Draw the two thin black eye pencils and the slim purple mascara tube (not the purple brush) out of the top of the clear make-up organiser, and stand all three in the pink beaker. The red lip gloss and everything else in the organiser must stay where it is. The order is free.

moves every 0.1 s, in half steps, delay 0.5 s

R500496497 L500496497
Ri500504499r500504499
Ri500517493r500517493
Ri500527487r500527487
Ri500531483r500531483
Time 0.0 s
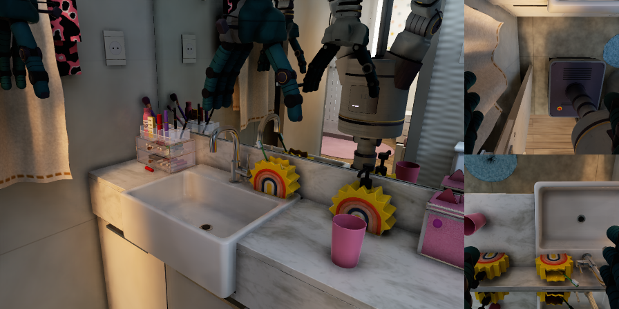C518 R514532454501600500424500564202t500381732i537616735m500616735r463616735e477390363 L369522462500600500577500436202t500620732i537383734m500383734r463383734e317354405

Ri500522486r500522486
Ri500519485r500519485
Ri500513489r500513489
hold
Rt500501500
R489498512503496500500t500506500m500494500 L509508489
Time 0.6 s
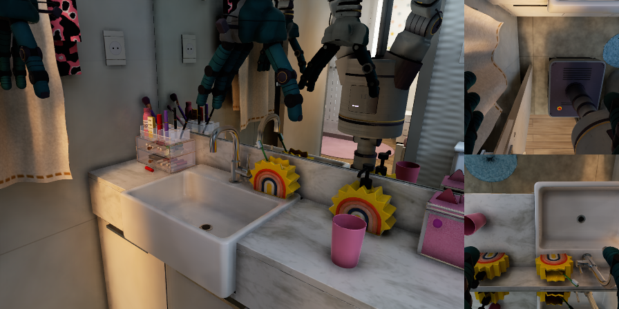C518 R514531454501600500424500564202t500381732i537644722m500616735r463644722e477390363 L369522462500600500577500436202t500620732i537383734m500383734r463383734e317354405

R473496533507490499500t500511500m500489500 L523526478
R455496559510486497500t500511500m500489500 L538544465
R446496575515482496500t500509499m500490499 L547552460
R439496583515480496500t500507499m500489499 L544550463
R439496583516480497500t500506500m500489500 L534542466
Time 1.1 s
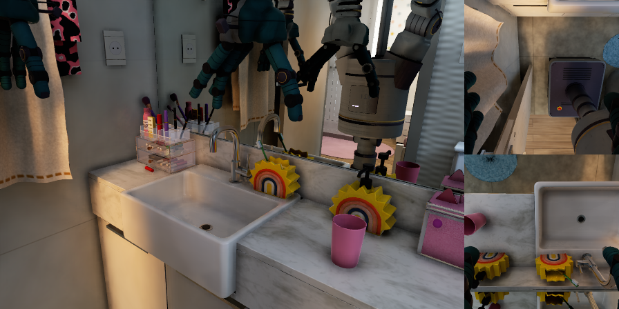C518 R514531454501600500423500564202t500381732i537664707m500616735r463664707e477390363 L370522462500600500577500436202t500620732i537383734m500383734r463383734e317354405

R438496584517480496500t500507500m500488500 L523526475
R441496584519480497500t500508500m500488500
R437496587519480497500t500508500m500488500
R439496586519480497500t500508500m500488500
R437498587519478497500t500508500m500488500
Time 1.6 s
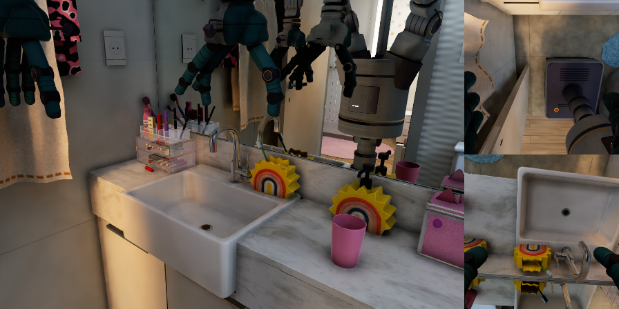C518 R503531470502600509416497554174t500396732i537664707m500598735r463664707e473391368 L379533455499600500577500436202t500620732i537383734m500383734r463383734e329356412

R442498586520478496500t500509500m500488500
R440498584519480497500t500510500m500488500
R439496586519480497500t500510500m500488500
R440496587520480496500t500510500m500488500
R439498586521480498500t500510500m500488500
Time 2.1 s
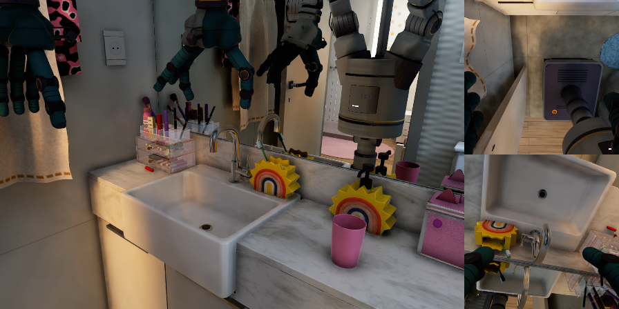C518 R487531493502598522407493537145t500406732i537664707m500579734r463664707e469396376 L382537452500600500577500436202t500620732i537383734m500383734r463383734e334357413

R441502584520480499500t500510500m500488500
R443504585519480497500t500510500m500488500
R443508585520480496500t500511500m500488500
R442510586521480498500t500511500m500488500
R442514583521478498500t500512500m500488500
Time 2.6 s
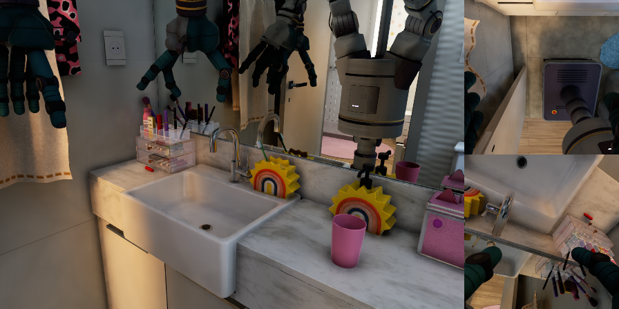C518 R472531517499594535402493517112t500420732i537664707m500561734r463664707e464404385 L382537452500600500577500436202t500620732i537383734m500383734r463383734e333357413

R446516582521478498500t500512500m500488500
R446518582521480498500t500512500m500495500
R446522582521482498500t500513500m500495500
R451522573521484498500t500513499m500497500
R461520559519486497500t500513499m500497500
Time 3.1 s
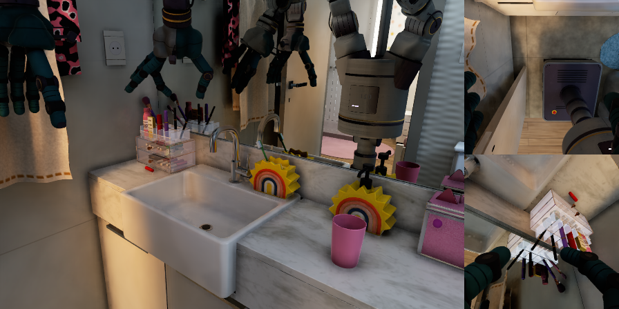C518 R454534543493588547400494496075t500437732i537664707m500540735r463664707e459421398 L382537452500600500577500436202t500620732i537383734m500383734r463383734e333356413

R479508537514490498500t500513500
R490502513t500512500
Rt500504498i500497503m500491497r500497503
Rt500502500i500501500m500499500r500501500
Rt500503499i500499500m500497499r500499500
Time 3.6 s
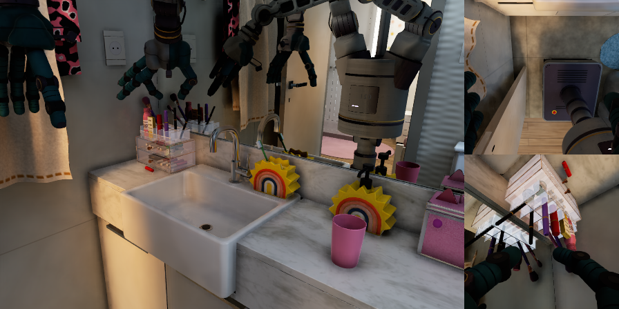C518 R441540562486582556402498479049t500453732i537664707m500530735r463664707e454438406 L382537452500600500577500436202t500620732i537383734m500383734r463383734e333356413

Rt500508498i500496503m500492497r500496503
R502494496t500499501i500501499m500503501r500501499
R500490494t500499501m500506502 L500494494
Ri500506494r500506494
Ri500506494r500506494
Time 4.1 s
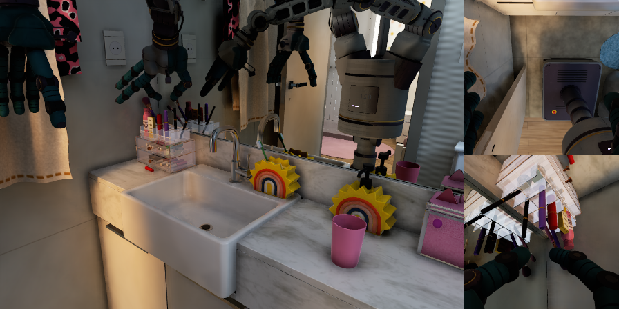C518 R438541568485579560403500474030t500466731i537663707m500525733r463663707e452443408 L382537452500600500577500436202t500620732i537383734m500383734r463383734e333356413

Ri500506494r500506494
Ri500506494r500506494
R500498494i500506494r500506494
R499518493
R499544493i500506494r500506494
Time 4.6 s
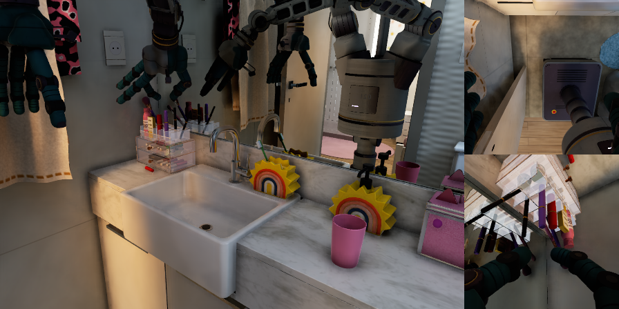C518 R438541568484579560403500474031t500468731i537660711m500528734r463660711e453442408 L382537452500600500577500436202t500620732i537383734m500383734r463383734e333356413

R498560494
R499558496
R500542494i500507494r500507494
R499530493i500507494r500507494
R499512496
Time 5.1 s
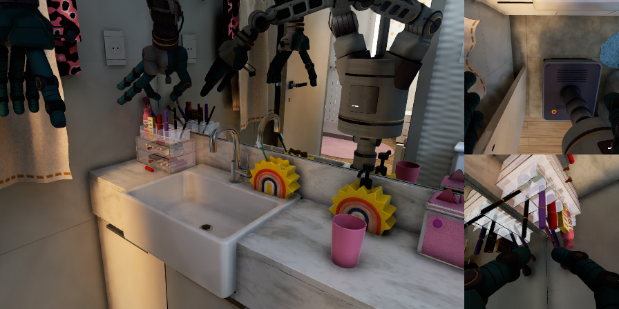C518 R438542567484579560403500474032t500468731i537658712m500528734r463658712e453443408 L382537452500600500577500436202t500620732i537383734m500383734r463383734e333356413

hold
hold
hold
hold
Rt500503500m500496500
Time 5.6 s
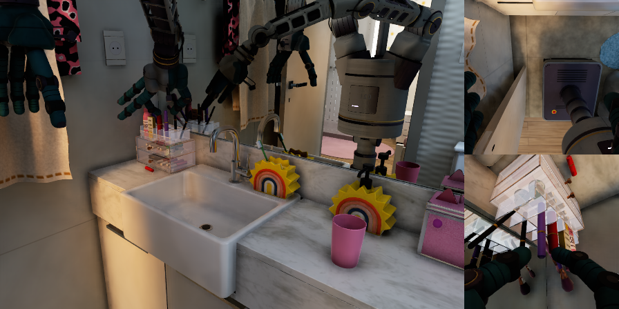C518 R438556567484579560403500474032t500468731i537663708m500528734r463663708e453451409 L382537452500600500577500436202t500620732i537383734m500383734r463383734e333356413

R497496497t500504500
Rm500495500
Rt500504500m500495500
Rt500504500m500496500
Rt500504500m500495500
Rt500504500m500495500
Rt500504500m500495500
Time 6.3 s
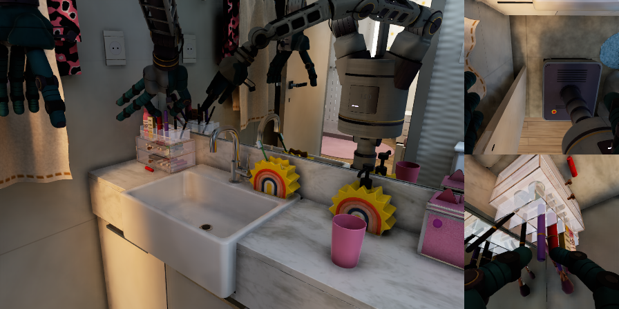C518 R438557567484579560403500474026t500471731i537664707m500525734r463664707e452452409 L382537452500600500577500436202t500620732i537383734m500383734r463383734e333356413

Rt500504500m500495500
Rt500504500m500495500
Rt500501499i500499500m500496498r500499500
Rt500504498i500495504m500491496r500495504
Rt500508496i500490508m500486493r500490508
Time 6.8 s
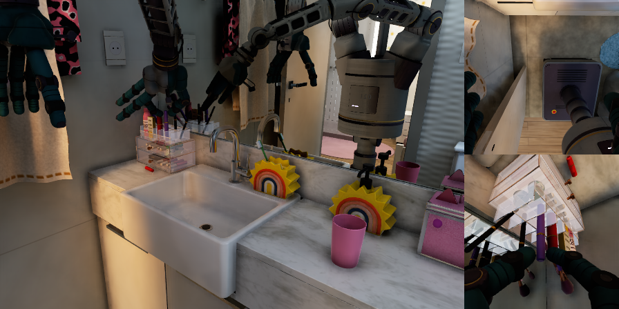C518 R438557567484579560403500474015t500476731i537664707m500519734r463664707e452452409 L382537452500600500577500436202t500620732i537383734m500383734r463383734e333356413

Ri500490508r500490508
R500488497t500509497i500490508m500487495r500490508
R500466497i500490507r500490507
R499440496i500489507r500489507
R499410493i500489507r500489507
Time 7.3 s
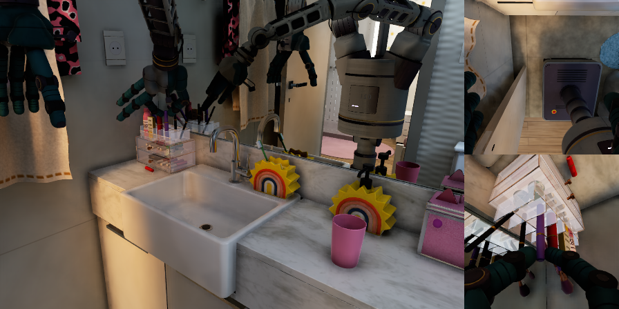C518 R438557567484579560403500474009t500478731i537661709m500515734r463661709e452452409 L382537452500600500577500436202t500620732i537383734m500383734r463383734e333356413

R503394485i500489506r500489506
R516396463498504501500t500508497i500489506r500489506
R528416437498506501500i500489506r500489506
R538450412498508501500i500490505r500490505
R544480397498510501500
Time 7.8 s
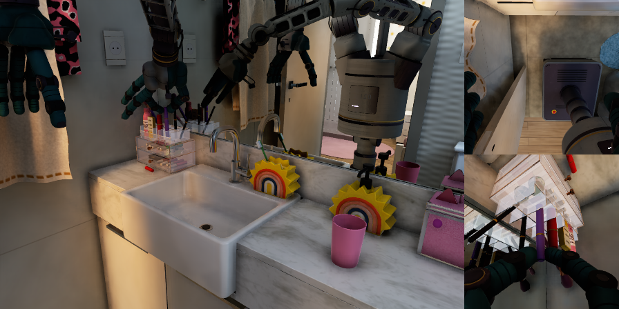C518 R438552568484578560403501474008t500479731i537645721m500515734r463645721e453448409 L382537452500600500577500436202t500620732i537383734m500383734r463383734e333356413

R544498392497510503500
R546500393497510503500
R546502393494510502500
R546502393493510501500
R546500393494510500500
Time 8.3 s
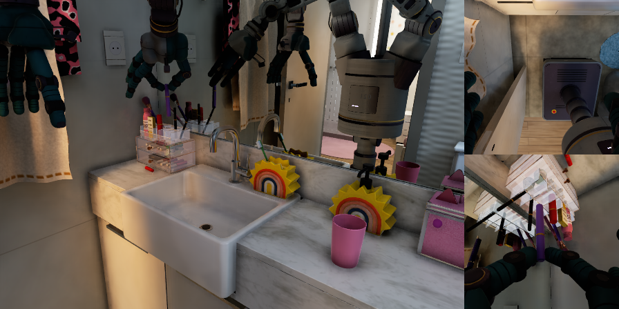C518 R443530556488578562402501479008t500479731i537628731m500515734r463628731e459422398 L382537452500600500577500436202t500620732i537383734m500383734r463383734e333356413

R546500393496510501500
R549502393496510501500
R553504395494510500500
R555504398494512500500
R557506400496512501500
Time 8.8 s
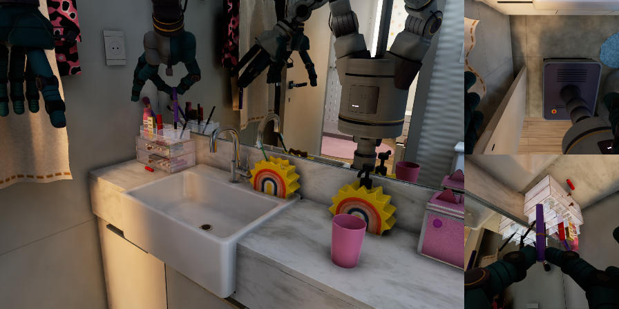C518 R454531529493577564401499490008t500479731i537625732m500515734r463625732e465400382 L382537452500600500577500436202t500620732i537383734m500383734r463383734e333357413

R562508403496512501500
R567512406496512501500
R570512409496512501500
R573514410496512501500
R574514411497512500500e538498458
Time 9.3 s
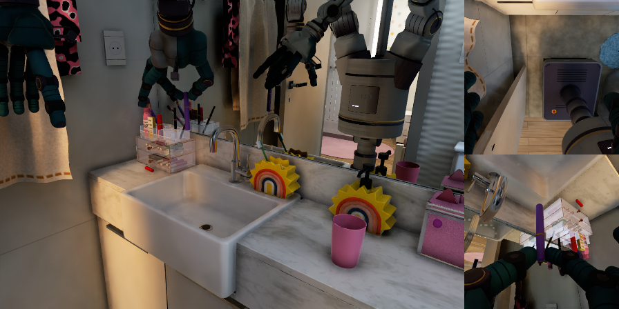C518 R468532503499577564400499500008t500479731i537625732m500515734r463625732e464385368 L382537452500600500577500436202t500620732i537383734m500383734r463383734e333357413

R577514414498514501500e539500459
R581514416498514501500e537502461
R581514419498512501500e539506459
R580516422498512501500e540510458
R584516426498514501500e542512459
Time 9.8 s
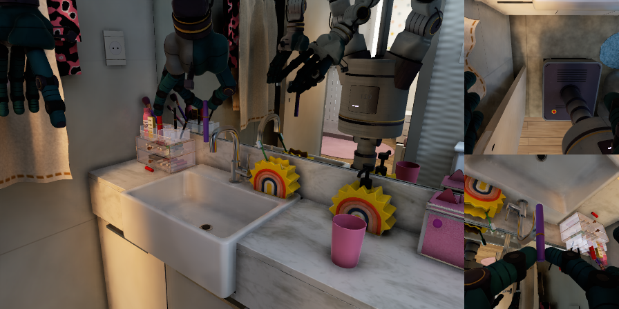C518 R485535479505578563401497511008t500479731i537625732m500515734r463625732e469379356 L382537452500600500577500436202t500620732i537383734m500383734r463383734e333357413

R585516428498514501500e544516460
R587516429497514500500e544518460
R589518432499514498500e544522460
R589520435500514500500e544526460
R590520437500512500500e544528460
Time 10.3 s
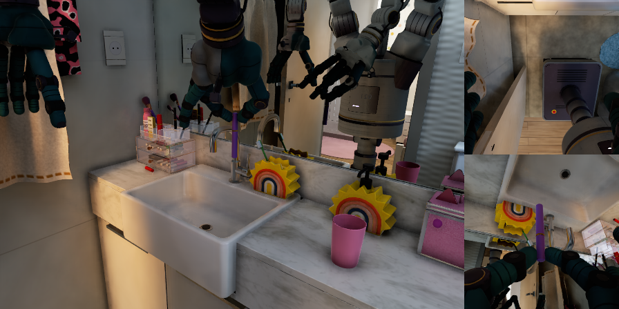C518 R505539458511578562403497522008t500479731i537625732m500515734r463625732e478378344 L382537452500600500577500436202t500620732i537383734m500383734r463383734e333357413

R592516438500512500500e544530460
R589518438500514500500
R589522438501514502500
R589522438503514500500
R587518439502514499500
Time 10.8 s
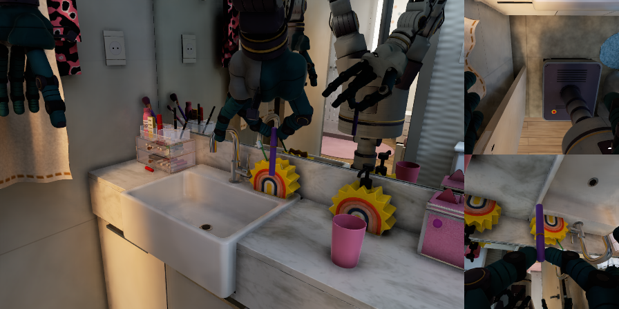C518 R529545440519578559406496534008t500479731i537625732m500515734r463625732e489382332 L382537451500600500577500436202t500620732i537383734m500383734r463383734e333357413

R573514446502510499500
R557510459500508500500
R532504476
R508498494
R497496500500502497500
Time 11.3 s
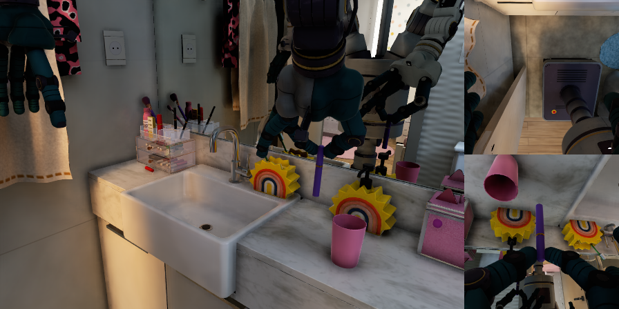C518 R553551424524579557411495545008t500479731i537625732m500515734r463625732e500390320 L382537451500600500577500436202t500620732i537383734m500383734r463383734e333356413

hold
hold
R504518502502500496500
R513544502503500495500
R510570502503500495500
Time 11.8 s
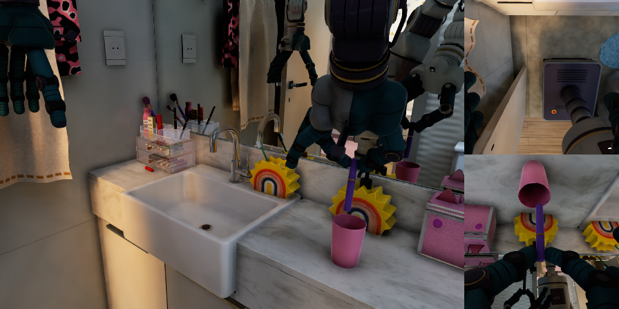C518 R566554415527579556413495550008t500479731i537625732m500515734r463625732e506395312 L382537451500600500577500436202t500620732i537383734m500383734r463383734e333356413

R504578499
R497576497
R496566495
R496552498
R497542497
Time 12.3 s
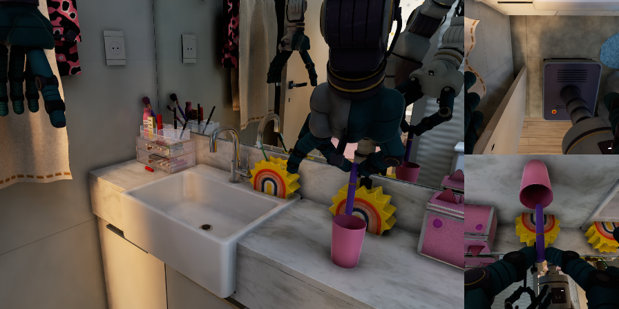C518 R567558416529577556413496550008t500479731i537625732m500515734r463625732e506397317 L382537451500600500577500436202t500620732i537383734m500383734r463383734e333356413

R497530500
R499522498
R497512500
hold
hold
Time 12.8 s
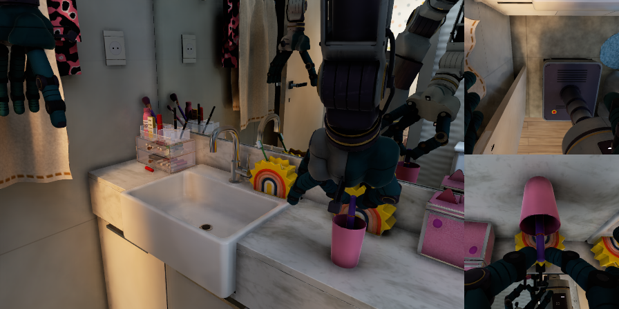C518 R568577416530576557413497550008t500479731i537625732m500515734r463625732e512410326 L382537451500600500577500436202t500620732i537383734m500383734r463383734e333356413

hold
hold
hold
hold
R496496501
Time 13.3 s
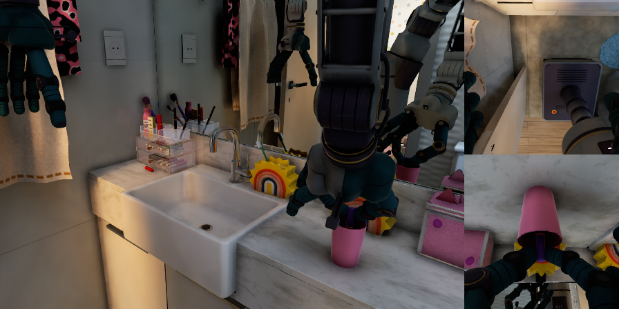C518 R568583416530576557413497550008t500479731i537625732m500515734r463625732e513415329 L382537451500600500577500436202t500620732i537383734m500383734r463383734e333356413

hold
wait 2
Rt500504499m500493498
R499498498t500501500m500499500
R499496498t500499500m500501500
R499494498t500498500m500501500
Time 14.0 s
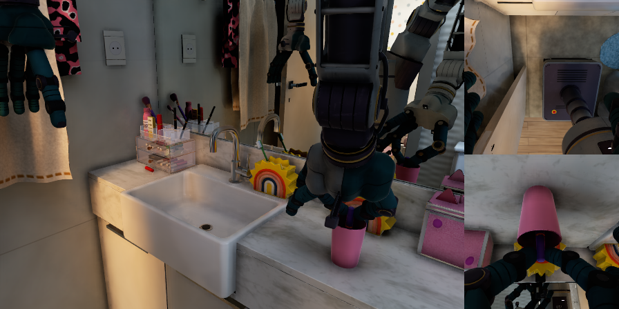C518 R567583416530576557414497550008t500479731i537625732m500515734r463625732e513414330 L382537451500600500577500436202t500620732i537383734m500383734r463383734e333356413

R497490500t500497499m500502499
R497486500m500502499
R497472500t500491500i500516492m500510499r500516492
R497452500t500492501i500522488m500510500r500522488e493474477
R494424502t500495501i500525484r500522487e483454470
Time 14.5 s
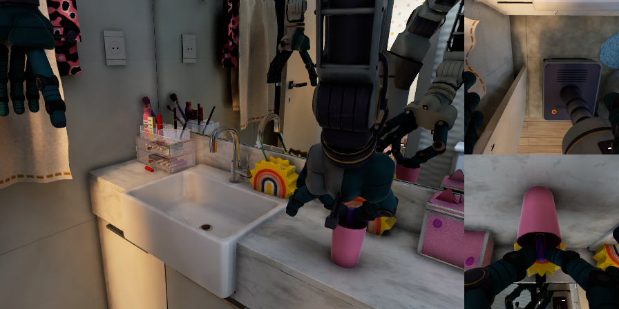C518 R567583416530576557414497550010t500478731i537625732m500517735r463625732e513415330 L382537451500600500577500436202t500620732i537383734m500383734r463383734e333356413

R485406504i500521485r500521485
R461402520498498501500i500516488r500517487
R440410535498496501500i500511492r500512490
R423432552500494500500r500506495
R413454558499494498500i500502498
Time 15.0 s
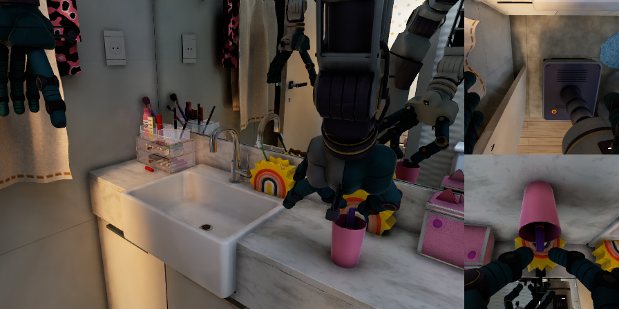C518 R567578417531576557414497550026t500471731i537639725m500525734r463639725e512411327 L382537451500600500577500436202t500620732i537383734m500383734r463383734e333356413

R405468562497494500500
R404468563498494501500i500501499
R403468561498494501500
R404468560499494498500r500501500
R403468561499494498500
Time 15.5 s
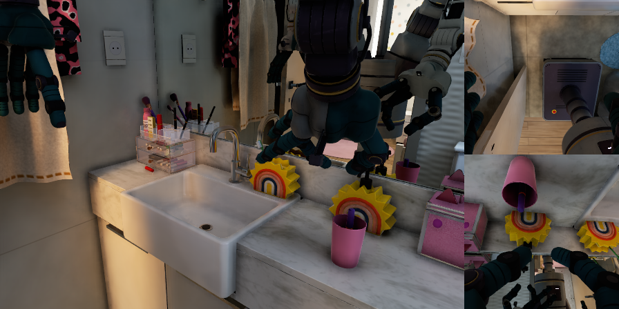C518 R557556423529576558412497548031t500469732i537663707m500528734r463663708e500393326 L382537451500600500577500436202t500620732i537383734m500383734r463383734e333357413

R404468560497494500500
R405470562497494500500e438478550
R405472565499494498500
R408474568500494500500
R412476572500494500500
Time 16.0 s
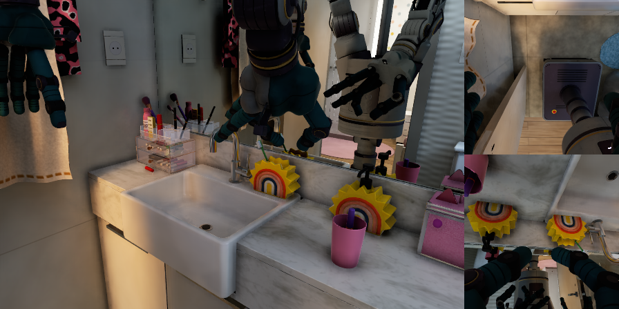C518 R533548439526577559410497544031t500469732i537664706m500528734r463664706e485383342 L382537451500600500577500436202t500620732i537383734m500383734r463383734e333357413

R418476577499494498500
R421478580499494498500
R422480584500492500500
R426482586500494500500
R429486586500494500500
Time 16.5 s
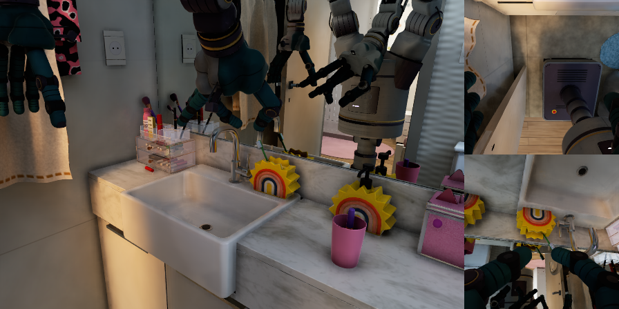C518 R509542456524577559408498539031t500469732i537664706m500528734r463664707e467376355 L382537452500600500577500436202t500620732i537383734m500383734r463383734e333356413

R432488589500494500500
R434490592502494499500
R437490596502494499500
R441494594502494499500
R446496598502494499500
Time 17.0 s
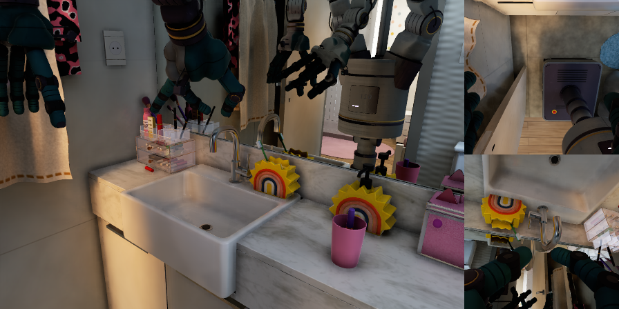C518 R488537478520578560406499534031t500469732i537664706m500528734r463664707e450376368 L382537452500600500577500436202t500620732i537383734m500383734r463383734e333356413

R452498598502494499500
R453498600503494500500
R456500600503494500500
R459502603504494499500
R462502603504494499500
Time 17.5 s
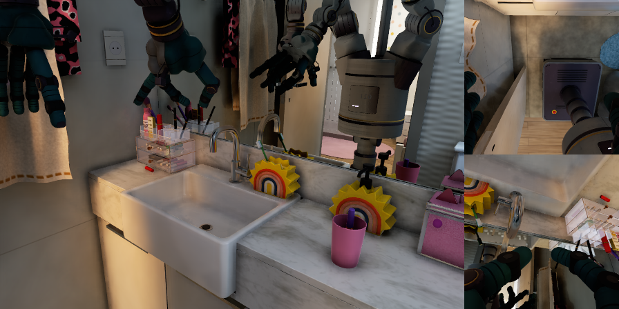C518 R470536505517579559404499529031t500469732i537664706m500528734r463664707e433385384 L382537452500600500577500436202t500620732i537383734m500383734r463383734e333356413

R463502602504494499500e480578554
R463502602
R462502603506494500500
R465502601504494499500
R472502597504494499500
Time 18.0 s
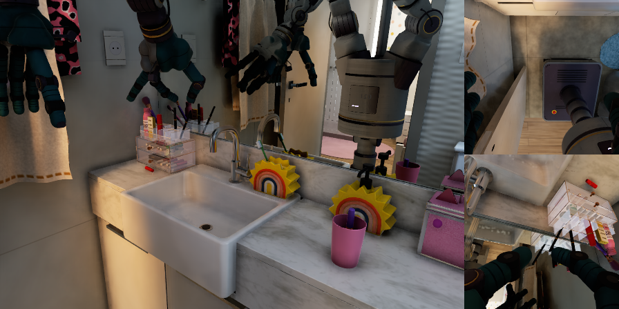C518 R459537530515579559403500525031t500469732i537664706m500528734r463664707e427396395 L382537452500600500577500436202t500620732i537383734m500383734r463383734e333356413

R476504583
R484502568508496501500
R491498542
R500496516
hold
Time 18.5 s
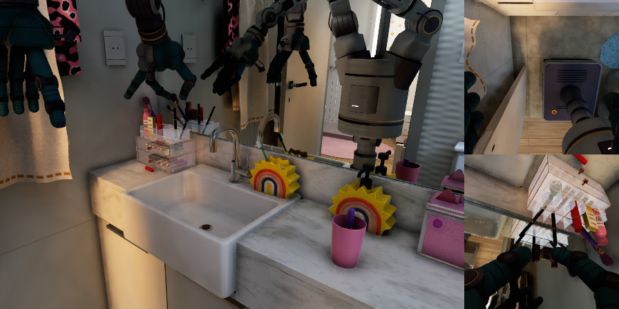C518 R448539558513580559402501520031t500469732i537664706m500528734r463664707e422418408 L382537452500600500577500436202t500620732i537383734m500383734r463383734e333356413

hold
hold
hold
R503496495
R506496492
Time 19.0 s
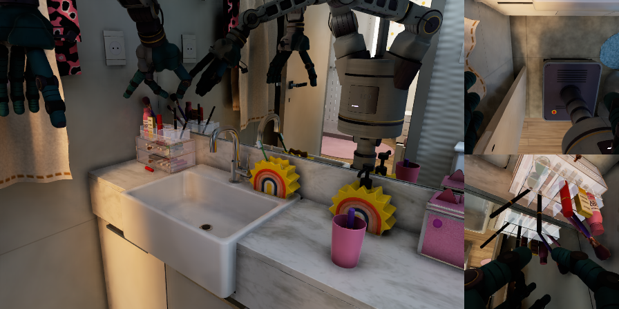C518 R443540573511580560402500518031t500469732i537664706m500528734r463664707e421438415 L382537452500600500577500436202t500620732i537383734m500383734r463383734e333356413

hold
R503494495
hold
hold
R501522507
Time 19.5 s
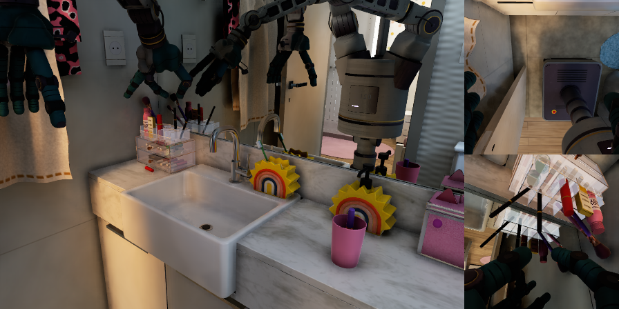C518 R444540573511578561402500518031t500469732i537664706m500528734r463664707e421437414 L382537452500600500577500436202t500620732i537383734m500383734r463383734e333356413

R502548514
R502566514
R502558509
R500542500
R498526494
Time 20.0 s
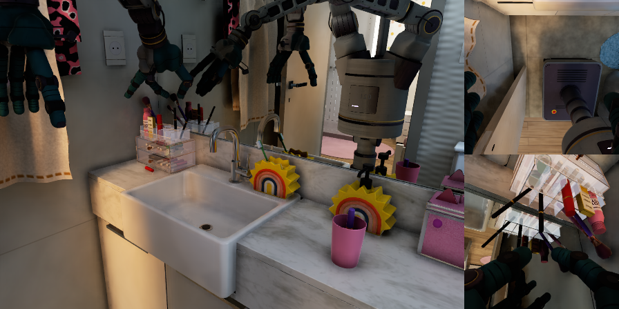C518 R444540573511578561402500517031t500469732i537664706m500528734r463664707e422436414 L382537452500600500577500436202t500620732i537383734m500383734r463383734e333356413

R499510493
hold
hold
hold
hold
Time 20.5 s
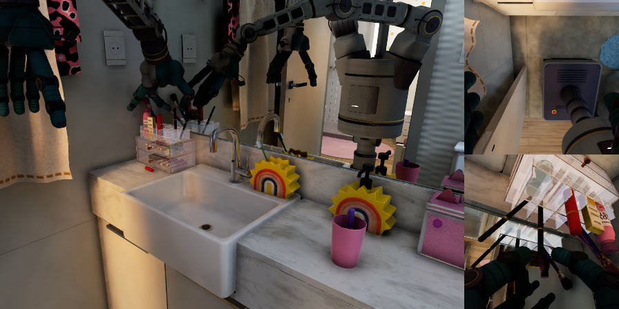C518 R445554577511579561402500518031t500469732i537664706m500528734r463664707e422453417 L382537452500600500577500436202t500620732i537383734m500383734r463383734e333356413

hold
R498494494
hold
R498494494
hold
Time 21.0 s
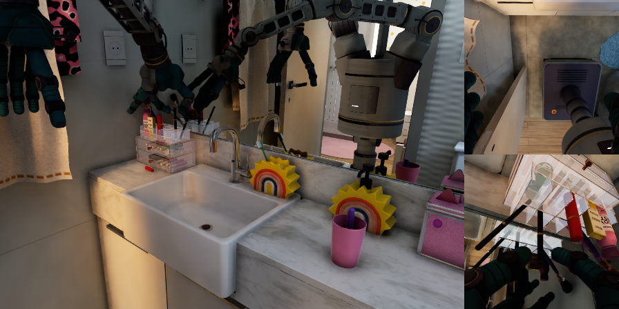C518 R445556576511578561402500517031t500469732i537664706m500528734r463664707e422453417 L382537452500600500577500436202t500620732i537383734m500383734r463383734e333356413

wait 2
R502496493t500504500m500496500
R504496492
Rt500504500m500496500
Rt500504500m500496500
R500494494t500504500m500496500
Rt500504500m500496500
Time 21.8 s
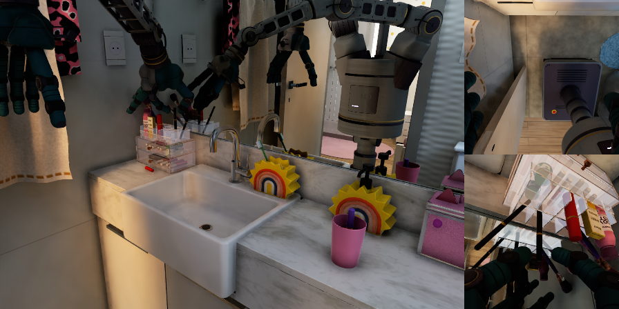C518 R444556576511578561402500518031t500469732i537664706m500528734r463664707e422453417 L382537452500600500577500436202t500620732i537383734m500383734r463383734e333356413

Rt500504500m500496500
Rt500504500m500496500
Rt500504500m500496500
Rt500504500m500496500
Rt500504500m500496500
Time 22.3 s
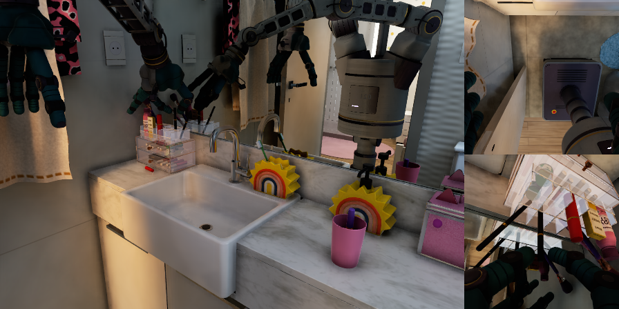C518 R445556576511578561402500517018t500475732i537664706m500521734r463664707e422452417 L382537452500600500577500436202t500620732i537383734m500383734r463383734e333356413

Rt500500499m500499500
Rt500503498i500496504m500494497r500498502
Rt500506497i500490508m500488495r500493506
Rt500508497i500490508m500487494r500487510
Ri500490508r500489509
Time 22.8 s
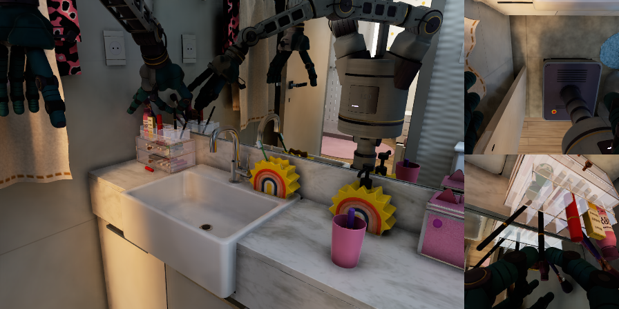C518 R445556576511578561402500518008t500480732i537664706m500517734r463664707e422452417 L382537452500600500577500436202t500620732i537383734m500383734r463383734e333356413

Rt500508497i500490507r500490508
Ri500490507r500489507
Ri500489507r500491506
R500490494i500489507r500494504
R500468494i500489506r500491505
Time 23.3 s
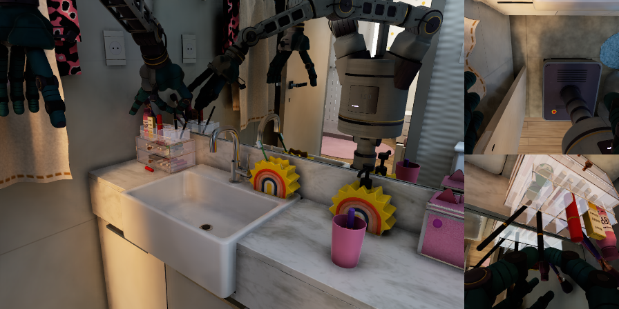C518 R445556576511578561402500518005t500481731i537655714m500514734r463656713e422452417 L382537452500600500577500436202t500620732i537383734m500383734r463383734e333356413

R499440496i500490506r500493504
R499408496i500492504
R500396487i500493503r500495502
R508402467497502500500e493422482
R519422442i500496501r500495502e495402473
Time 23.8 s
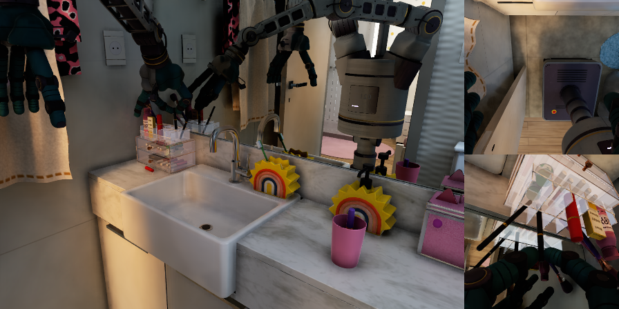C518 R445556576511578561402500518004t500482731i537640725m500514734r463642724e422452417 L382537452500600500577500436202t500620732i537383734m500383734r463383734e333356413

R527448420498504501500r500495502e502394465
R534474403498506501500r500494502
R534494395
R536502391496504501500
R536504388494506502500
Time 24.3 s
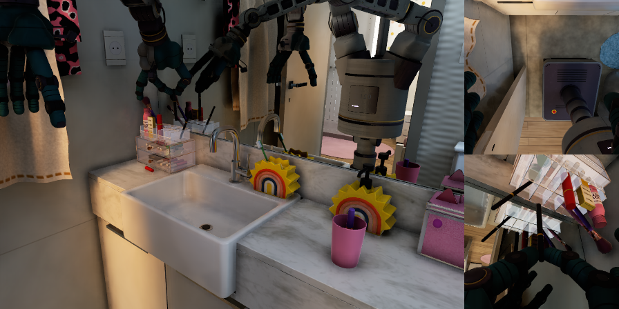C518 R446534572512578562402500518004t500482731i537626731m500514734r463630730e421427411 L382537452500600500577500436202t500620732i537383734m500383734r463383734e333356413

R535504387
R535502387494506500500
R538502387494506500500
R538504387496506501500
R543504387494506502500
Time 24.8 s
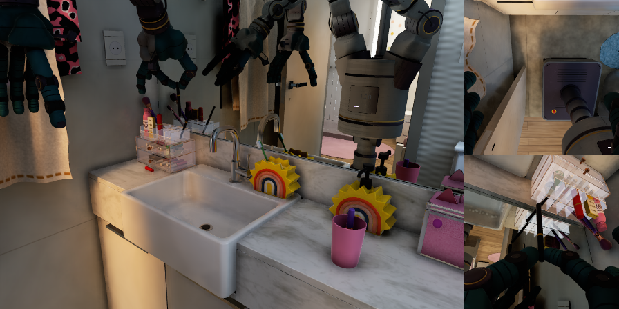C518 R454529547513577563402499522004t500482731i537624732m500514734r463624732e425400398 L382537452500600500577500436202t500620732i537383734m500383734r463383734e333357413

R546506387494506502500
R550504392
R553508392496504501500
R555508395496506501500
R560510397496506501500
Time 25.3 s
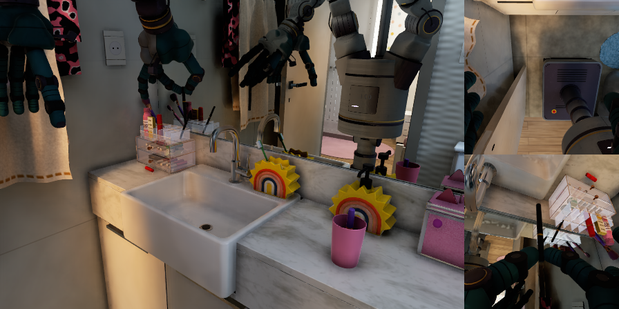C518 R462530521516577562403499526004t500482731i537624732m500514734r463624732e430387387 L382537452500600500577500436202t500620732i537383734m500383734r463383734e333357413

R563510402496506501500
R569512402498506501500e569490455
R570512404498506501500e574494451
R575512405498506501500
R574512408497506503500
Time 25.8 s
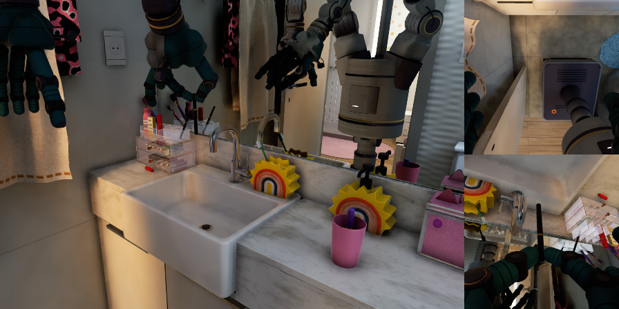C518 R476532491518577561405498531004t500482731i537624732m500514734r463624732e442376371 L382537452500600500577500436202t500620732i537383734m500383734r463383734e333357413

R575512413498506501500
R579512414498506501500
R581514416500506503500
R583512419500508503500
R586514419
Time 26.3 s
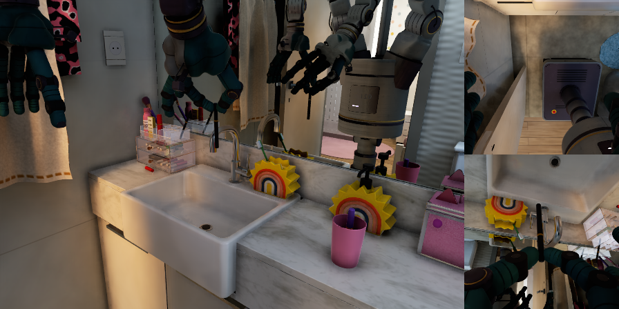C518 R492535469521578560406498535004t500482731i537624732m500514734r463624732e455373360 L382537452500600500577500436202t500620732i537383734m500383734r463383734e333356413

R587512424501506502500
R589514425501506502500
R589514425501506502500
R590514427500506500500
R591514428500506500500e561534427
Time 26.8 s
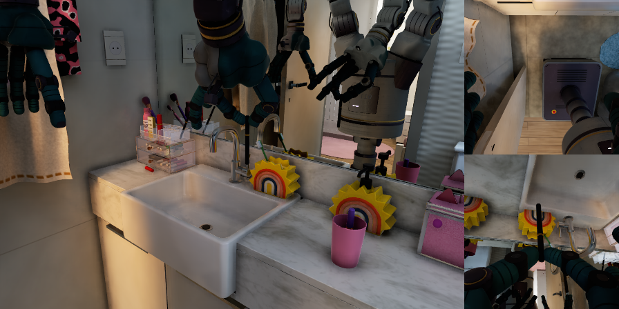C518 R513539447523578558409497540004t500482731i537624732m500514734r463624732e472374345 L382537452500600500577500436202t500620732i537383734m500383734r463383734e333356413

R590514429501506502500
R588516428501508502500
R581514434503506500500
R567512446503504500500
R547506460503504500500
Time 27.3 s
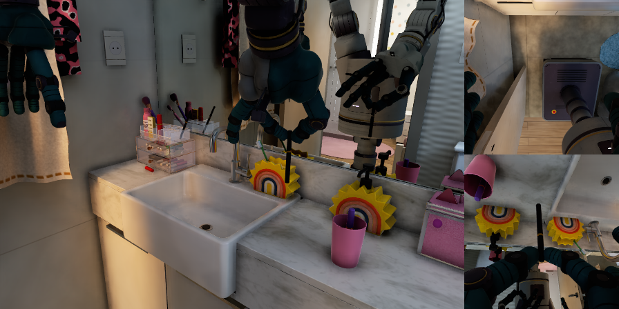C518 R538544427526578557411496545004t500482731i537624732m500514734r463624732e490381324 L382537451500600500577500436202t500620732i537383734m500383734r463383734e333356413

R522500479
hold
hold
hold
hold
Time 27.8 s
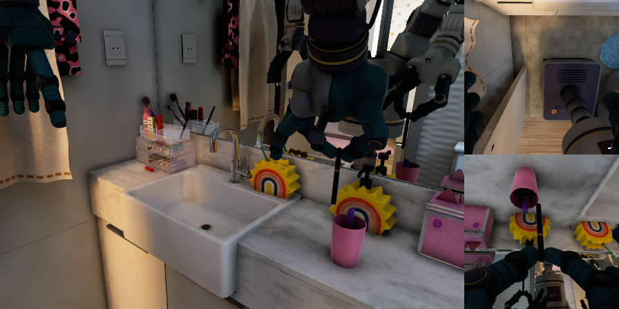C518 R558548411527579556413495549004t500482731i537624732m500514734r463624732e500388308 L382537451500600500577500436202t500620732i537383734m500383734r463383734e333357413

R498496501499500498500
R495496504
R495496507
R494498502
hold
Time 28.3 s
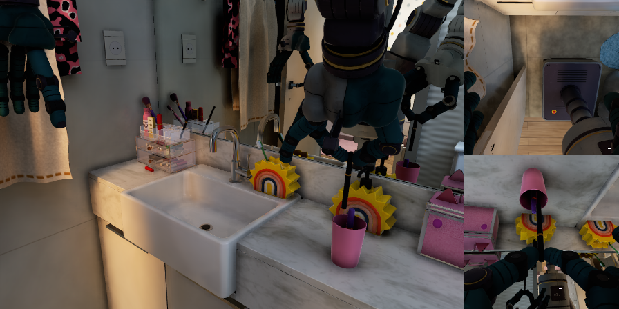C518 R561548409528578556414494550004t500482731i537624732m500514734r463624732e502390304 L382537451500600500577500436202t500620732i537383734m500383734r463383734e333357413

R497496500
hold
R502502499
R510524499
R517550499
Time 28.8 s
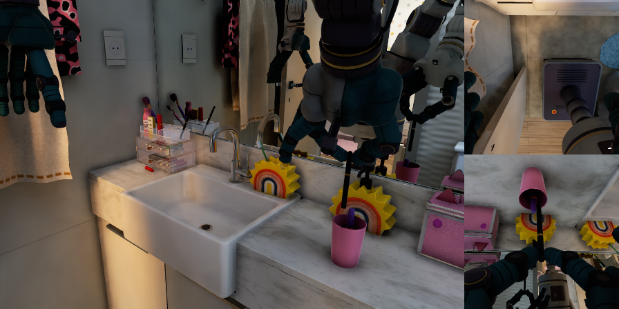C518 R560549410528578556414495550004t500482731i537624732m500514734r463624732e502389306 L382537451500600500577500436202t500620732i537383734m500383734r463383734e333357413

R514576498
R509588498500500497500
R500588497
R497576497
R497560497
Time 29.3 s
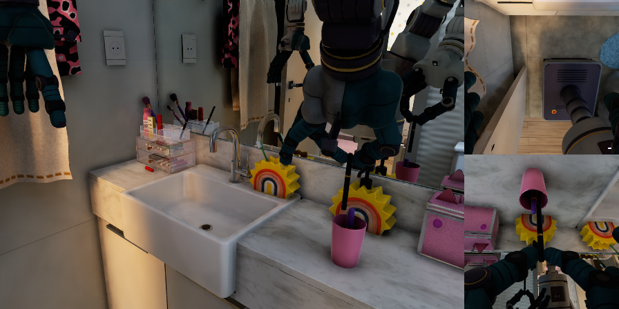C518 R561551410528578555414495550004t500482731i537624732m500514734r463624732e503391307 L382537451500600500577500436202t500620732i537383734m500383734r463383734e333357413

R496548495e519542526
R497536497e516534518
R497526497e510526518
R497512500e505516512
Re501508510
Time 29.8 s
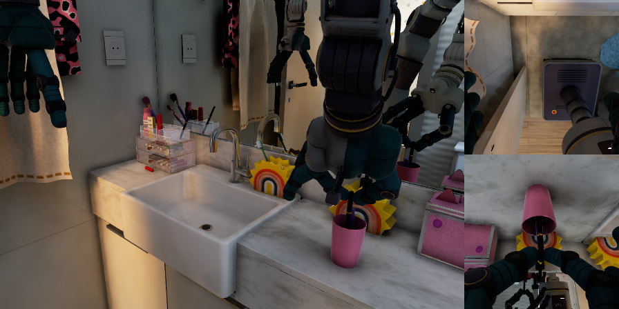C518 R564574410528578556413495550004t500482731i537624732m500514734r463624732e513408318 L382537451500600500577500436202t500620732i537383734m500383734r463383734e333357413

hold
hold
hold
hold
R497498500t500504499m500495498
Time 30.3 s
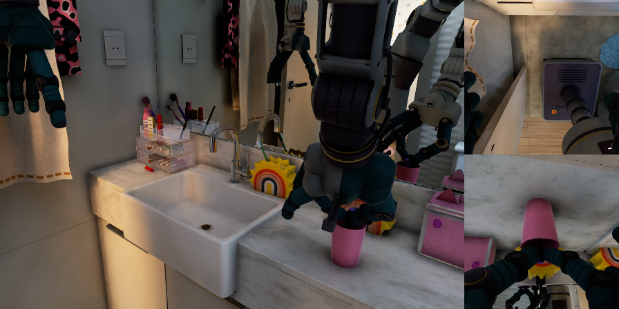C518 R564582410528578556413496550004t500482731i537624732m500514734r463624732e515413320 L382537451500600500577500436202t500620732i537383734m500383734r463383734e333356413

R497498500t500499500m500501500
hold
R499494498t500498500m500501500
R497490500t500498500m500501500
R497486500t500496500m500503500
R497472500t500490500i500518491m500510500r500518491
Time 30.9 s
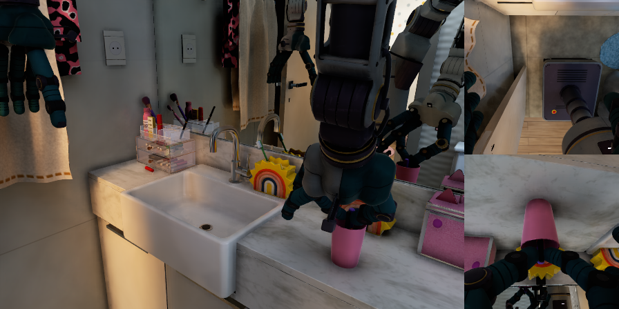C518 R564582410529578555414496550005t500482731i537624732m500515734r463624732e515413320 L382537451500600500577500436202t500620732i537383734m500383734r463383734e333357413

R497452500i500527485m500511500r500527485
R494422502i500526485r500526485
R487402506t500497501i500521485r500521485
R465398517500498503500i500513489r500513489
R444408529500496506500i500509493r500509493
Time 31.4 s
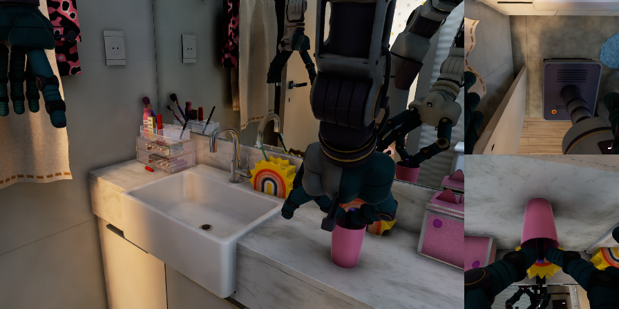C518 R564581410529578555414496550011t500478731i537624732m500518734r463624732e514412320 L382537451500600500577500436202t500620732i537383734m500383734r463383734e333357413

R423426542499494508500i500505496r500505496
R411442549499494508500
R405452552501494510500
R402454554501492510500
R402456552499492508500
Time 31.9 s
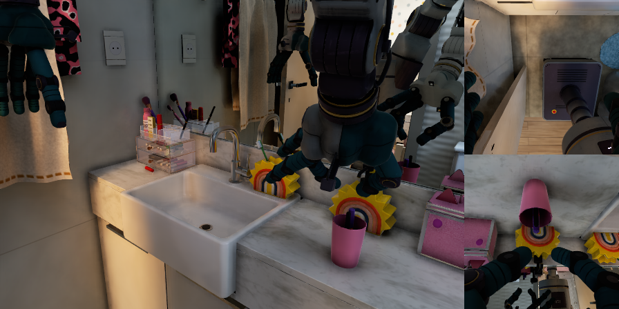C518 R561563411528578556413496550031t500469732i537659711m500528734r463659711e507398315 L382537451500600500577500436202t500620732i537383734m500383734r463383734e333357413

R403456553502492509500
R402458551501492510500
R404458550501492510500
R402458554501492510500
R404460557501492510500
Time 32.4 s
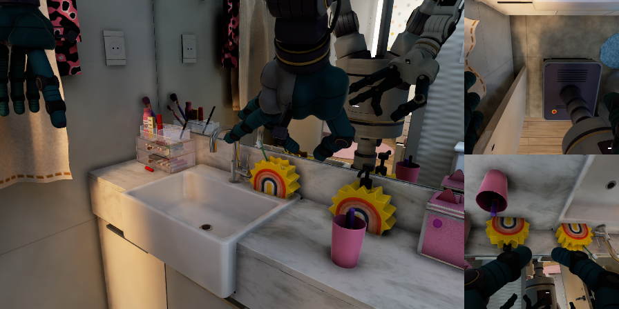C518 R539548423520580557412490546031t500469732i537664707m500528734r463664707e496385317 L382537452500600500577500436202t500620732i537383734m500383734r463383734e333357413

R408464562501492510500
R411468565501492510500
R415470572501490510500
R418472580502490509500
R425476585502492509500
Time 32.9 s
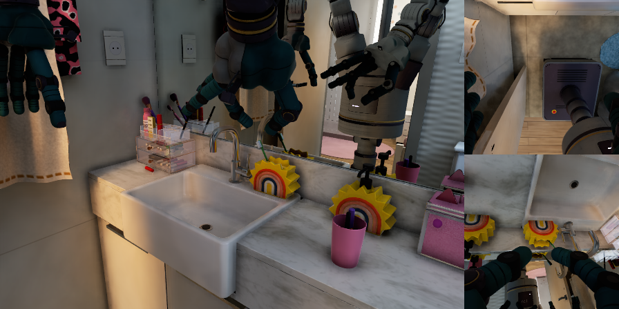C518 R514537437511580558410483541031t500469732i537664707m500528734r463664707e487377322 L382537451500600500577500436202t500620732i537383734m500383734r463383734e333357413

R430482588502492512500
R435486594503492510500
R445494596502494509500e510540565
R450498602504494507500e507546573
R457502604504494507500e510554573
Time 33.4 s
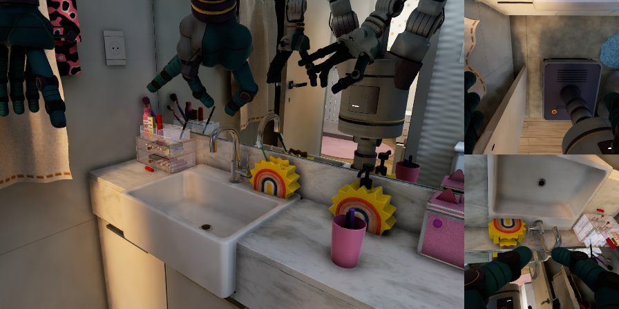C518 R492529456501581559409476534031t500469732i537664707m500528734r463664707e482375331 L382537452500600500577500436202t500620732i537383734m500383734r463383734e333357413

R467508604504494507500e514562575
R474510609505496506500e514570575
R481512611504496505500
R485518609504496505500
R491520610507496505500
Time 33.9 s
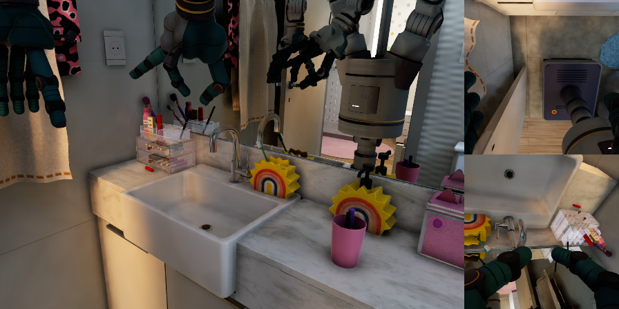C518 R475527481491581558410469529031t500469732i537664707m500528734r463664707e482383346 L382537452500600500577500436202t500620732i537383734m500383734r463383734e333356413

R495524609507498505500
R501524609507498505500
R501524609507498505500
R504524607507498505500
R503524602507498502500
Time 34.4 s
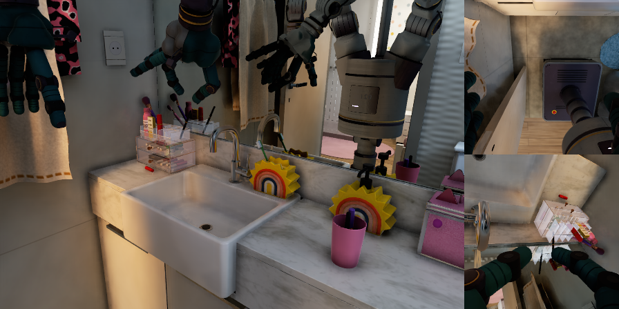C518 R468531510483581557410464525031t500469732i537664707m500528734r463664707e484401366 L382537452500600500577500436202t500620732i537383734m500383734r463383734e333356413

R503522587507500502500
R500518571
R502510540507504499500
R502500514
hold
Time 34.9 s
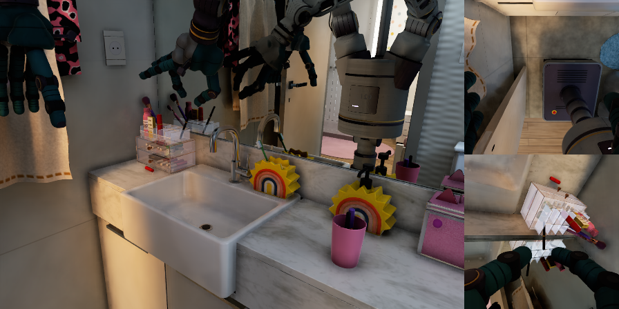C518 R467538539476579556412458521031t500469732i537664707m500528734r463664707e482428386 L382537452500600500577500436202t500620732i537383734m500383734r463383734e333356413

hold
hold
hold
R502498496
hold
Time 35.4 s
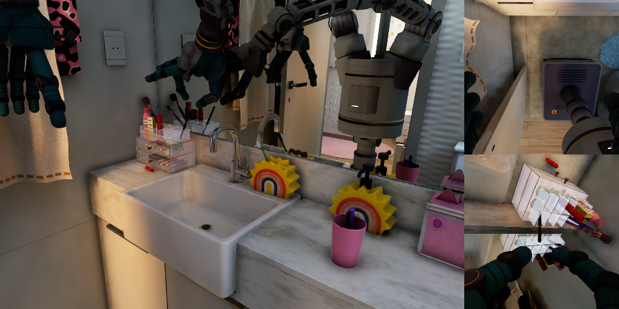C518 R466542554473578557412456519031t500469732i537664707m500528734r463664707e473446398 L382537452500600500577500436202t500620732i537383734m500383734r463383734e333356412

R502496493
hold
hold
hold
R492516515
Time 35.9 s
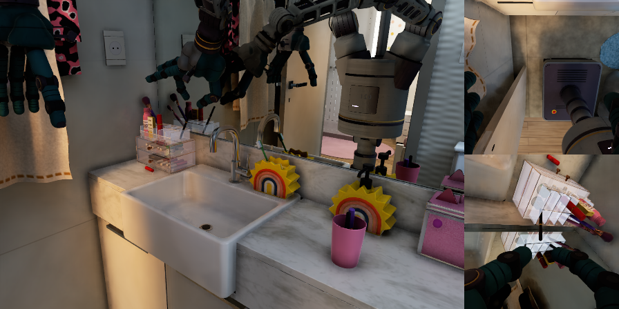C518 R467542554475577558412457519031t500469732i537664707m500528734r463664707e474445397 L382537452500600500577500436202t500620732i537383734m500383734r463383734e333356413

R485536531
R476550533
R482546526
R485534516
R490522506
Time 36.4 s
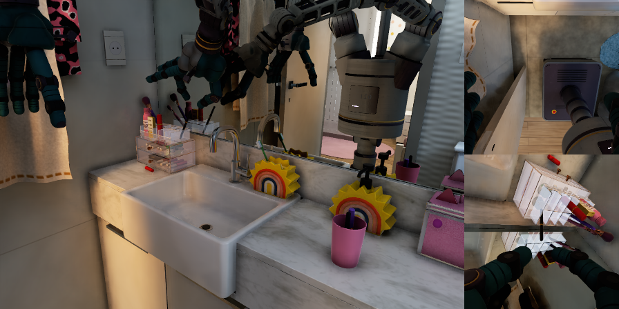C518 R467542554475577558412456519031t500469732i537664707m500528734r463664707e475444396 L382537452500600500577500436202t500620732i537383734m500383734r463383734e333356413

R496508501
hold
hold
hold
hold
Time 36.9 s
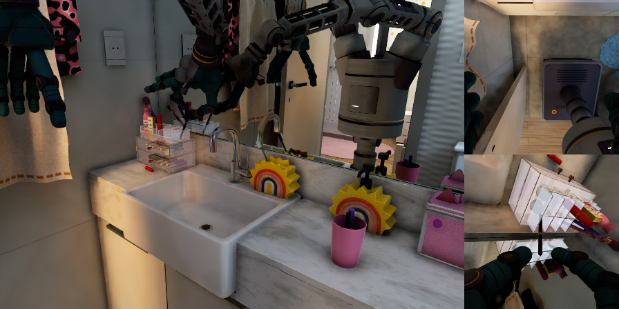C518 R463554561474578557412456519031t500469732i537664707m500528734r463664707e465460404 L382537452500600500577500436202t500620732i537383734m500383734r463383734e333356413

R498494494
R499492493
R499492493
hold
hold
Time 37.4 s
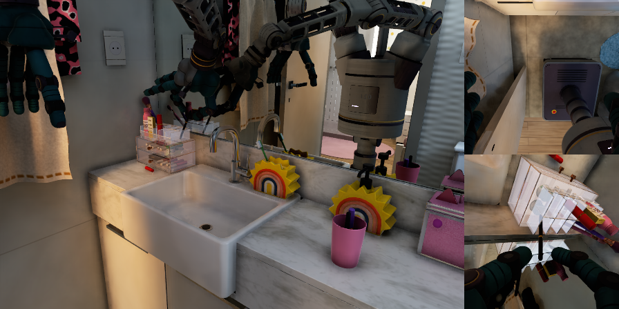C518 R462555562475577558412456519031t500469732i537664707m500528734r463664707e464461405 L382537452500600500577500436202t500620732i537383734m500383734r463383734e333356413

hold
R500498497t500506500m500496501
R500500497
Rt500506500m500495500
Rt500506500m500494500
Rt500506500m500494500
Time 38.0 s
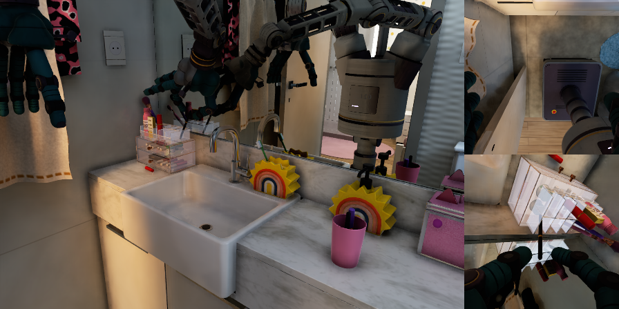C518 R462555562475577558412457520031t500469732i537664707m500528734r463664707e465460404 L382537452500600500577500436202t500620732i537383734m500383734r463383734e333356413

Rt500506500m500495500
Rt500506500m500494500
Rt500506500m500494500
Rt500506500m500494500
Rt500505500m500494500
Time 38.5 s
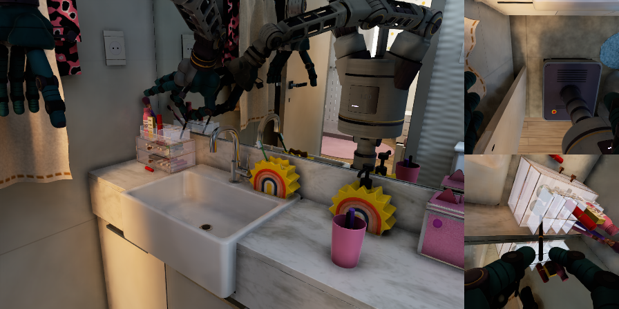C518 R462555562475577558412456519019t500476732i537664707m500523735r463664707e464461405 L382537452500600500577500436202t500620732i537383734m500383734r463383734e333356413

Rt500502499m500497499
Rt500503498i500496504m500493497r500495504
Rt500505497i500490508m500491495r500490508
Ri500490508r500490508
R502490493t500507497i500490508m500491496r500490508
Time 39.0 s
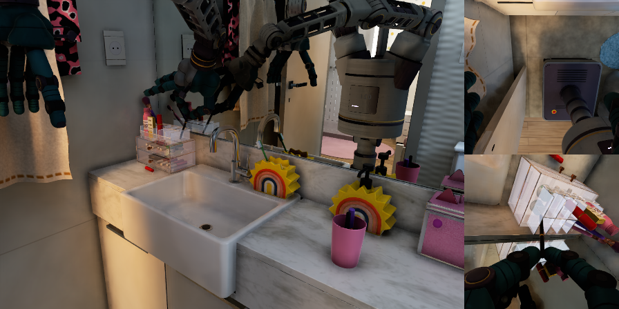C518 R462555562475577558412457519002t500485732i537664707m500514735r463664707e464461405 L382537452500600500577500436202t500620732i537383734m500383734r463383734e333356413

R510470487t500504499i500490507m500495499r500490507
R520446478t500505499i500489507m500494498r500489507
R531420469t500506498i500489507m500491497r500489507
R538408458t500507497i500489507m500490496r500489507
R536408441t500508497i500489506m500488495r500489506
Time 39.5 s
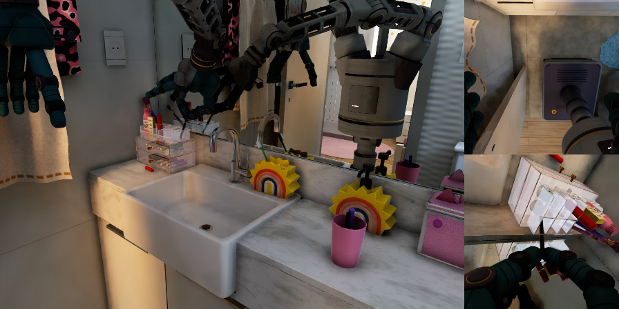C518 R462555562475577558412456519000t500487731i537655714m500510733r463655714e464461405 L382537452500600500577500436202t500620732i537383734m500383734r463383734e333356413

R531424422497498500500t500509496i500490505m500487494r500489506
R525448403494500500500i500492504m500486494r500491504
R516470389493502498500i500492503r500493503 L500496497
R510486384492502496500
R507492384490500498500i500497501r500498501
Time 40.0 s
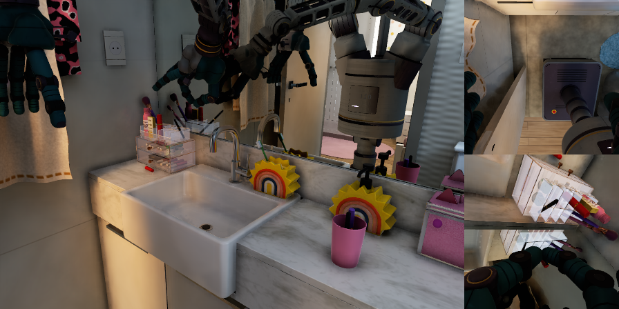C518 R469539556476577559412457520000t500487731i537637726m500511734r463637726e475441395 L382537452500600500577500436202t500620732i537383734m500383734r463383734e333356413

R508494386490500498500
R511496386490500498500
R514496386490500498500
R518496385487500498500
R528498387487502498500
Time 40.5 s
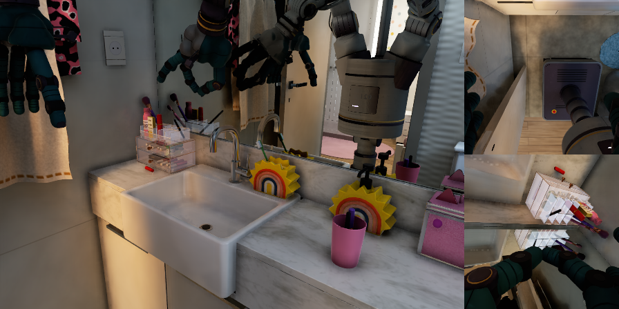C518 R474531533480578559411460523000t500488731i537624732m500511734r463625731e485419379 L382537452500600500577500436202t500620732i537383734m500383734r463383734e333357413

R533500391489502496500
R544502394490502498500
R552502398490502498500
R561504401489502496500
R565506406488502495500
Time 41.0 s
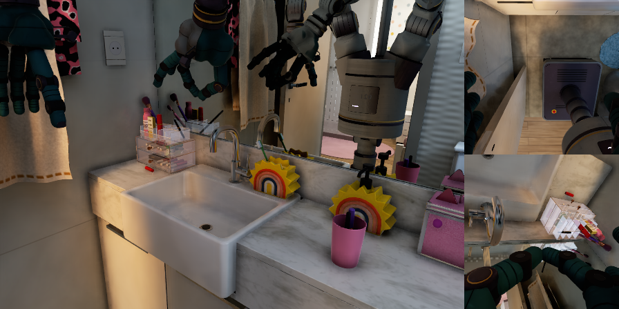C518 R477530504484582555411464527000t500488731i537624732m500511734r463625732e489400360 L382537452500600500577500436202t500620732i537383734m500383734r463383734e333357413

R568508411488504495500
R573508412489506493500
R576508417489506493500
R578508418489504493500e506492474
R583510422489506493500
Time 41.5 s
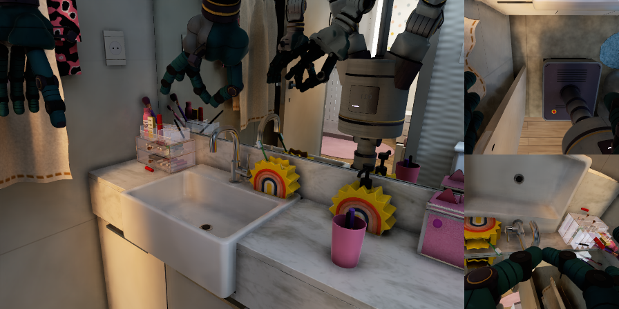C518 R489531477489585551410469532000t500488731i537624732m500511734r463625732e491390343 L382537452500600500577500436202t500620732i537383734m500383734r463383734e333357413

R586510425490506495500
R587512426490506495500
R585510430492506494500
R585510433491506492500
R586510435491506492500
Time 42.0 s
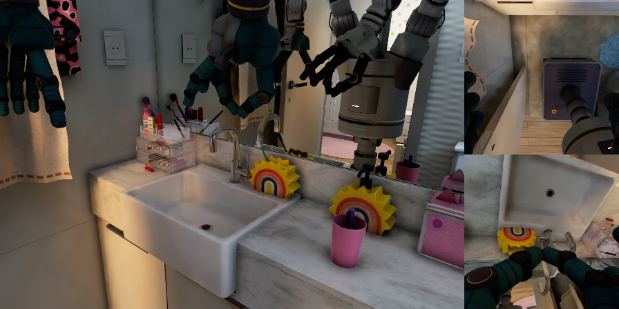C518 R508534455496589545410477538000t500488731i537624732m500511734r463625732e492385331 L382537452500600500577500436202t500620732i537383734m500383734r463383734e333357413

R589510435491506492500
R592512432494506492500
R589512435494506492500
R585512436494506492500
R573508446494506492500
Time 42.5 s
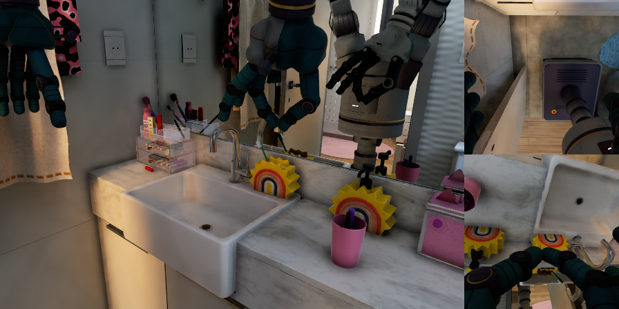C518 R531537436502592538412484544000t500488731i537624732m500511734r463625732e496386323 L382537451500600500577500436202t500620732i537383734m500383734r463383734e333356413

R556506458495504494500
R530500477496502495500
hold
hold
hold
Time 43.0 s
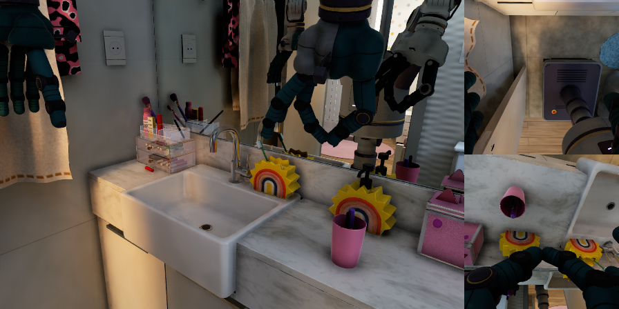C518 R555541419509594532413492548000t500488731i537624732m500511734r463625732e500389317 L382537451500600500577500436202t500620732i537383734m500383734r463383734e333356413

R497496500
hold
R497496503
R495498504
hold
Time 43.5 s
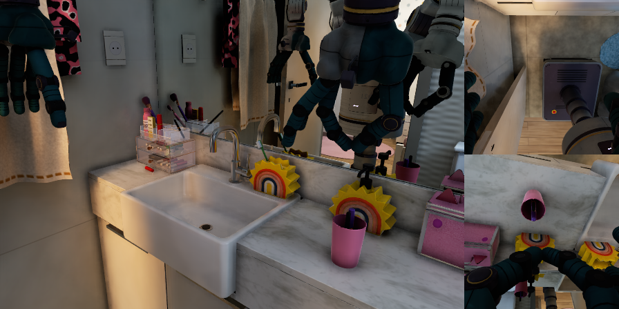C518 R563542413511595530413495550000t500488731i537624732m500511734r463625732e502391316 L382537451500600500577500436202t500620732i537383734m500383734r463383734e333356413

hold
hold
R472494516503498497500
R446492535507496496500t500503498i500509496m500493496r500509496
R421490552509496495500t500491500i500526486m500506499r500525486
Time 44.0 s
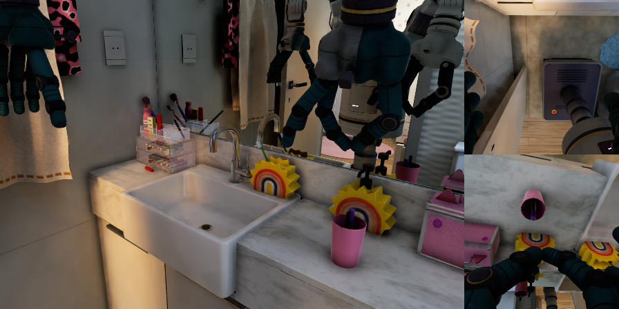C518 R562543414512595529413495550000t500488731i537624732m500511734r463625732e501391317 L382537451500600500577500436202t500620732i537383734m500383734r463383734e333356413

R412486557510494494500t500484500i500528483m500516500r500529482
R405488562512494495500t500483501i500528480m500517502r500525482
R405490562512492495500m500512502r500517487
R407490563512492495500i500510492r500510492
R408490562512492495500m500502500r500505496
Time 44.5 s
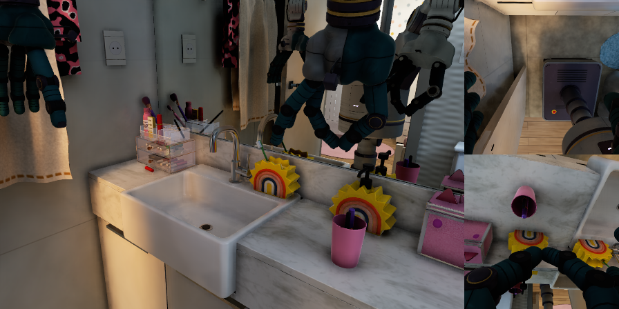C518 R556542419513594533413495548000t500487731i537630730m500511734r463630730e500389318 L382537451500600500577500436202t500620732i537383734m500383734r463383734e333356413

R407490563512492495500
R408490565512492495500
R411492565512492495500
R412496567510492494500
R413498568510494494500
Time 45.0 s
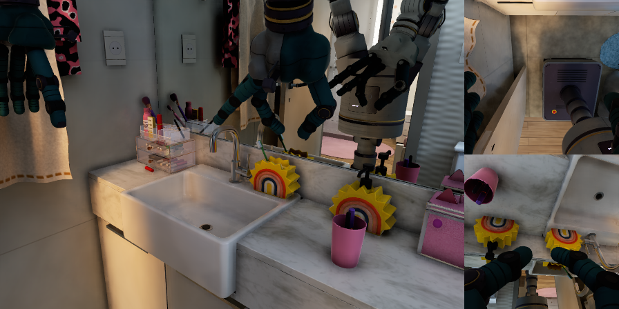C518 R532540436515589544410494543030t500469732i537664707m500528735r463663707e490381327 L382537452500600500577500436202t500620732i537383734m500383734r463383734e334356413

R416498571510494494500e431502582
R419498571510492494500e437508574
R425500572512492495500
R424502577513492494500
R425506579513494494500
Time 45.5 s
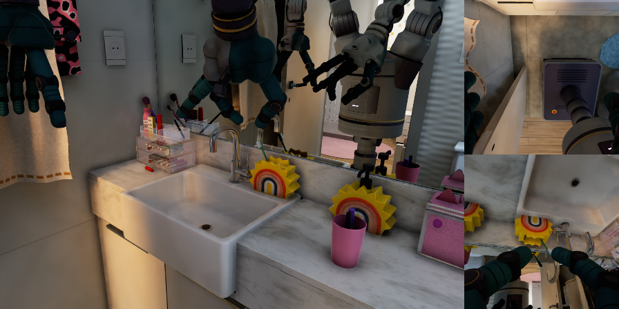C518 R509539454516583554407494536031t500469732i537664706m500529735r463664706e475376344 L382537452500600500577500436202t500620732i537383734m500383734r463383734e334356413

R425508579512494492500
R427508578512494492500
R429510581513494494500
R434512582512494495500
R436516583512494495500
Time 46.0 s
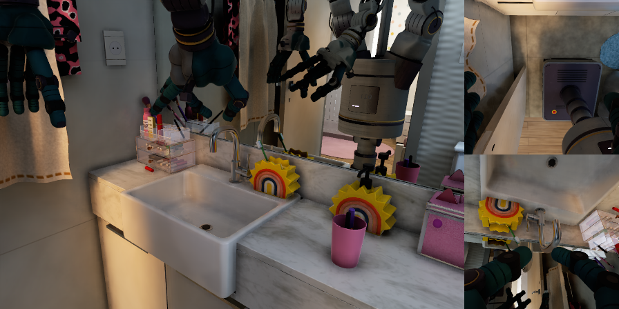C518 R487540476515575564405495529031t500469732i537664706m500529735r463664706e454378367 L382537452500600500577500436202t500620732i537383734m500383734r463383734e333356413

R438514584512494495500
R440516587510494494500
R441516592512494495500
R444520592512494495500
R448522591512494495500e462570554
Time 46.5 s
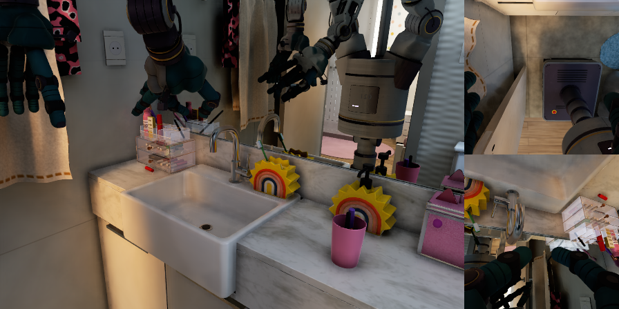C518 R471543497515569571403496524031t500469732i537664706m500529735r463664706e440385381 L382537452500600500577500436202t500620732i537383734m500383734r463383734e333356413

R450522590512494495500e466572550
R455522586512496495500
R463518574510496497500
R471514556509496498500
R486506527
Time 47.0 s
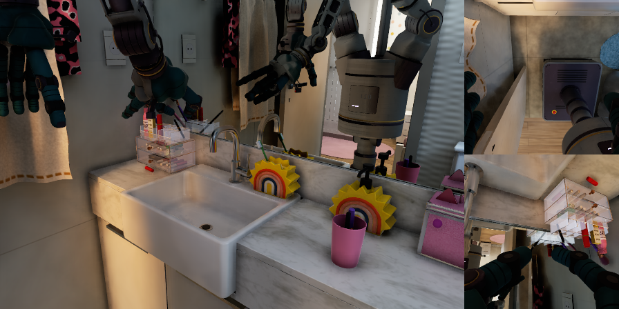C518 R455549524514561578402499519031t500469732i537664706m500529735r463664706e424401399 L382537452500600500577500436202t500620732i537383734m500383734r463383734e333356413

R497500505
hold
hold
hold
hold
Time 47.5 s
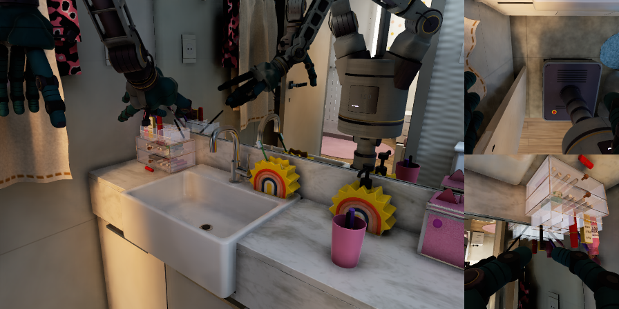C518 R446554541513556582401500516031t500469732i537664706m500529735r463664706e417413406 L382537452500600500577500436202t500620732i537383734m500383734r463383734e333356413

hold
R503496495
hold
hold
R500496497
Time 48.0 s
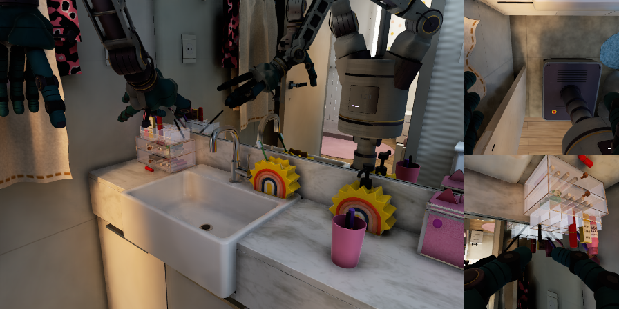C518 R446554541513555583401500515031t500469732i537664706m500529735r463664706e417414407 L382537452500600500577500436202t500620732i537383734m500383734r463383734e333356413

hold
R502504506
R506518526
R510528539
R508528540
R507524530
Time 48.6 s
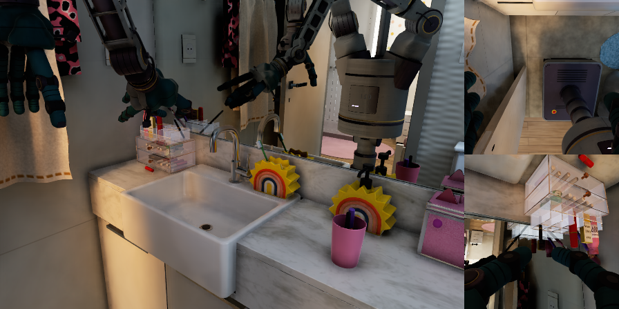C518 R447554541513555583401500515031t500469732i537664706m500529735r463664706e418414407 L382537452500600500577500436202t500620732i537383734m500383734r463383734e333356413

R504516520
R502508512
hold
R502496499
hold
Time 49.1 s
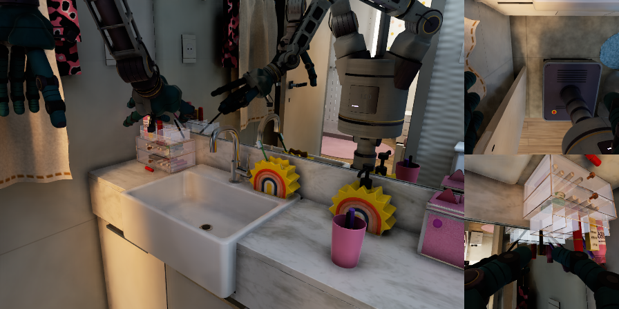C518 R448560549513555582401500515031t500469732i537664706m500529735r463664706e419423410 L382537452500600500577500436202t500620732i537383734m500383734r463383734e333356413

hold
hold
hold
R500492497
hold
hold
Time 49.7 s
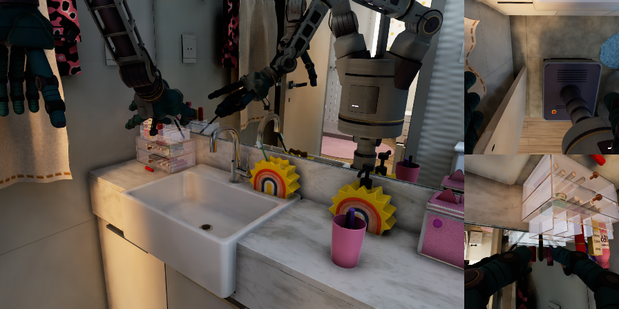C518 R449563552513555583401500515031t500469732i537664706m500529735r463664706e419428412 L382537452500600500577500436202t500620732i537383734m500383734r463383734e333356413

hold
R499498496t500506500m500495500
hold
R499498496t500506500m500495500
Rt500506500m500495500
Rt500505500m500495500
Rt500505500m500495500
Rt500505500m500495500
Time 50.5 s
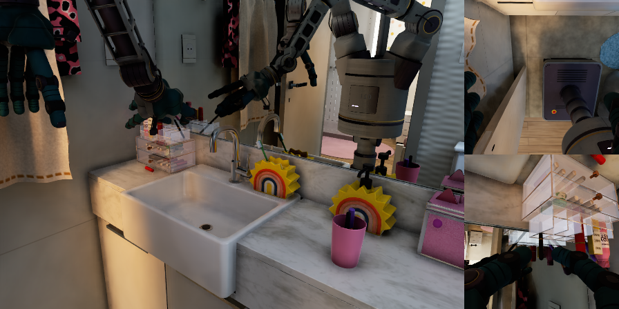C518 R449562552513555583401500515029t500470732i537664706m500528735r463664706e419427412 L382537452500600500577500436202t500620732i537383734m500383734r463383734e333356413

Rt500505500m500495500
Rt500505500m500495500
Rt500505500m500494500
Rt500502499i500499501m500496498r500499501
Rt500504497i500493506m500492496r500493506
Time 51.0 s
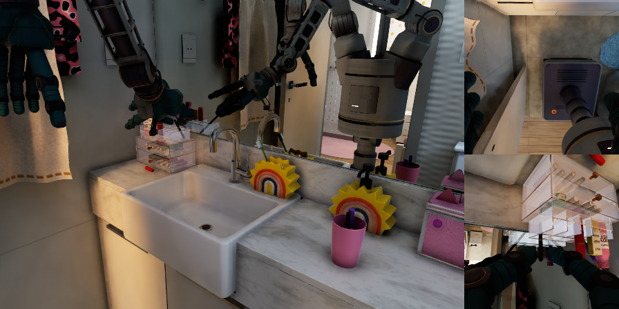C518 R449563552513555583401500515012t500479732i537664706m500520735r463664706e419428412 L382537452500600500577500436202t500620732i537383734m500383734r463383734e333356413

Rt500506497i500490508m500489495r500490508
Ri500490508m500490496r500490508
Rt500507497i500490508r500490508
R499492493t500508497i500490507m500488495r500490507
R498476479t500509497i500489507m500487495r500489507
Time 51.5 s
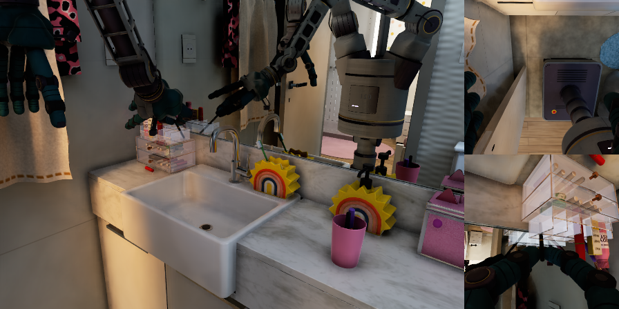C518 R449563552513555583401500515004t500483733i537664707m500515735r463664707e419427412 L382537452500600500577500436202t500620732i537383734m500383734r463383734e333356413

R495456460i500489507r500489507
R490436438i500489506r500489506
R488426424i500489506r500489506
R490422417i500489506m500486494r500489506
R497428413i500490505r500490505
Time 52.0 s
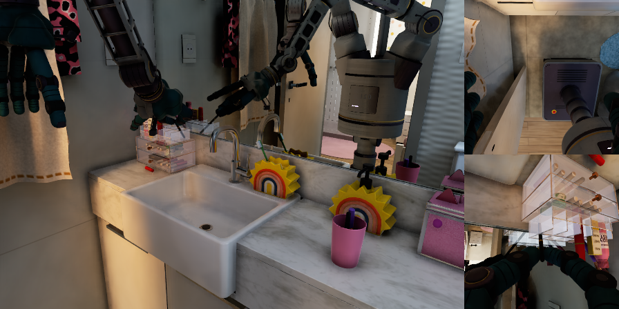C518 R449562551513555583401500515002t500484732i537647720m500515734r463647720e419427412 L382537452500600500577500436202t500620732i537383734m500383734r463383734e333356413

R513440407493502501500e521418448
R528450403488504505500e536422443
R539460401485506507500e545428441
R545468399485506507500e550436442
R548472399484506506500e553442439
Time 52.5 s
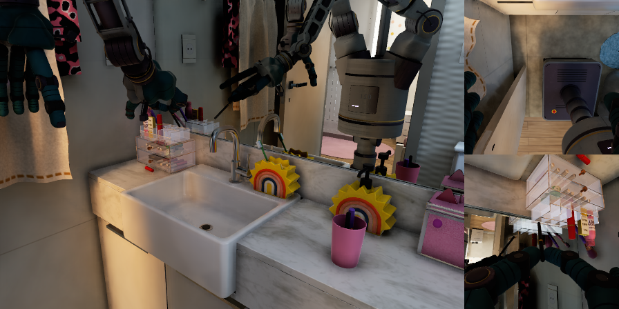C518 R446546534513554583401500515002t500484732i537630730m500515735r463630730e417408403 L382537452500600500577500436202t500620732i537383734m500383734r463383734e333356413

R549472400484506506500e554444436
R552474401484506506500e557450434
R555476401484506506500e559456434
R562482403484506506500e567464433
R569486408484506509500e572470434
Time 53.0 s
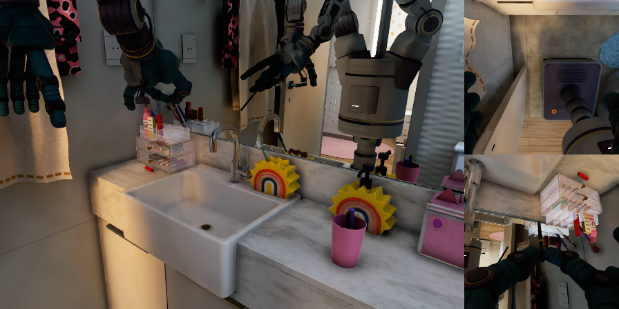C518 R455535509514562577402498520002t500484732i537625732m500515735r463625732e424387388 L382537452500600500577500436202t500620732i537383734m500383734r463383734e334357413

R575490413484506509500e578480434
R579492417482506507500e582486433
R581496419482506507500
R583498422484506509500
R587502423484508509500
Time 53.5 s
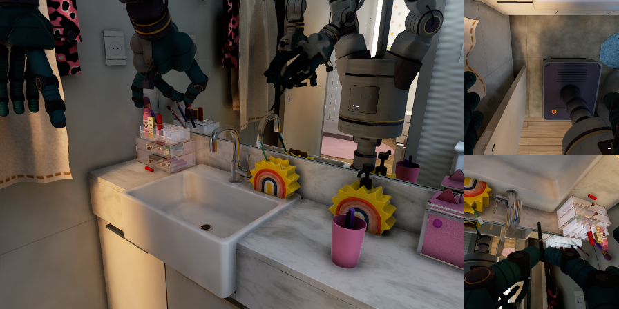C518 R469530484515572568403496525002t500484732i537625732m500515735r463625732e437373370 L382537452500600500577500436202t500620732i537383734m500383734r463383734e333356413

R590502427482508507500
R591504431482506507500
R592506432485506507500
R593510434485508507500
R595512435485508507500
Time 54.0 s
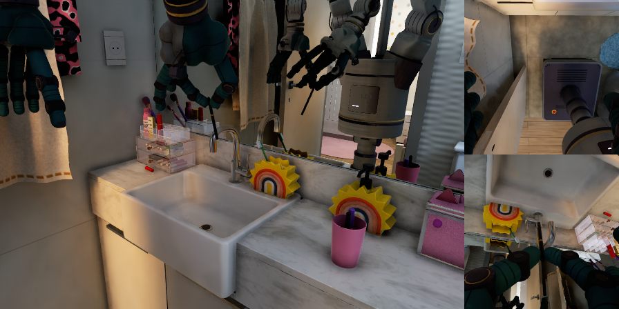C518 R489530463513582556405494531002t500484732i537625732m500515735r463625732e456369352 L382537452500600500577500436202t500620732i537383734m500383734r463383734e333356413

R595510438485506507500
R596512440487506506500e553536473
R596514443487508506500e545536485
R596516443487508506500e545538494
R596514443487508506500
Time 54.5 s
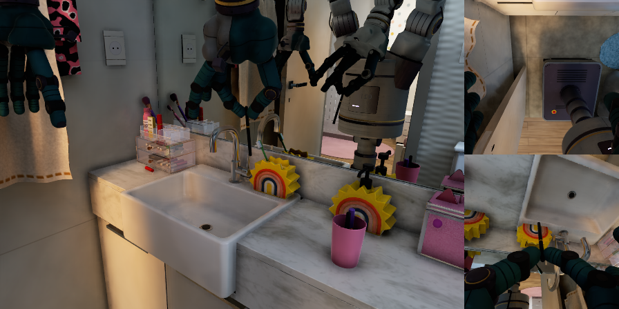C518 R515533444511590541408494539002t500484732i537625732m500515735r463625732e479374335 L382537452500600500577500436202t500620732i537383734m500383734r463383734e333356413

R597514444485508504500
R594516444485508504500
R591516447487506503500
R578514453488506502500
R560510462490506501500
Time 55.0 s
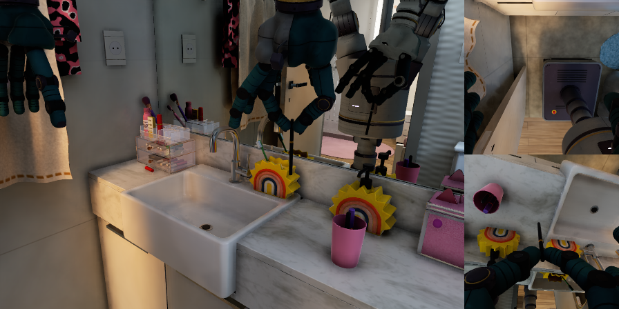C518 R538537430507595530410493544002t500484732i537625732m500515735r463625732e489381329 L382537452500600500577500436202t500620732i537383734m500383734r463383734e333356413

R530504480
R509498492497502497500
hold
hold
hold
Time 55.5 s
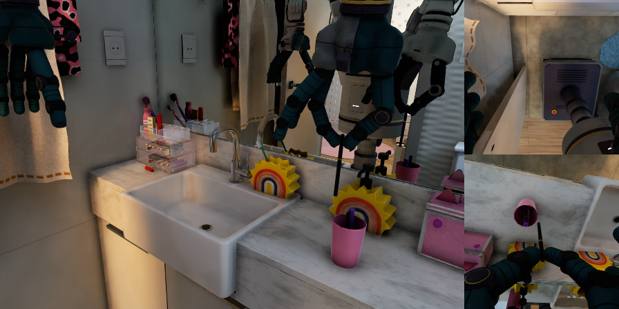C518 R560542416502598518413493549002t500484732i537625732m500515735r463625732e500392328 L382537451500600500577500436202t500620732i537383734m500383734r463383734e333356413

hold
R496498501
R494498502
hold
hold
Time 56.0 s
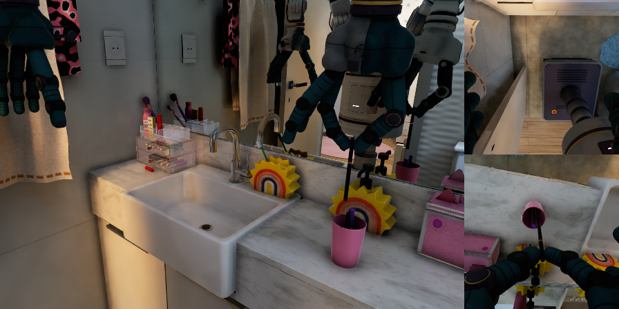C518 R563542414503599516414495550002t500484732i537625732m500515735r463625732e501394329 L382537451500600500577500436202t500620732i537383734m500383734r463383734e333356413

hold
R505524496
R512554495
R512586495499500498500
R509594498
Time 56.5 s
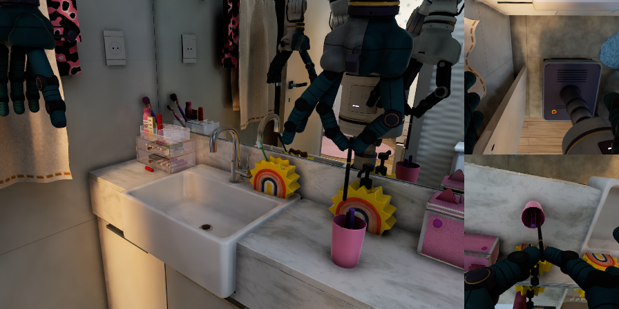C518 R563543415503599516414495550002t500484732i537625732m500515735r463625732e501394330 L382537452500600500577500436202t500620732i537383734m500383734r463383734e333356413

R500594497
R500586497
R497568497
R497552497
R497536500
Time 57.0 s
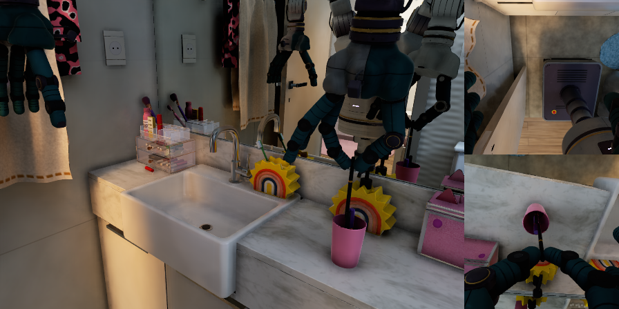C518 R565556415503599515414495550002t500484732i537625732m500515735r463625732e504400332 L382537451500600500577500436202t500620732i537383734m500383734r463383734e333356413

R497528500
R497514500
hold
R499494498
hold
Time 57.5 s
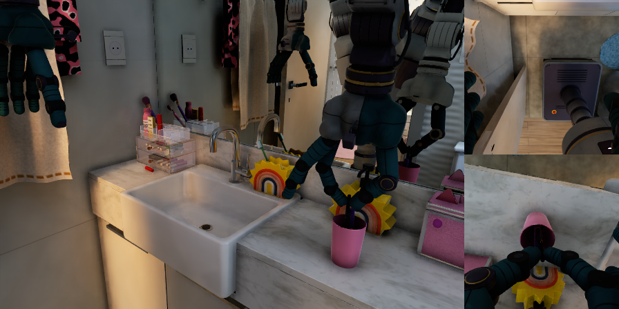C518 R565575414504599515414495550002t500484732i537625732m500515735r463625732e510413337 L382537451500600500577500436202t500620732i537383734m500383734r463383734e333356413

hold
hold
hold
R500494500
hold
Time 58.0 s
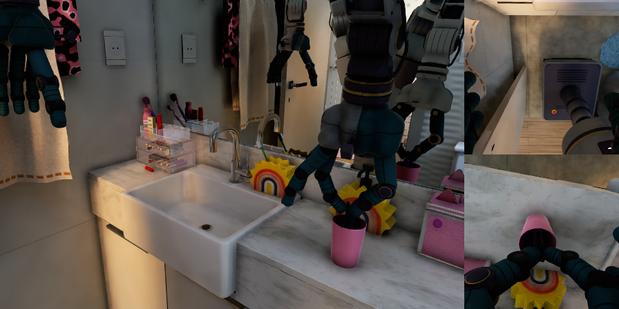C518 R565578414504599515414496550002t500484732i537625732m500515735r463625732e510415338 L382537451500600500577500436202t500620732i537383734m500383734r463383734e333356413

R499496498
hold
hold
Rt500504498m500493497
R499498498t500499500m500499500
R499496498m500501500
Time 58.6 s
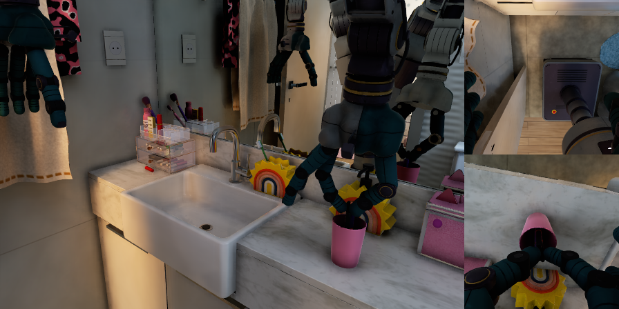C518 R566578414504599515414496550002t500484732i537625732m500515735r463625732e510415338 L382537451500600500577500436202t500620732i537383734m500383734r463383734e333356413

Rt500499500m500502500
R497490500t500498500m500502500
R497488500t500497500m500502500
R497474500t500491500i500516492m500507500r500516492
R497456497t500487500i500522488m500512500r500522488
R495430494t500483500i500522487m500516500r500522487e484462490
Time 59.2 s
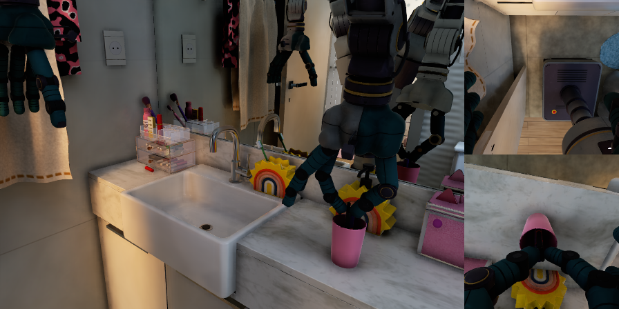C518 R566579414504599515414496550005t500483732i537625732m500516735r463625732e511415338 L382537451500600500577500436202t500620732i537383734m500383734r463383734e333356413

R488414489t500485500i500521485m500514500r500521485e477450483
R475406474i500517487r500517487e471436469
R461412454i500512490r500512490e468430459
R451422439i500506495r500506495e466430450
R447434437e466438450
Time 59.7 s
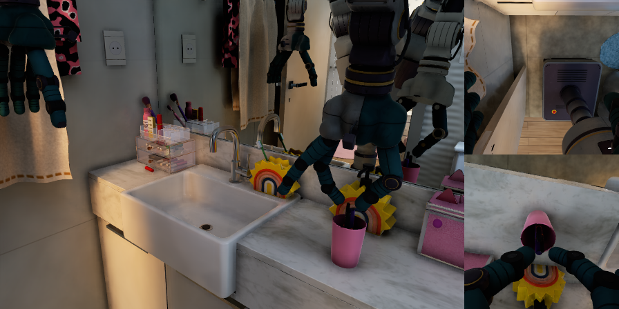C518 R566572414505599516414496550026t500472732i537642723m500526735r463642723e509412337 L382537452500600500577500436202t500620732i537383734m500383734r463383734e333356413

R452448444r500502499e472452458
R463460456e480466470
R480478473e493488485
Re503504500
hold
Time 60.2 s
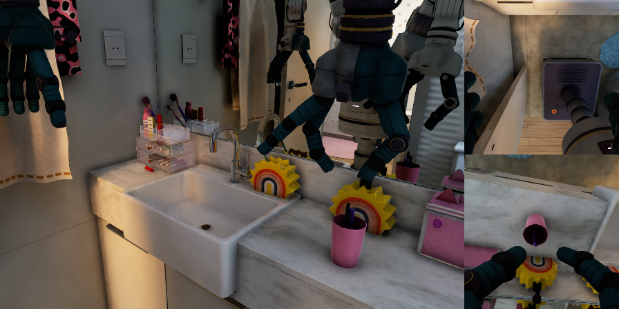C518 R557551404506598517414497550049t500460732i537663707m500538735r463663707e500393327 L382537451500600500577500436202t500620732i537383734m500383734r463383734e333356413

hold
hold
hold
R495496497
hold
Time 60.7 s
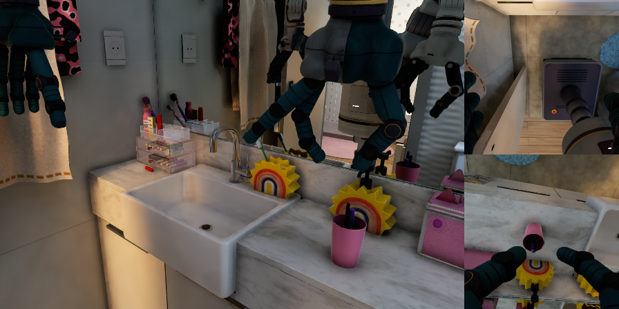C518 R551544397505599516414496550049t500460732i537664707m500538735r463664706e494383319 L382537451500600500577500436202t500620732i537383734m500383734r463383734e333357413

hold
R497496500
hold
hold
hold
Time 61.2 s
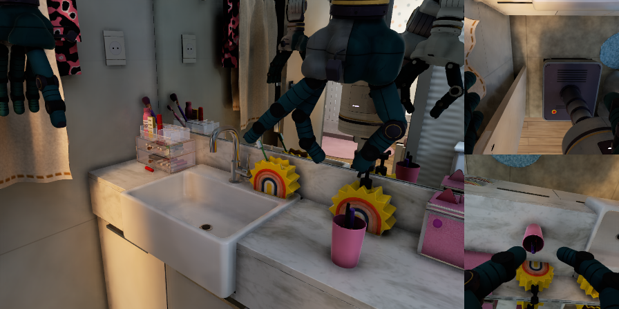C518 R551545397504599516414496550049t500460732i537664707m500538735r463664706e495384319 L382537451500600500577500436202t500620732i537383734m500383734r463383734e333356413

hold
hold
hold
hold
hold
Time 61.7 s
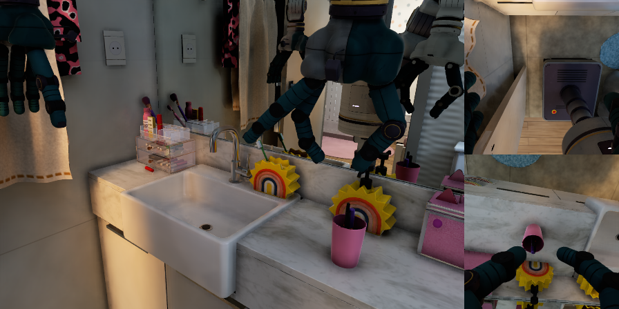C518 R551545397504599515414496550049t500460732i537664707m500538735r463664706e495384319 L382537451500600500577500436202t500620732i537383734m500383734r463383734e333356413

hold
hold
hold
hold
hold
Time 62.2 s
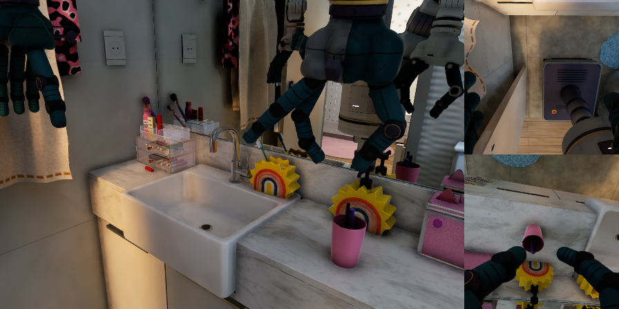C518 R551544397504599515414496550049t500460732i537664707m500538735r463664706e495384319 L382537451500600500577500436202t500620732i537383734m500383734r463383734e333356413

done
